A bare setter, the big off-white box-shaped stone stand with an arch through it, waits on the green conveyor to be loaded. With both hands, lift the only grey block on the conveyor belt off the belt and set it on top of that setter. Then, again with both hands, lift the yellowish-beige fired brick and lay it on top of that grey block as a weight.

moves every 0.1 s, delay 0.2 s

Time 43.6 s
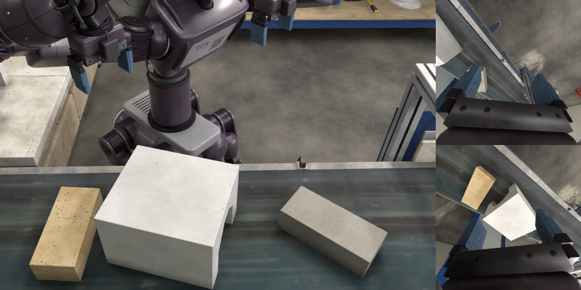C543 R445625433500600499569500573094e375619463 L536629488501600500569500572094e598616540

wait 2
R500500499
R501501498499500499500
R502501497
R502501496499500498500
R503502495498499497500
R504503494497499496500
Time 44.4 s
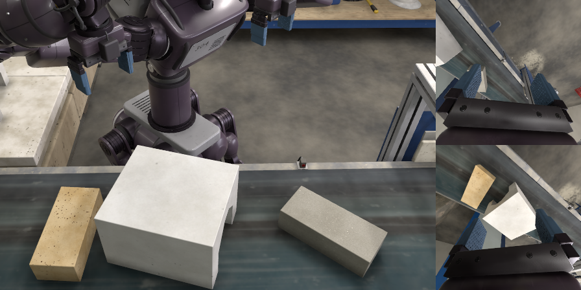C543 R445625432501600498569500573094e375620462 L536629488501600500569500572094e598616540

R505503493497500496500e500505497
R506503491497500496500e500507496
R506503490496499496500e501505497
R507503489496499495500e500506498
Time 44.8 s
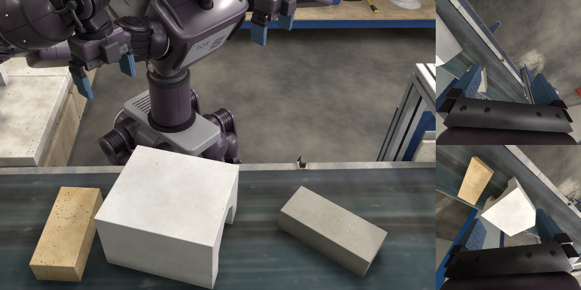C543 R447626429507600494568499573094e374622462 L536629488500600500569500572094e598616540

R508503488495499494500e500507497
R508503487494499494500e500507497
R508503486494498494500e500506497
R510503484493498493500e501507496
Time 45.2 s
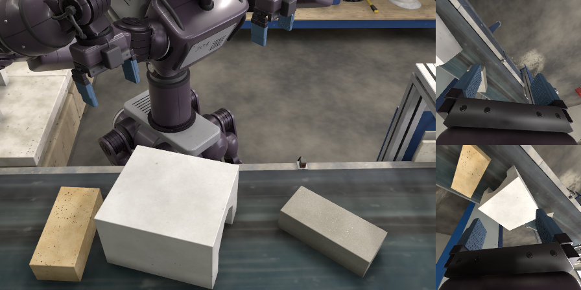C543 R450627424514598488567500574094e374624460 L536629488501600500569500572094e598617539

R511502483493498493500e500508496
R511502483492498493500e501508496
R512501481491498492500e501508496
R513501480490498492500e501510495
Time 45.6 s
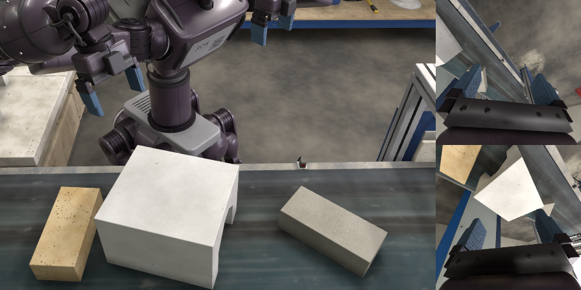C543 R454629417524595478565501576094e375627459 L536629488500600500569500572094e598617539

R513499480490497492500e502508495
R513498480489497492500e502509495
R514498479488497492500e503510494
R515497478487496492500e503510494
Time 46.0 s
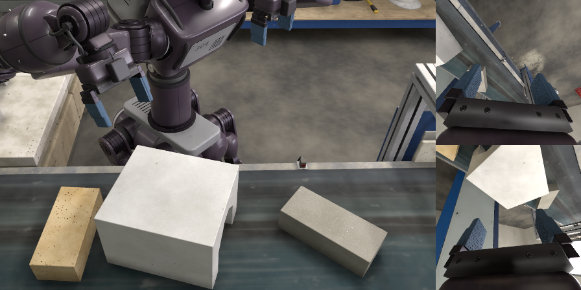C543 R460628407537586464562506578094e376631456 L536629488501600500569500572094e598617540

R516495478486496492500e504508494
R516493479486496493500e504509493
R517492479485495493500e505511492
R517490479484495493500e505509493
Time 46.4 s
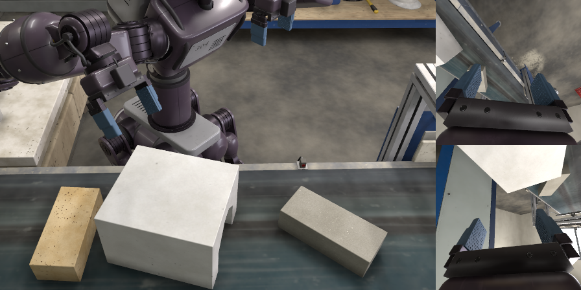C543 R467627398548573451558515580094e377635453 L536629488501600500569500572094e598616540

R517490480483495493500e505510493
R518488481482495493500e506508493
R518485483481494494500e507508492
R519484485480494494500e507508492
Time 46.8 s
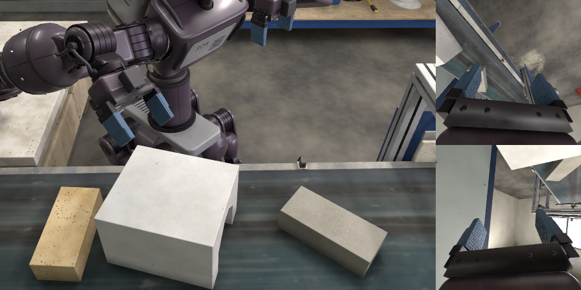C543 R473623390557556441554528579094e380639450 L536629488500600500569500572094e598617539

R520482487479494494500e509508491
R520482489479494495500e509508491
R520481491478493496500e508507492
R520479494477493496500e509505492
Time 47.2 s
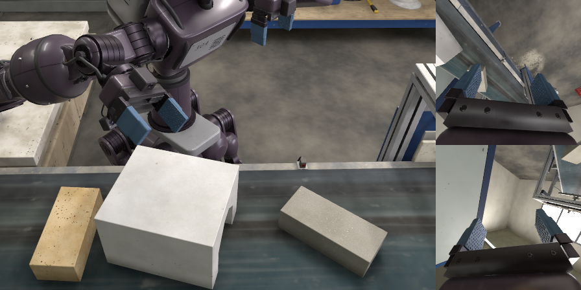C543 R482615383567532433550547572094e383642446 L536629488501600500569500572094e598617540

R520477497476493496500e509504492
R521477500476493497500e510505491
R520479503476493497500e510506491
R518482504477494498500e509505492
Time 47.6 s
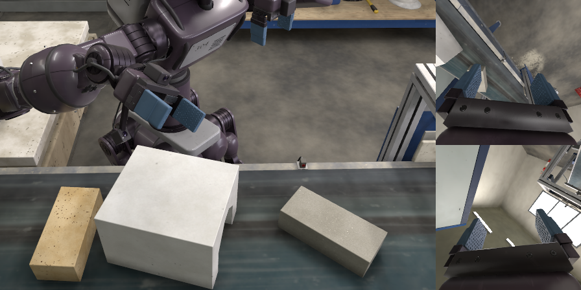C543 R491606380575506434546568557094e387644442 L536629488501600500569500572094e598616539

R516486504478495499500e509505492
R515490505480496499500e509505492
R515492505480496500500e509506493 Le500500500
R516492507480496501500e510505493 Le500500500
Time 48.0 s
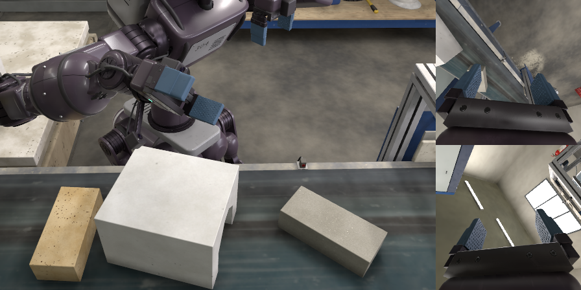C543 R498599382580484442543583535094e391646439 L536629488501600500569500572094e598617539

R517492510480496501500e510504493 Le500500500
R518494512480495501500e511503493 Le500500500
R518495513479495501500
R518496515479495502500
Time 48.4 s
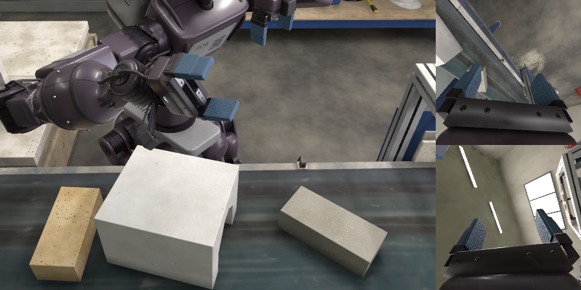C543 R506596386583469454540591511094e396648436 L536629488501600500569500572094e598617539

R519498517478495502500
R519499519478494503500
R519501519479494503500
R519502520478494503500
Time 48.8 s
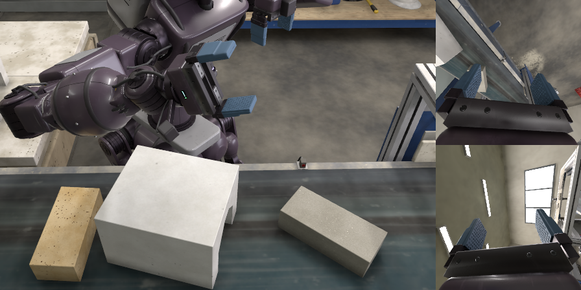C543 R514594392587460472537592484094e401648433 L536629488501600500569500572094e598617539

R519503522478494504500
R518506522478493504500e511496495
R517507523478493504500e513498494
R517510522478493505500e511497495
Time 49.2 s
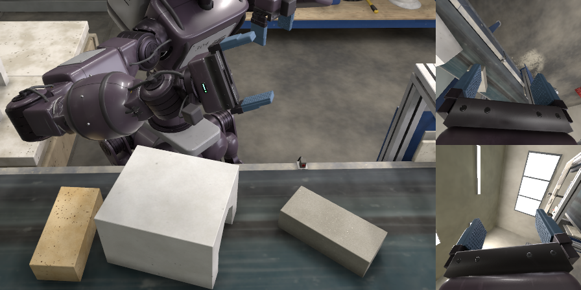C543 R523595401592460493534584458094e406647430 L536629488501600500569500572094e598616540

R517512522478493505500
R515513522478493505500
R513514521478493506500
R512516520478493506500
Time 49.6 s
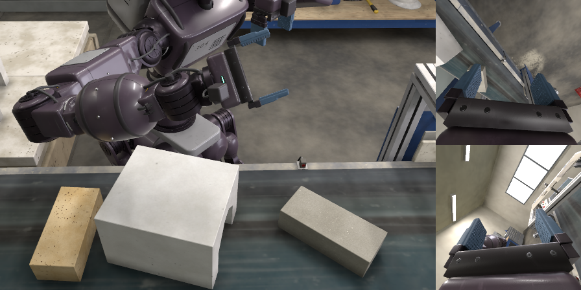C543 R531600411594469515534569436094e411645428 L536629488500600500569500572094e598616540

R511517518479493506500
R510519517479493507500e510492497
R508520515479492507500e509489498
R507520514479492507500e507488499
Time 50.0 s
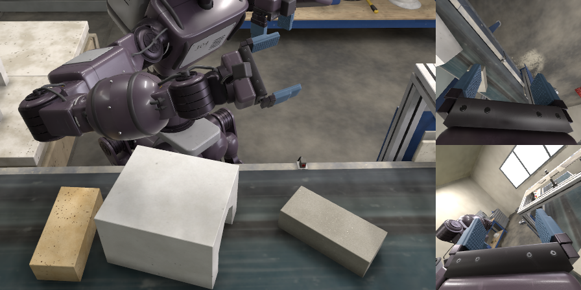C543 R536607419593485532535549420094e415643426 L536629488501600500569500572094e598617540

R505520512480493508500e507489499
R503522509480493508500e507491499
R502523506481493508500e507491499
R500521505481493509500e508490499
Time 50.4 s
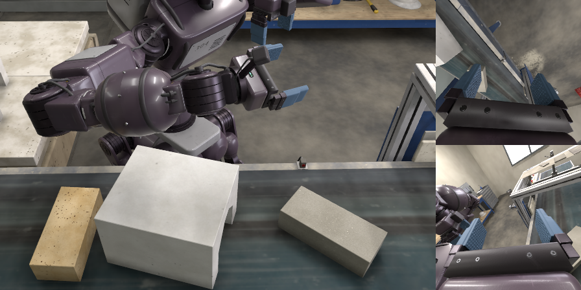C543 R539616425590508544540527413094e418638426 L536629488501600500569500572094e598617540

R499521503481494509500e505491500
R498520500482494509500e506490500
R496520499483494509500e506490500
R495520497483494510500e503490501
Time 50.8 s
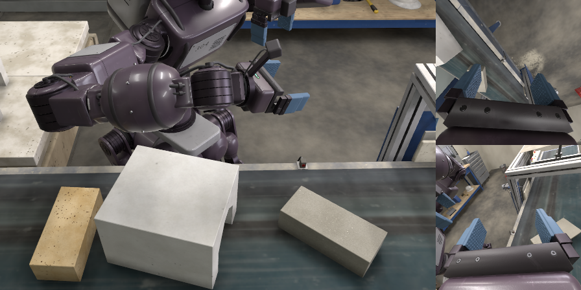C543 R539625427582532547547508412094e421634426 L536629488501600500569500572094e598616540

R494519495484494510500e503491501
R492516494485495510500e503491501
R490515493485495510500e503491501
R490515491485495510500e503491501
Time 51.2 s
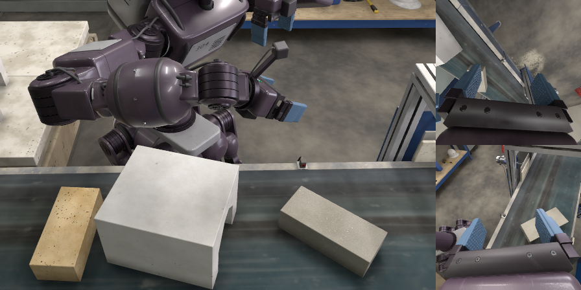C543 R537633425572555543555494417094e422630426 L536629488501600500569500572094e598616540

R490514489486496510500e503491501
R489511489487496510500e500491502
R487509489488496509500e502491501
R487509489488497509500e501493501
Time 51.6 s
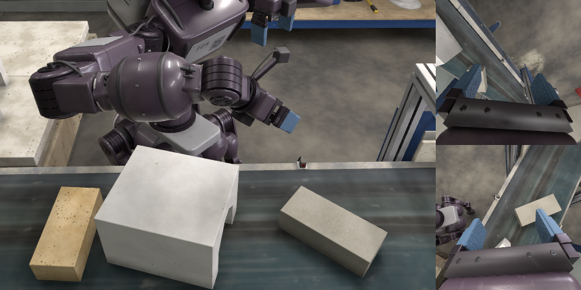C543 R533640421559573534562486423094e423626427 L536629488500600500569500572094e598616539

R488509488489498510500e501494501
R488507488490498510500e501492502
R486505489490497509500e500491503 Le500500500
R486504489490497509500e500492504
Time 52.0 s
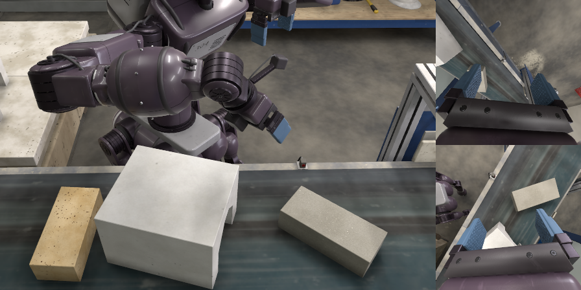C543 R527643416547586523567483428094e423623428 L536629488500600500569500572094e598616540

R487505487491498509500e500495502
R488503487492499508500e499496502
R486500490493499508500e499494503
R486499491493499508500e500494502
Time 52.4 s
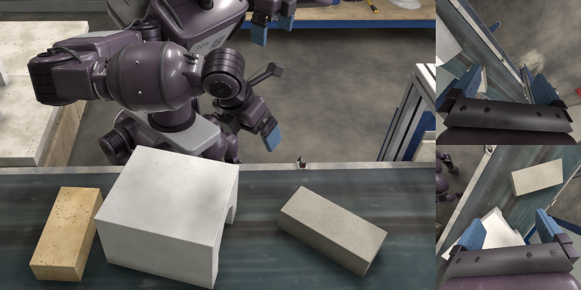C543 R522646411534593512572482433094e423621429 L537630488500600500569500572094e598617539

R489502490493500507500e501495502
R490502490494500507500e499496502
R489499491495499506500e499496502
R489497493495499506500e499496502
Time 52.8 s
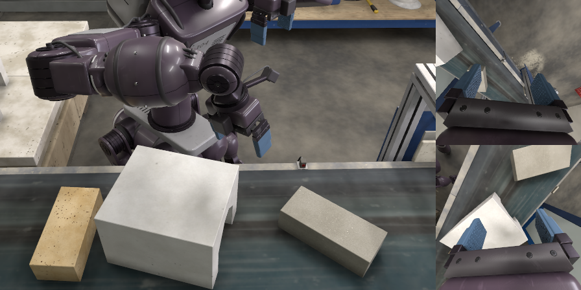C543 R515646406522598502575484436094e423618429 L537629488500600500569500572094e598617539

R490499493495500505500e499496502
R492500493496500505500
R492499494497500505500
R492499495497500504500
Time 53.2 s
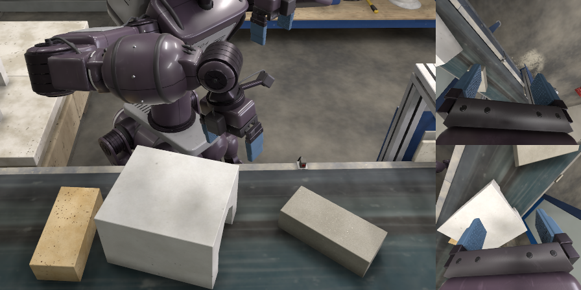C543 R511645404515599496576485437094e422617430 L536629488500600500569500572094e598617539

R494499496497500503500
R495499497498500503500
R496499497499500502500e500496502
R497499498499500502500
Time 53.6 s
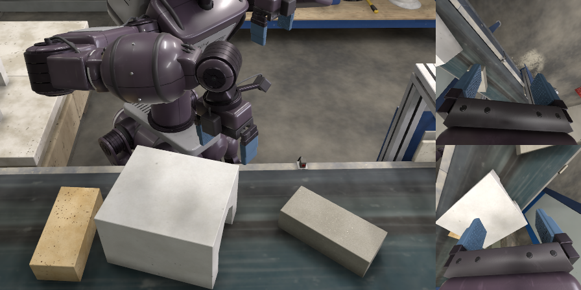C543 R508644402509599492577487438094e422617430 L536629488501600500569500572094e598617539

R498499499
hold
R500500499499500500500
R500500500
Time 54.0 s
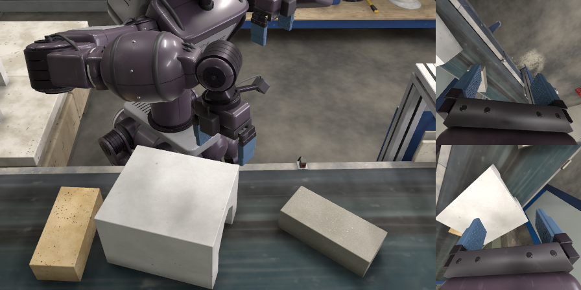C543 R507644401507599491578489438094e422616431 L536629488501600500569500572094e598617539

hold
hold
R510506500
R521513501
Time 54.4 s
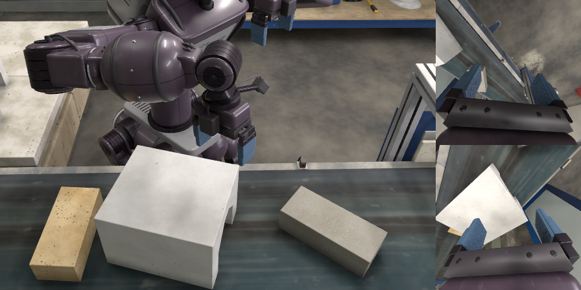C543 R507644401507599490578488438094e422616431 L536629488501600500569500572094e598617539

R532520503
R538523503
R542524503
R544525504
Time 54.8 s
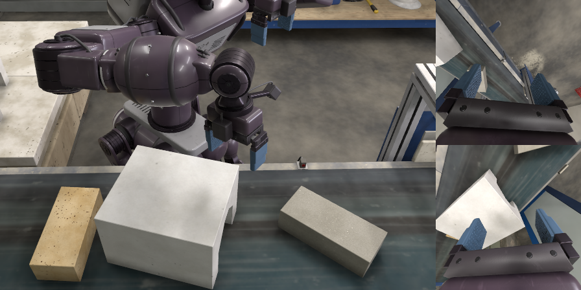C543 R517651402507599490578488438094e432615428 L536629488501600500569500572094e598617539

R545527504e542500496
R545527503e542501498
R545526503499500499500e543504499
R545527504e544507500
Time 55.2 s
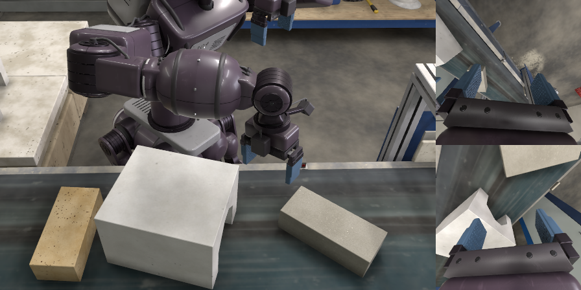C543 R539663403507599490578489438094e450615426 L536629488501600500569500572094e598616539

R545527504e545509502
R545527503e545512504
R545525503e545514506
R545526504e546517508
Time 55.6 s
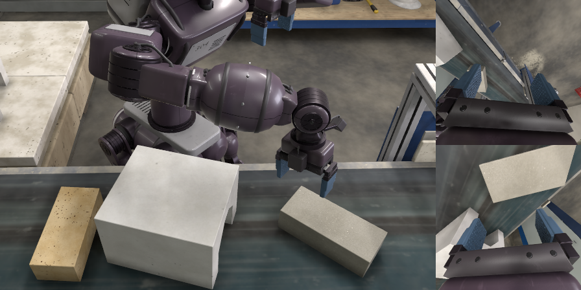C543 R556674404507599490578488438094e470619426 L537629488500600500569500572094e598616540

R545527503e546519510
R545527503499500499500e546521513
R542524503e544522516
R539521504
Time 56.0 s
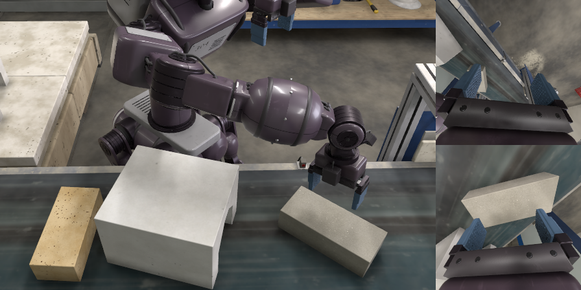C543 R575685405507599490578488438094e490627430 L537629488500600500569500572094e598617539

R531518503
R523515501
R512507499
R504501500
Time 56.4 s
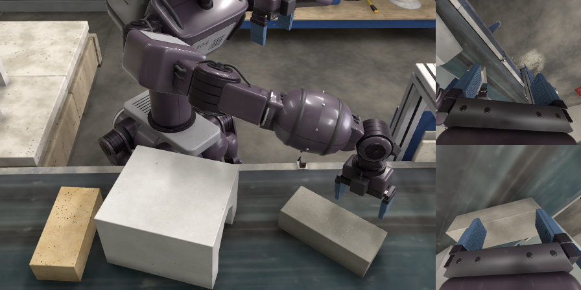C543 R590694406508599489577487438094e505636437 L536629488500600500569500572094e598617539

hold
hold
hold
hold
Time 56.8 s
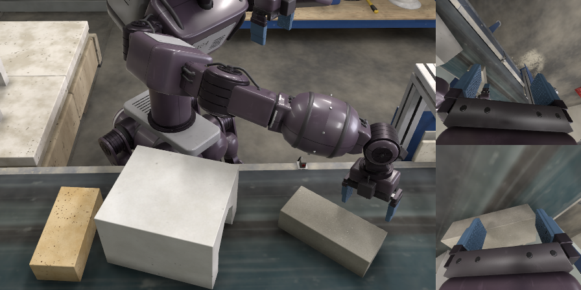C543 R592695406508599489577487438094e506636438 L536629488501600500569500572094e598616540

hold
hold
R500500499
hold
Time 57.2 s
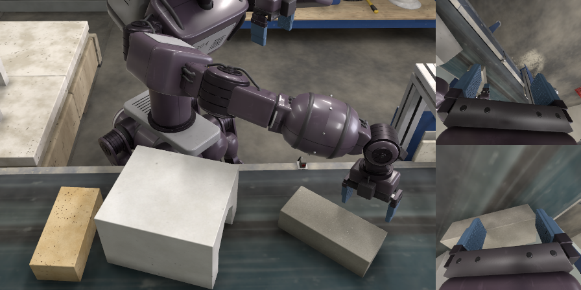C543 R592695406508599489577487438094e506636438 L536629488501600500569500572094e598616540

hold
hold
R499512501 L500500500500500500470
R499525501
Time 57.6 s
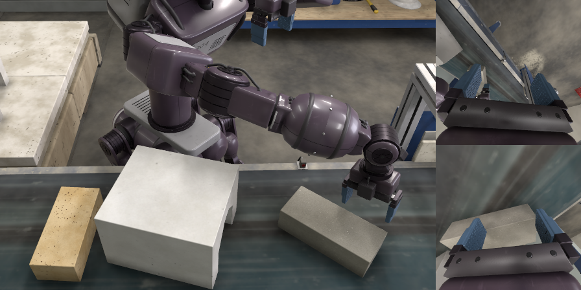C543 R592695406508599489577487438094e506636438 L536629488501600500569500572094e598616540

R499532500
R498528497
R495517494
R493506491 L499500500
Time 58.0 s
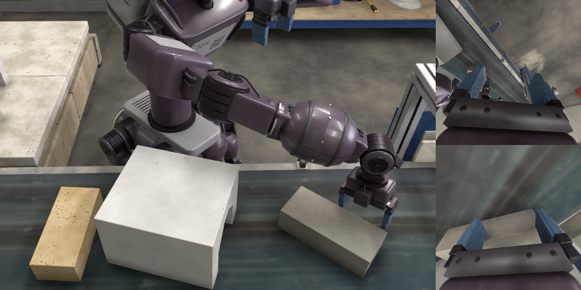C543 R592705406508599489577487438094e507642437 L537629488500600500569500572071e598617539

R491502487500503500500 L500505496499497502500e502497504
R489502482500507500500 L501510490499493505500e504494508
R487502477500510500500 L501513486499490507500e504494509
R486502475500513501500 L501514484498488508500e504497507
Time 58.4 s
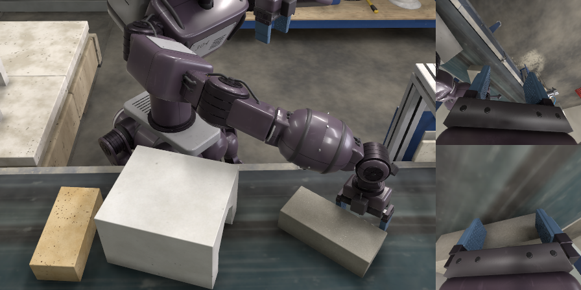C543 R590707404508599489576487437094e505643436 L537630487498600499567502574064e599615541

R484502473499516501500 L501516482497487508500e505504504
R483502473500517500500 L502518481497486509500
R482502473500518500500 L502518481498486509500
R481502475500518500500 L502518481498486509500
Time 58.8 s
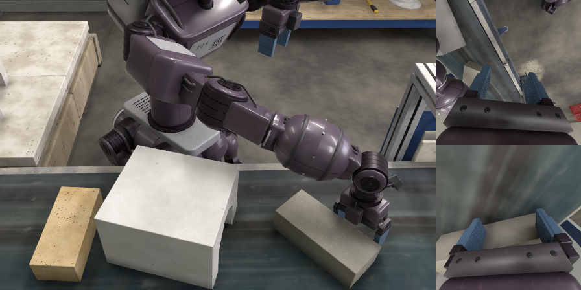C543 R586708395506599487564486424094e505645435 L537637480487599495552511585064e601617543

R479502476500518501500 L501517481497486509500e507522497
R477502477501519501500 L502517481497485509500
R476502478501519500500 L502518481497485510500
R475502480501519500500 L502517481497486509500
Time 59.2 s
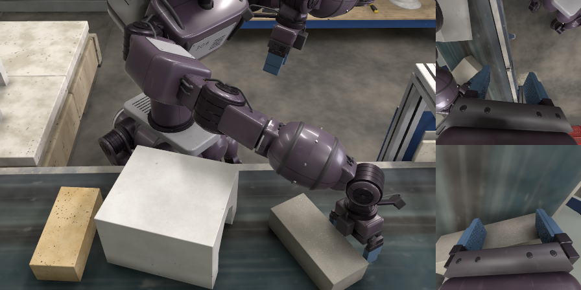C543 R579708386503599486544486411094e503646434 L538645472475596488530520593064e604626542

R474502482501519500500 L502517481498486509500
R474502484501519500500 L502517481498486509500
R473502486501519500500 L502518481497486509500
R472502487501519501500 L502517481497486509500
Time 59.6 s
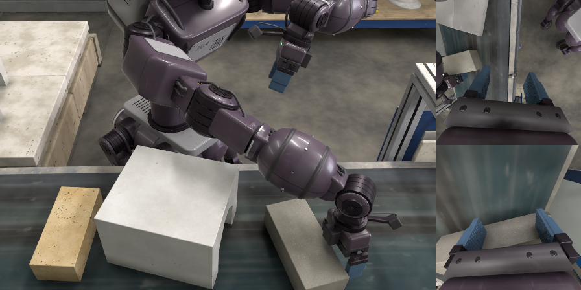C543 R571708379500599486522486403094e498645431 L539652464465591478506525597064e606633541

R471502489501520501500e484492492 L502517481497486509500
R471502490501520500500e482491492 L502517481497486509500
R471502492501519500500 L503517481497486509500
R469502493501519500500 L503517481497486510500
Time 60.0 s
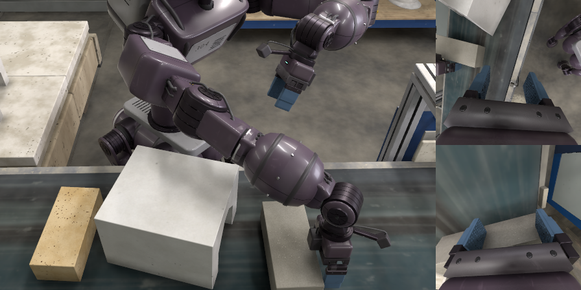C543 R560708374496599486494486401094e491642428 L540661454458584465479528594064e607640541

R468502495501519500500 L502517481497486510500
R472500496501518500500 L502517482497486509500
R486495497501513500500 L503516482497486509500
R499489496 L504517481498485509500
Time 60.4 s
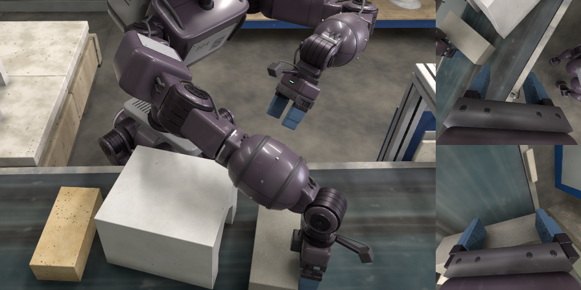C543 R551708372494599488475486404094e483639425 L541667447455577455459527587064e607648541

R504477496 L504517481497485509500
R500468498 L503517482497486509500
R492471499505501498500 L504518482497486509500
R485480498511500496500 L504518481497486509500
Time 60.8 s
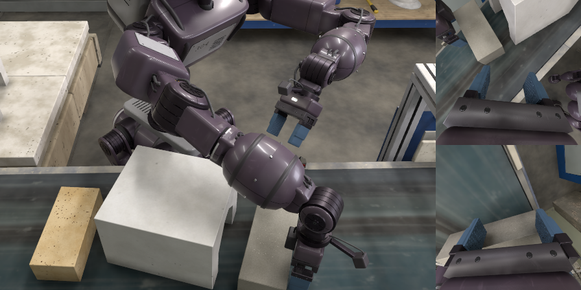C543 R550701370493599489468487406094e483636425 L542675439456569443438523575064e606654539

R480486496513500495500 L504518480498486509500
R479487496514500494500 L505518481498486509500e495513495
R477486497515500494500 L505516482497486509500e495513495
R476488497514500494500 L504517482497486509500e493517495
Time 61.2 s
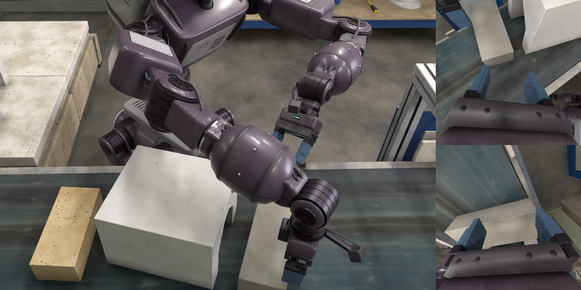C543 R543692369499600503467503406094e477635424 L544682430460561432421515559064e604661538

R478491496513501495500 L505518483498487509500e492519495
R480490496513501495500 L505515485498488508500e492518495
R484492498510500496500 L504511488498490506500
R488495498507500497500 L502509490498492505500
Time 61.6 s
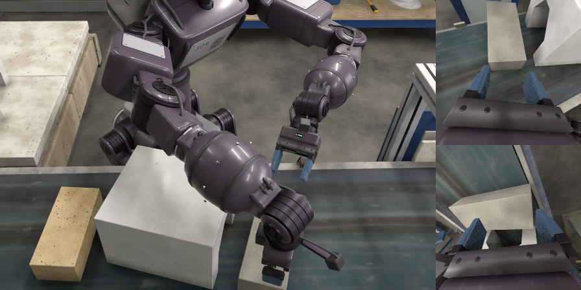C543 R533687368508597524468525409094e472637422 L546689423467554423409504542064e601668535

R494497499 L502505494
hold
hold
hold
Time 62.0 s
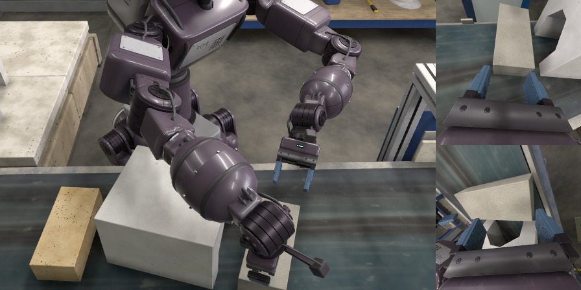C543 R529684367512594532469534411094e470637422 L547692419471551419406500533064e599672534

hold
R500501500 L500501500
L499501500500499500500
hold
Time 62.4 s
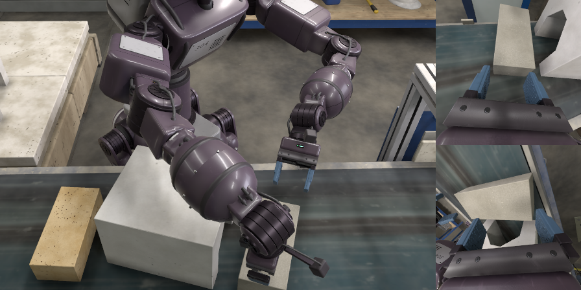C543 R529685367511594532469534411094e470638422 L547692419471551419406500534064e599672535

L500501500
hold
hold
hold
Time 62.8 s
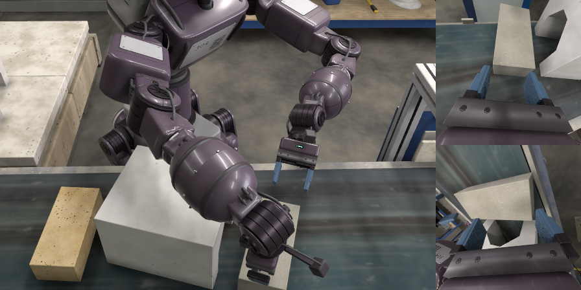C543 R529685367511594532469534411094e470637422 L547693419472551419406500533064e599672534

R500509500501498500500 L497509499500499500500
R499520499501497500500 L493519497500498500500
R499529499500496500500 L490528496500496500500
R499529499500496500500 L490528495500496500500
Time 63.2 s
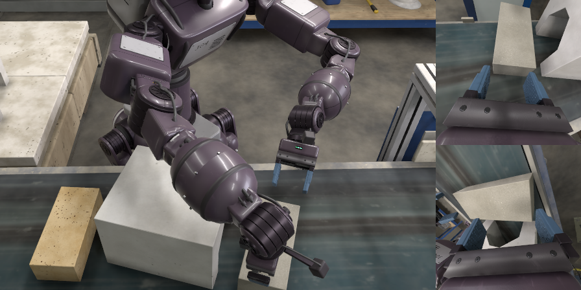C543 R529689368510594533471534411094e472640421 L545697419473551418405500531064e598675534

R500523503500497500500 L491524496500497500500
R501518505 L494518494e490509495
R501510505 L497511494500499500500e493503495
R501504505 L498504494e495499495
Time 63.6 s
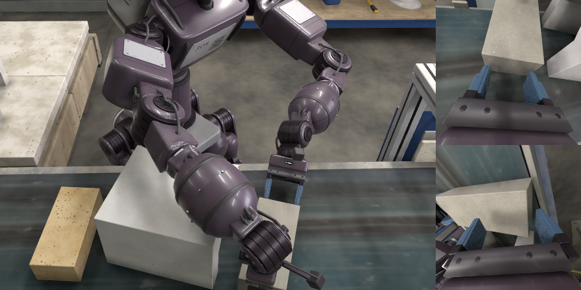C543 R529699368509594533475534410094e471645421 L542707416476551417404500527064e593683532

R501500506 L499501495e497498496
R501500506500499500500 L499500495e497498496
R501500505 L499500494500501500500e496498495
R502500507 L499500492
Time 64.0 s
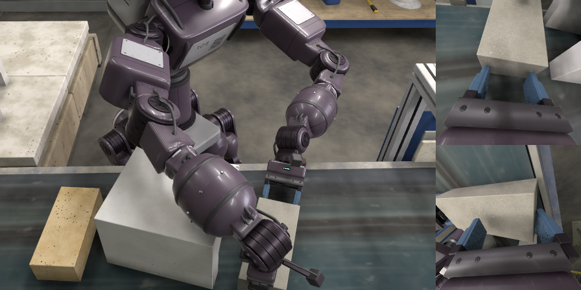C543 R529700370509594533475534409094e469644420 L541708415476551417404500527064e592682531

R503500509501499500500 L498500489
R504500511 L497500487500501500500
R505499513 L496500486
R506499514 L496500485
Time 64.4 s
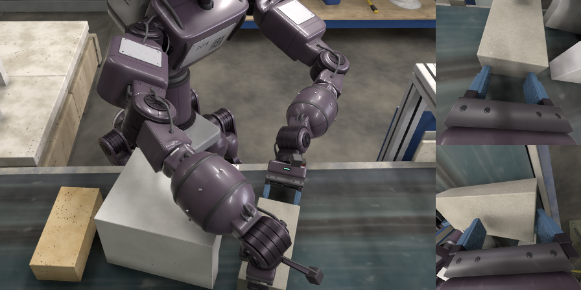C543 R528700370508595530475531408094e467643420 L541708415476551417404500528063e592682531

R506496515505497499500 L496498485
R507493515 L495495485500500500500
R508488515 L495489485
R509482516 L495483486
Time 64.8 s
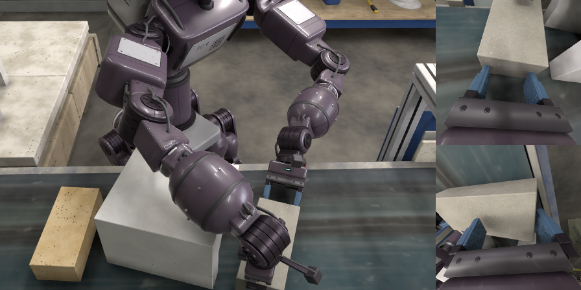C543 R528700370507595529474530408094e466642420 L542708414474551418405500530064e592682530

R509479517 L495477487
R508480518 L495474488
R508487518 L495480488
L495488488
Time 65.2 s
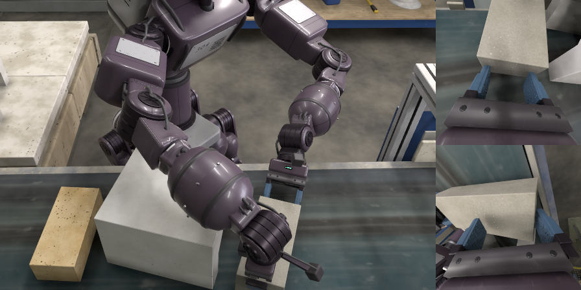C543 R528694370508596528473529408094e465639420 L542704414475553419405501530064e592678529

hold
hold
hold
hold
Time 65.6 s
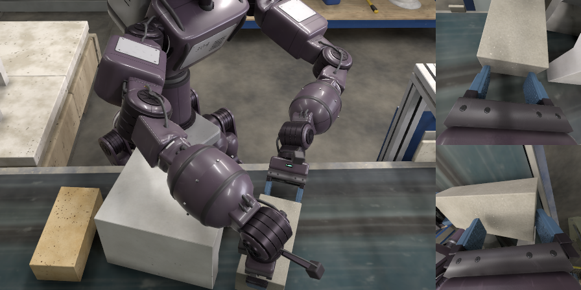C543 R528694370508596528473529408094e465639420 L542704413475553419405501530064e592678529

hold
hold
hold
hold
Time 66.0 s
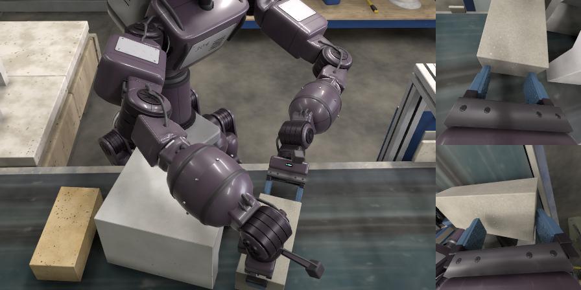C543 R528694370508596529473530408094e465639420 L542704413475553419405501530064e592677529

hold
hold
hold
hold
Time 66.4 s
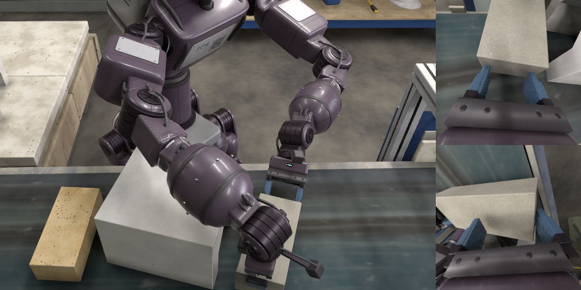C543 R528694370508596528473529408094e465639420 L542703414475553419405501530064e592677529

hold
R507484518e501491502 L493477489
R505472519 L491465489
R503458519 L489451489e494477488
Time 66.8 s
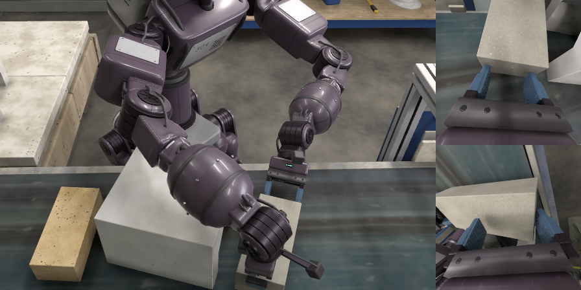C543 R527693370507595529473530408094e465638420 L541703414475554419405501530064e592677529

R500452520 L487445490e493473488
R500451520 L486443490e492473487
R501451520 L487445490496498502500e491474487
R501449520 L488443489e491473487
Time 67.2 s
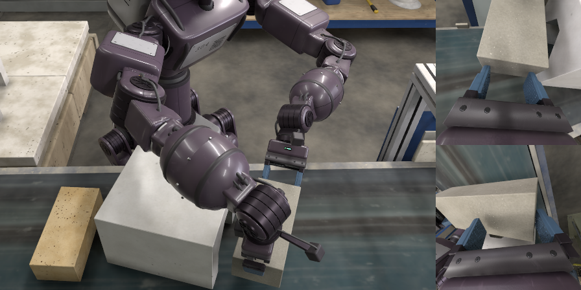C543 R524676370507596528473529408094e462629422 L538685415475553419405501530064e593667528

R500447520506496497500 L487442490496499502500e489472487
R493450522 L480445491496499502500e486474486
R486456524 L472452493495498502500e483478485
R475469526507495497500 L461467495495498502500
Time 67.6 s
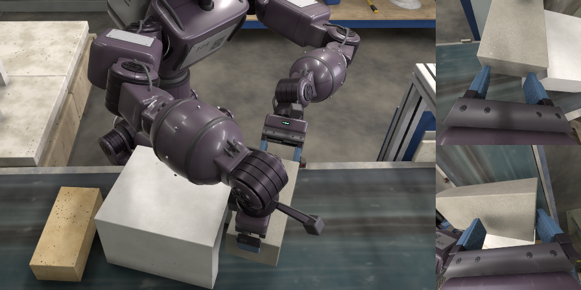C543 R519655372507596528473529408094e459622424 L533664416474551418405501530064e593657526

R468481528 L454478497495499502500
R463490529507496497500 L450488498495499502500
R463492530 L450491498495499502500
R463493530507496497500 L450494498495499502500
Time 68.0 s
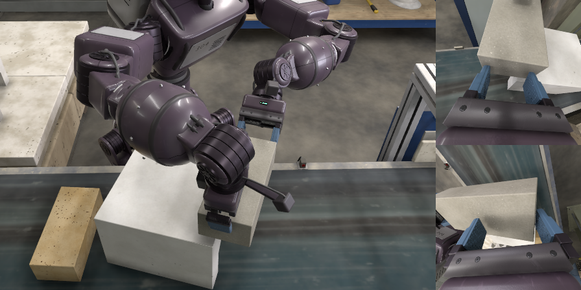C543 R502651376507595530473530409094e441619425 L515659421474548416404501530064e588655522

R463494530 L450495498495499502500e470503480
R464496530 L451497497495499502500e468502481
R466498529507496497500 L454498496496500502500
R475502526 L463503495496500502500
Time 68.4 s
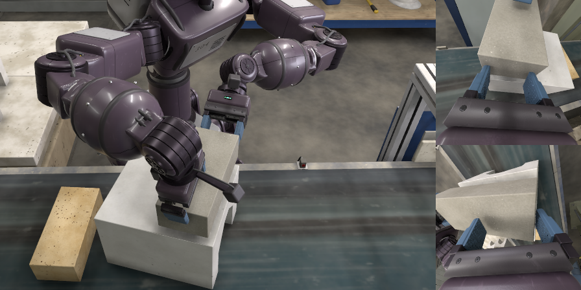C543 R485652381507595530474531409094e421622429 L498660425474544414404501529064e579657516

R486509522507497496500 L475510493
R498510517 L488512491
R504506513506498497500 L495507490498499501500
R506498513 L497498491
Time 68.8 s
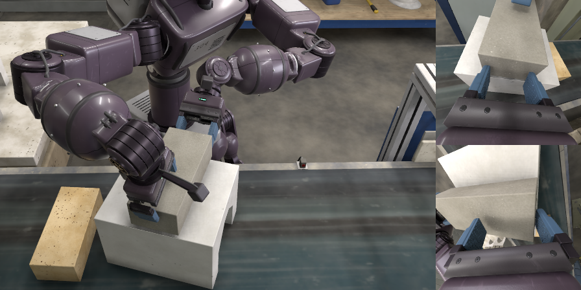C543 R475658383508594532474533409094e412625432 L488666428474543413404500529064e573663514

hold
hold
R504499506 L499498497
R503498500505500497500 L501498504500498501500
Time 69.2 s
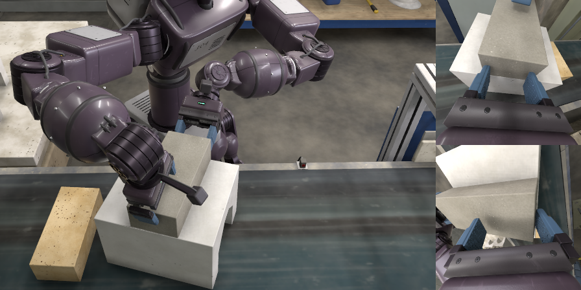C543 R475658384508595532474533409094e412625432 L488667428474541412404500528064e573664514

R502494495 L502499512e506500502
R498487491 L502500519500500500500
R491480492502499499500 L493504522500504499500
R482479496501499500500 L482510522500508499500
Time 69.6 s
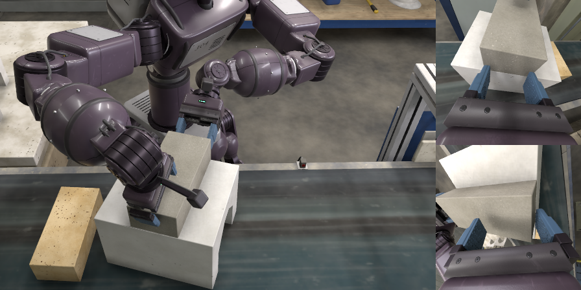C543 R475656381510593535475537410094e415624431 L489667433475541412404500527064e575665515

R470493498501497501500 L475515521500511499500
R460509497501496501500 L472518520501513500500e498508500
R455520496502496502500 L469520519501515500500e496507499
R454522497502495502500 L468520519501515499500e494508498
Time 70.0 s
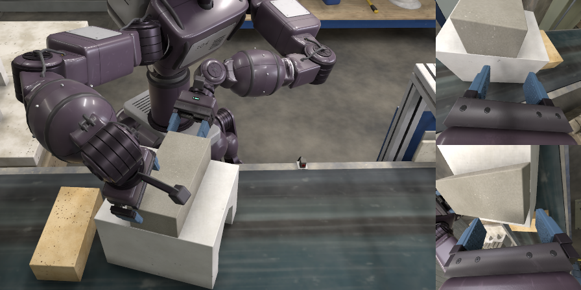C543 R464654380507593537478538410094e410625432 L480674442462541417409500541064e575669516

R455523498501495501500 L466521521501515499500e491509498
R455524497501496501500 L465523521501515499500e490508497
R455525497501496502500 L465523521500515500500e489506496
R456525497501496502500 L467522520500515500500
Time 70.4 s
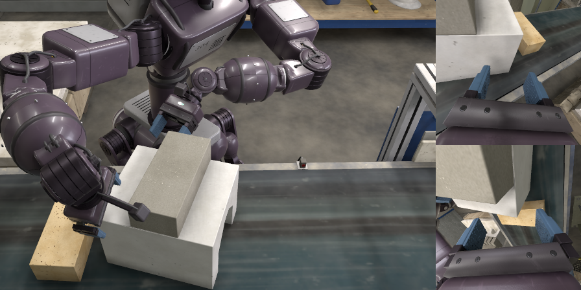C543 R444664379503592540483540410094e402628437 L466684451446543428420500560064e572673515

R457525497501496501500 L474518516501512500500
R456525497501496501500 L481512512501509500500
R457524497501496502500 L490506507
R462522497500496502500
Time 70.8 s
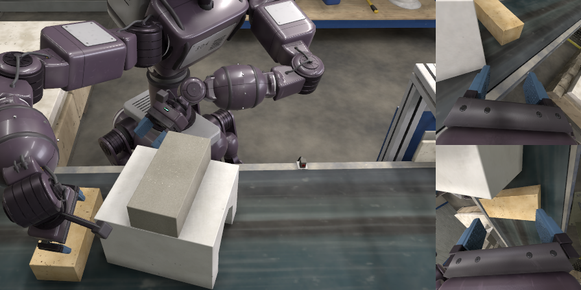C543 R425676378499591542488542410094e396630440 L454692458434544439432500574064e568676514

R470517497500497501500
R478511498500498501500
R488505499
R496502500
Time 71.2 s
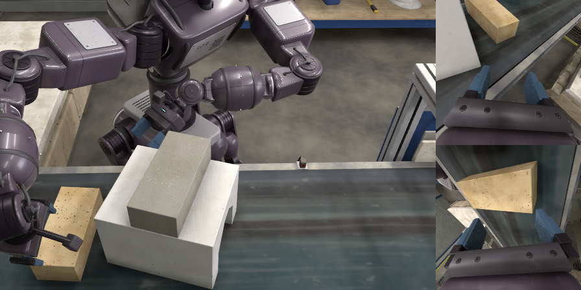C543 R412684377495590543491542410094e395630441 L453693459433544440433500574064e567676514

hold
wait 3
R501499500 L500499500
R501498501
L500499500
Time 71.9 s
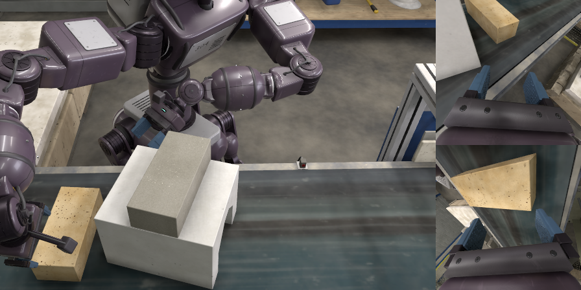C543 R411685377494590543491542410094e394630441 L454692459433544440433500574064e567676514

hold
hold
hold
R500501500 L500501500
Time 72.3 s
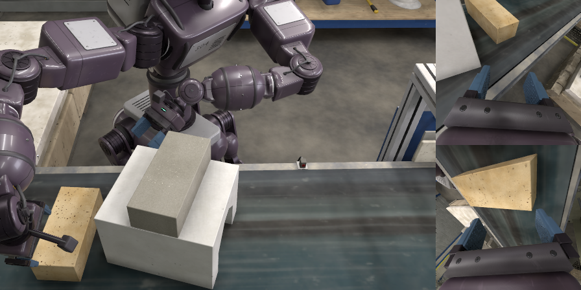C543 R411684377494590542491542410094e394630441 L454692459433544440433500574064e567676514

R500502499e502497498 L500501500500501500500e499493503
Re504490497 L500501500e498487508
R500499500500500500500e506481497 Le496484512
Re509478497 Le494485513
R501501500e510479497 Le494485513
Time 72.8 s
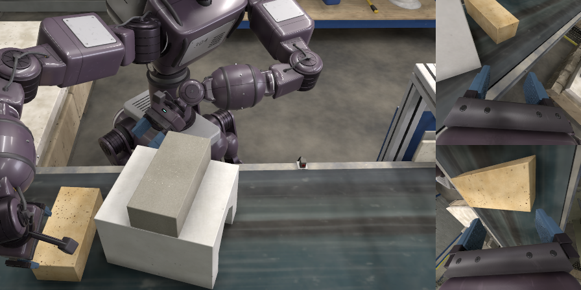C543 R411684377495590543491542410094e395626441 L453692459433544440434500575064e566671516

R500500499e509481497 L501501499e494486512
R499499500e507485498 L500499500e494487510
R500498500e504490499 L500498501e496491507
Re502495500 Le498496503
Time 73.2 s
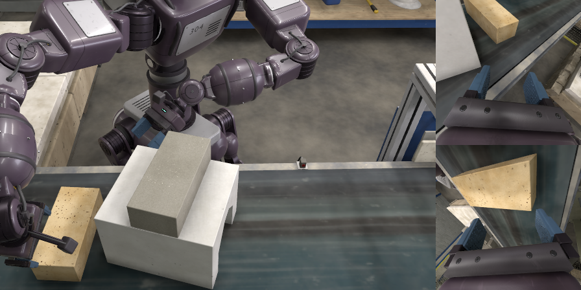C543 R411684377494590543491542410094e399618439 L453692459433544440434500575064e564665522

L501501499
hold
hold
hold
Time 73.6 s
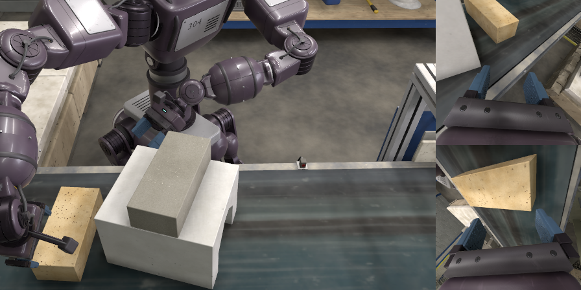C543 R411684377494590543491542410094e400617439 L454692459433544441434499575064e564664522

R500511501
R500523501 L500500500
R499529502e501510496
R500528503
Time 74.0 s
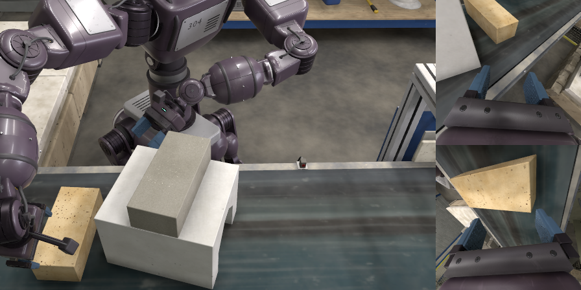C543 R411689377494590543491542410094e401618438 L454692459433544441434499575064e564664522

R499520507
R501510510
R500504512499501500500
R498501512499502500500
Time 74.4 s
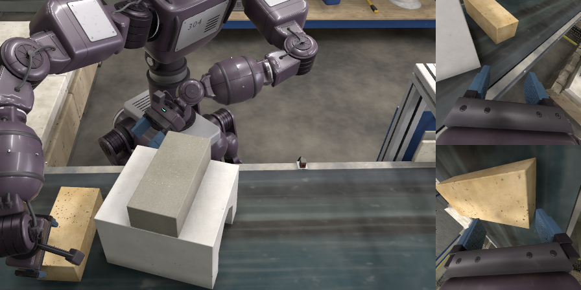C543 R411698380494590543491543410094e400621438 L454692459433544441434499575064e564664522

R496500516501505500500
R494500521502508499500
R492500524502511499500
R490500526502513500500
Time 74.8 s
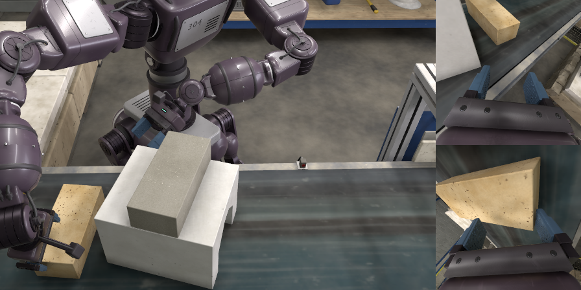C543 R409698386498591541484541410094e394619443 L454692459433544441434499575064e564664522

R490500529502514500500
R491500531502515500500
R493500532502516500500
R494500532502517500500
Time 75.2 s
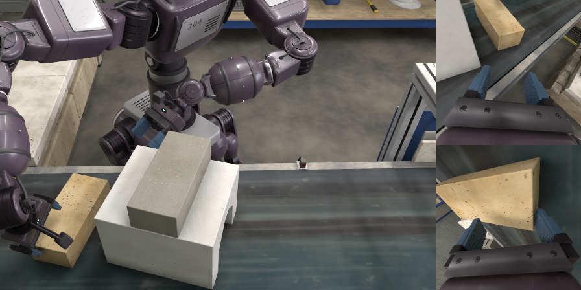C543 R406698395505591541469540414094e383616451 L454692459433544441434499575064e564664522

R496500532502516500500e476498525
R498500532502516500500e477499526
R500500532502516499500
R502500532502516499500
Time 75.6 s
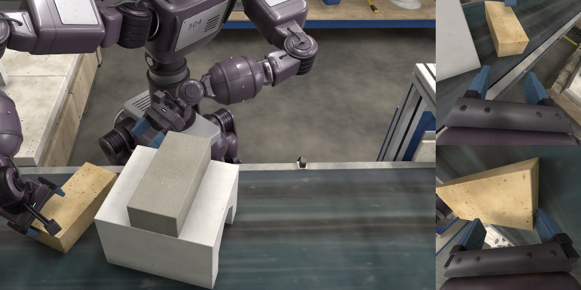C543 R404698407514591538451540423094e373615462 L453692459433544441434499575064e564664522

R504500532502515499500
R506501532503514499500
R511501530503512499500e488498521
R516501528502508499500e490500517
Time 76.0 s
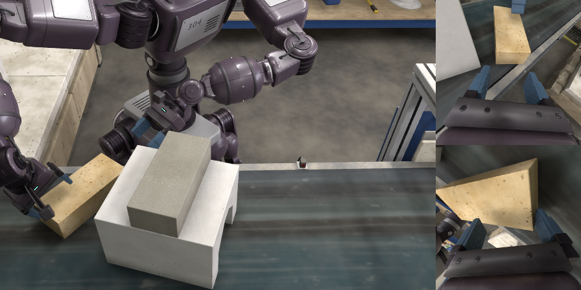C543 R405698419522591535436541435094e367613473 L453692459433544441434499575064e564664522

R519501525502506499500
R517501521502505499500
R509500511
R501500501
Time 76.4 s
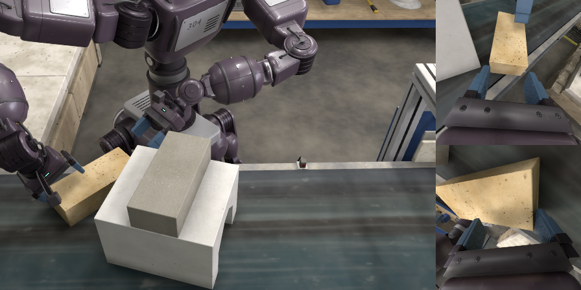C543 R411698428524591533430540441094e364612479 L453692459433544441434499575064e564664522

R498500498
hold
hold
hold
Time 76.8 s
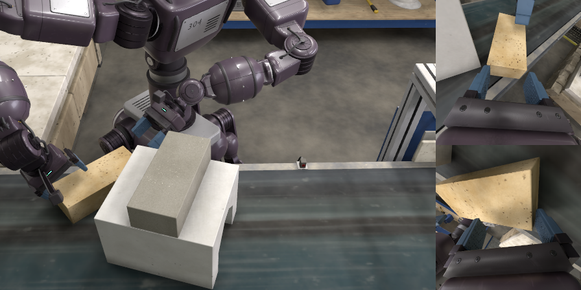C543 R411698428526590534430542442094e364612479 L454692459433544441434499575064e564664522

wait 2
R500501500
hold
R500501500
hold
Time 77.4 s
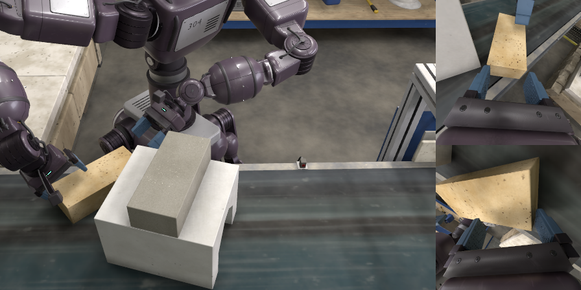C543 R411698428526590534430542442094e364612479 L454692459433544440434499575064e564664522

hold
R502500496 L498510498
R505500493 L496520496
R506501491 L495527494e490518501
R506500492 L495529493e489517501
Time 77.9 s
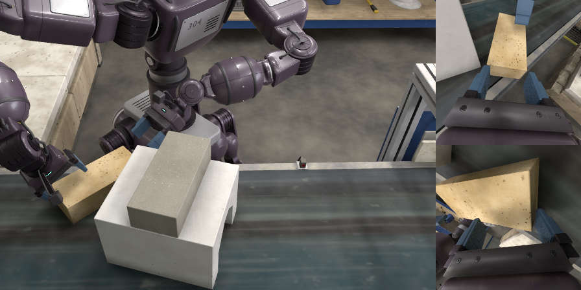C543 R411699427526590534430542442094e365612477 L453695458433544441434499575064e562667523

R506500492 L494525494e488516501
R506500493 L494519494e489512501
R506500497 L495511495e491506499
R505500502 L496504496e494501498
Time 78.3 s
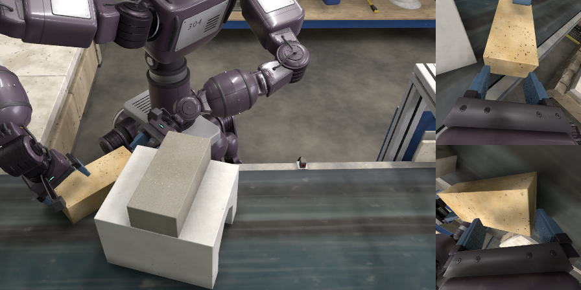C543 R414699423526590534430542442094e366613474 L451706455432544441434500575064e557674523

R505500505 L497500497e496498497
R505500505500499500500 L497499498
R506500507 L497500498
R508500509 L497500497500501500500
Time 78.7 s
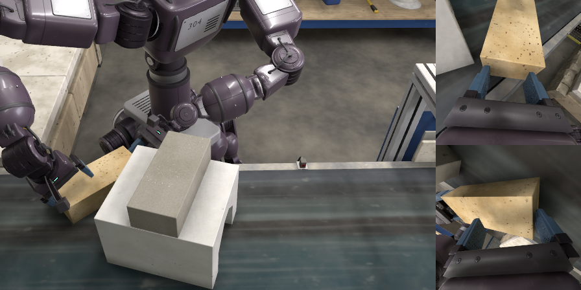C543 R416699424525591534430541442094e367613474 L449708454433544440434500575064e556674522

R511499511 L496500496
R513499512502499498500 L495500495500501500500
R515499513 L493500494500501500500
R517498514504498496500 L492499493
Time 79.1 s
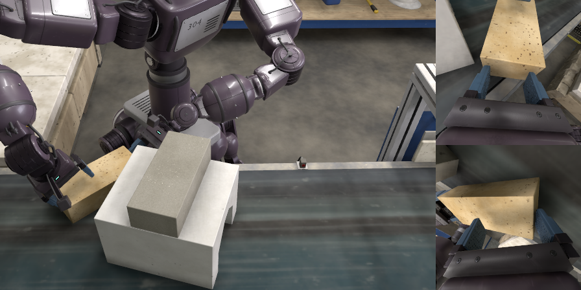C543 R416699424523592532429538441094e366612474 L449708454432544441434500575064e556673522

R517495514e498504501 L492497493
R516493514 L491494493
R514489513 L489489492
R513485513 L488483492500501500500
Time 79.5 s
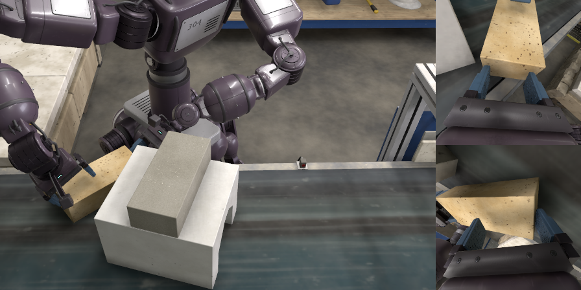C543 R416698425522593531429536440094e366612475 L450708454432544441435500576064e557673522

R513482513 L487477492
R513484513 L487478493
R513490513 L487484493
hold
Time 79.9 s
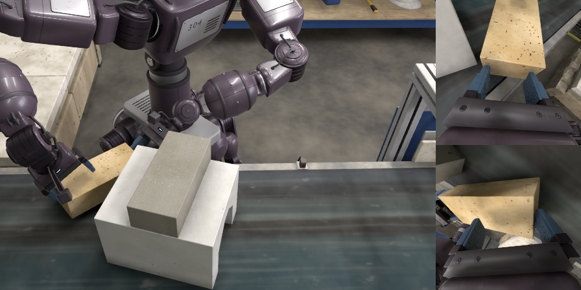C543 R416693425522593530428536440094e365611478 L451703454432546442435500576064e558667521

hold
L488492492
R514495513 L488490493
R516487514 L489482494498500502500e491491494
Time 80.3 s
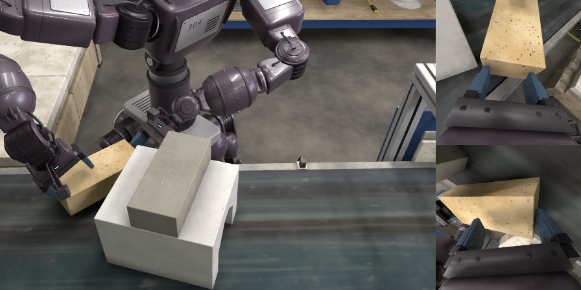C543 R416692425522593530428536441094e365611478 L450702454432546442435500576064e558667521

R518477515504497496500e496503505 L491472496e494485494
R519466517504496496500e495502508 L492460497498499502500e497479494
R520460518504496496500e495500509 L493453499e498475493
R521457518504496496500e496499509 L494450498498499502500e499470493
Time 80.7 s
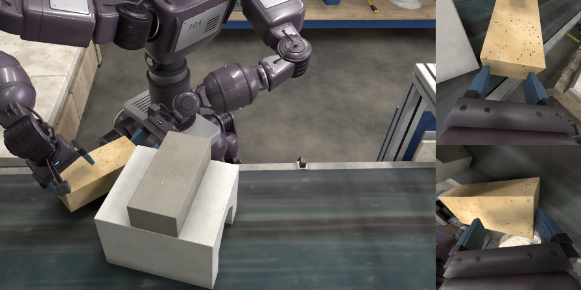C543 R418686426521593530428535440094e363611481 L452696455433545442434500576064e561662520

R521455519503496496500e497500507 L494449498e499469494
R521454519504496496500e498500505 L494449498499499502500e498468494
R522455518504496496500e499500501 L495448498499499502500e498466495
R525456515504495496500e502501495 L498450495498498502500e498467497
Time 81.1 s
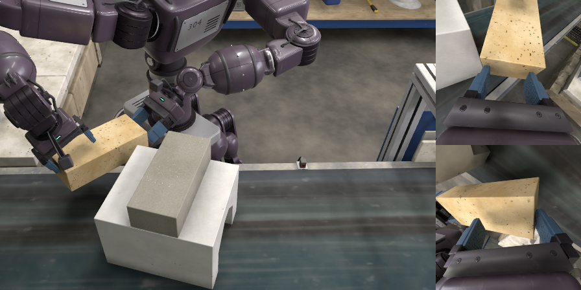C543 R421668428518594528429532438094e362610485 L454678458434545440433501574064e565650520

R529457511504494496500e505501487 L501451492498497502500e498468498
R534460506504493495500e511501478 L505455487498496502500e499470499
R538464500504492495500e515501470 L509459483498495502500e498472500
R541469496505491495500e520502464 L511464478499494501500
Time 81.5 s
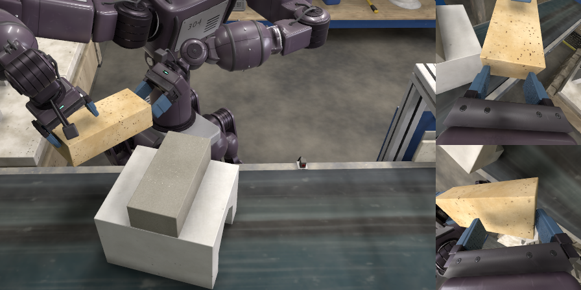C543 R427650428515595528431530434094e364609481 L459659460436544437430500571064e570637522

R543472493505490495500 L512468476499493501500
R543476491505489495500 L513472473499492501500
R545480488505489495500 L514477470499491501500
R544486486505488495500 L513481467498491501500
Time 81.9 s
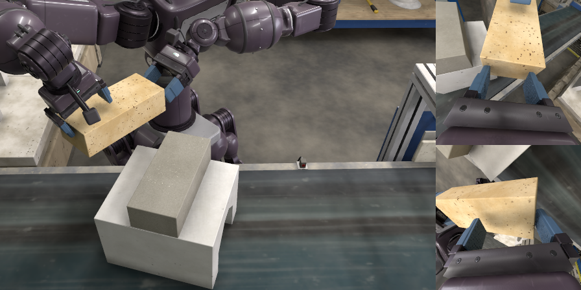C543 R439638421511595529438530428094e374609465 L468647455442544431423500564064e574629524

R543490484505488495500 L512486465498490501500e489493494
R542493484506488495500 L512491464499490501500
R542496483506487495500 L512494462499490501500
R541498482505487496500 L511496460498489501500
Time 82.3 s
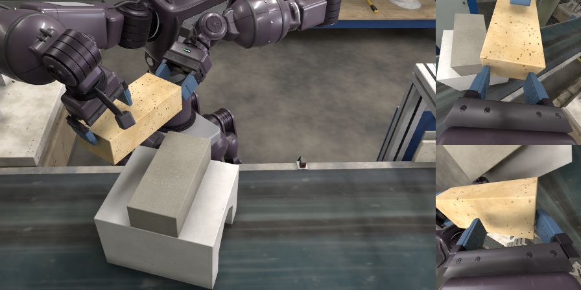C543 R453633408507595531448530420094e389611449 L476642446452544424415500553064e574626525

R540499482505487496500 L511497459498489501500
R539501484506487496500e545504477 L512498459499489501500e479500489
R538503486506487496500e544498482 L512500461499490500500e479499489
R531507493506490496500e533498488 L509505467498492500500e482505489
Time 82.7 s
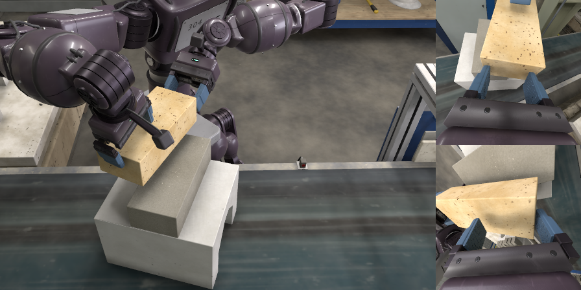C543 R466634393502595531460530413094e407614437 L483643434464543418408500540064e571628523

R522512501506493496500 L504511475498494501500e485511491
R514512507 L501511483
R508507510 L498506490499498501500
R506501513 L497500492
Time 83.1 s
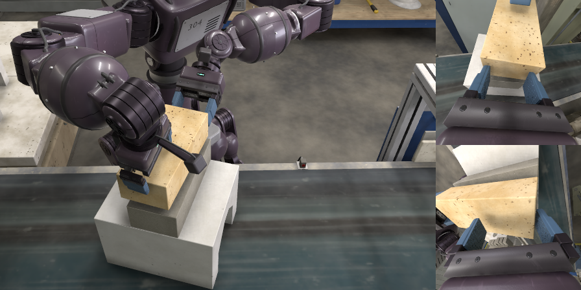C543 R474640384500595532469530410094e417614433 L488649427472544414405501531064e568631521

L498498492499499501500
R506497511
hold
R506497510
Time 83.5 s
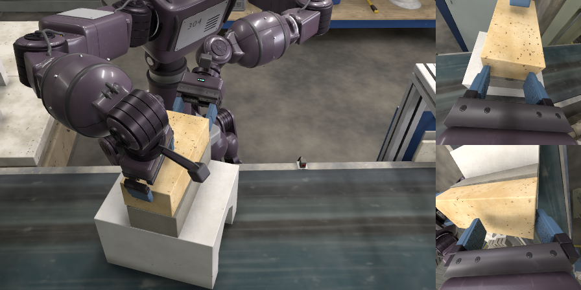C543 R475642384500594533470531410094e417614433 L488650427472543414405500531064e568633521

R504497506505499498500 L500499497499498500500
R503498500 L502499504
R499498494503500498500 L504499513500498500500
R493498488501500498500 L505498522
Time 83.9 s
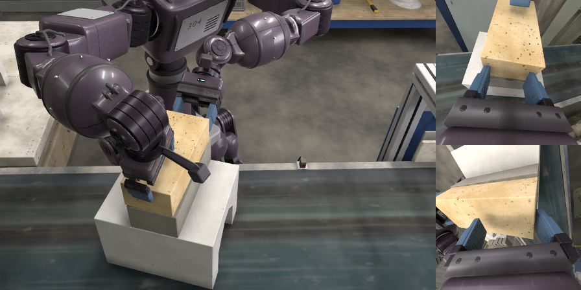C543 R475642384501594535470533411094e418614432 L488650427473542413404500530064e569634522

R486499484499500497500 L504496528e517497510
R482500483498500496500 L502494533500500500530e518495511
R479500483496500496500 L501492539e518495512
R477501482496500495500 L500492541e517495512
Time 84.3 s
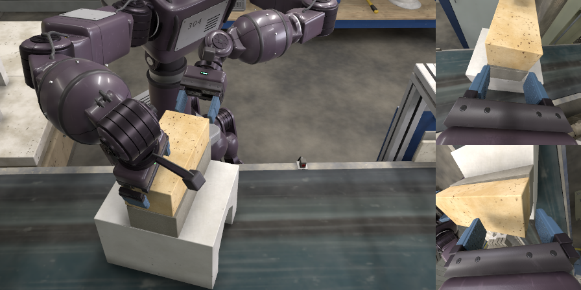C543 R471642379504594535471535411094e419615432 L490649437474542413404500528064e576633525

R474502480495500495500 L500492543
R473503480495500495500 L499492543
R477501483496500496500 L499492537
R483501487497500497500 L499494527
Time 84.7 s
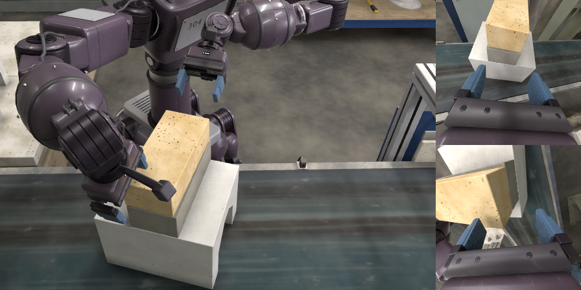C543 R461643370510595529474531409094e416616433 L491646455474542413404500528092e583632530

R491501493498500498500 L500497514
Le501494501
R500498500
hold
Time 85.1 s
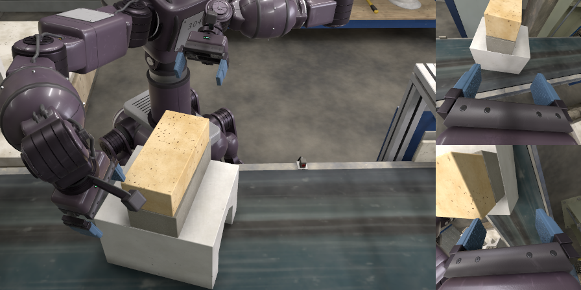C543 R455644366514596526475529407094e415616433 L491645464474542413404500528094e585631532

R498499500
R489498498
R478497496
R466496494
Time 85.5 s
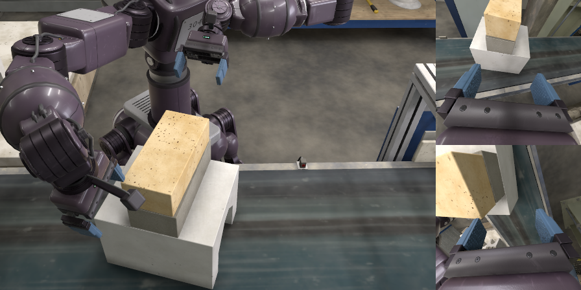C543 R454644366514596526475528407094e414616433 L491644464474542413404500528094e585630532

R459496492
R456496492
R458496492
R466497494
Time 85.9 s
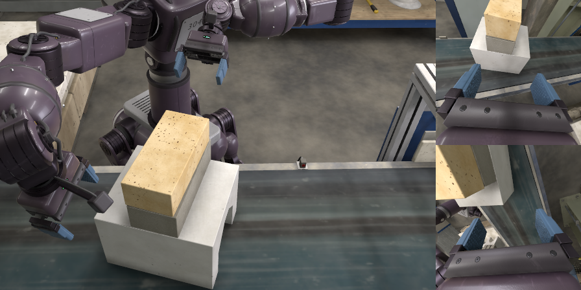C543 R439642363515596526475529407094e412616434 L491644464474542413404500528094e585630532

R477498496
R488499498
R496499499
hold
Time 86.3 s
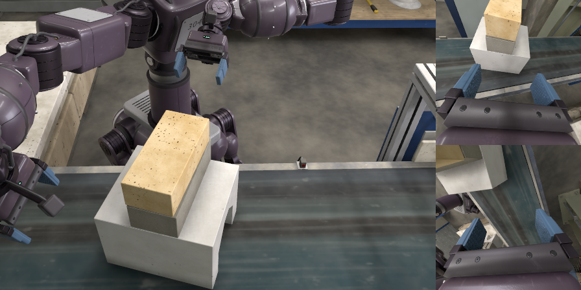C543 R426641361515596526475529408094e412616434 L491644464474542413404500528094e585630532

hold
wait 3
R501499500
hold
hold
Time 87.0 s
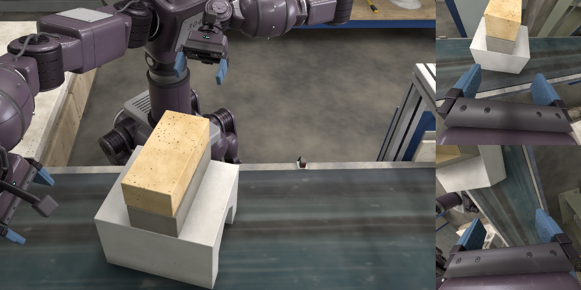C543 R426641361514596526475528407094e413616434 L491644464474542413404500528094e585630532

hold
hold
hold
hold
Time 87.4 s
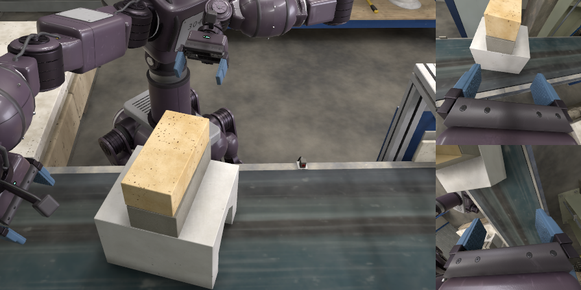C543 R426641361514596526475528407094e413616434 L491644464474542413404500528094e585630532

hold
hold
hold
hold
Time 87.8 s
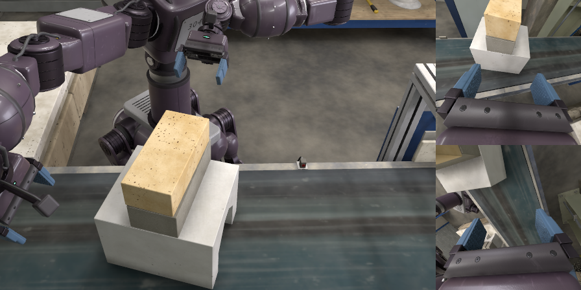C543 R426641361514596526475528407094e413616434 L491644464474542413404500528094e585630532

hold
hold
hold
hold
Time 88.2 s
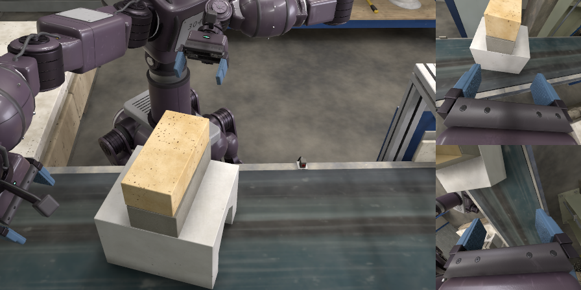C543 R426641361514596526475528407094e413616434 L491644464474542413404500528094e585630532

hold
hold
hold
hold
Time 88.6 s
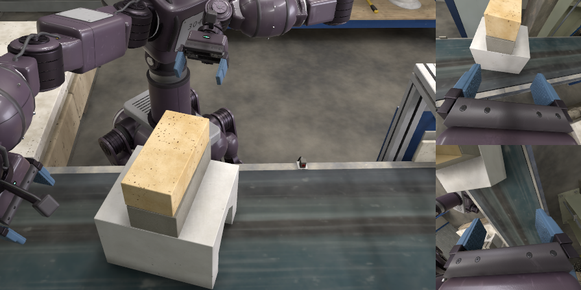C543 R426641361514596526475528407094e413616434 L491644464474542413404500528094e585630532

done
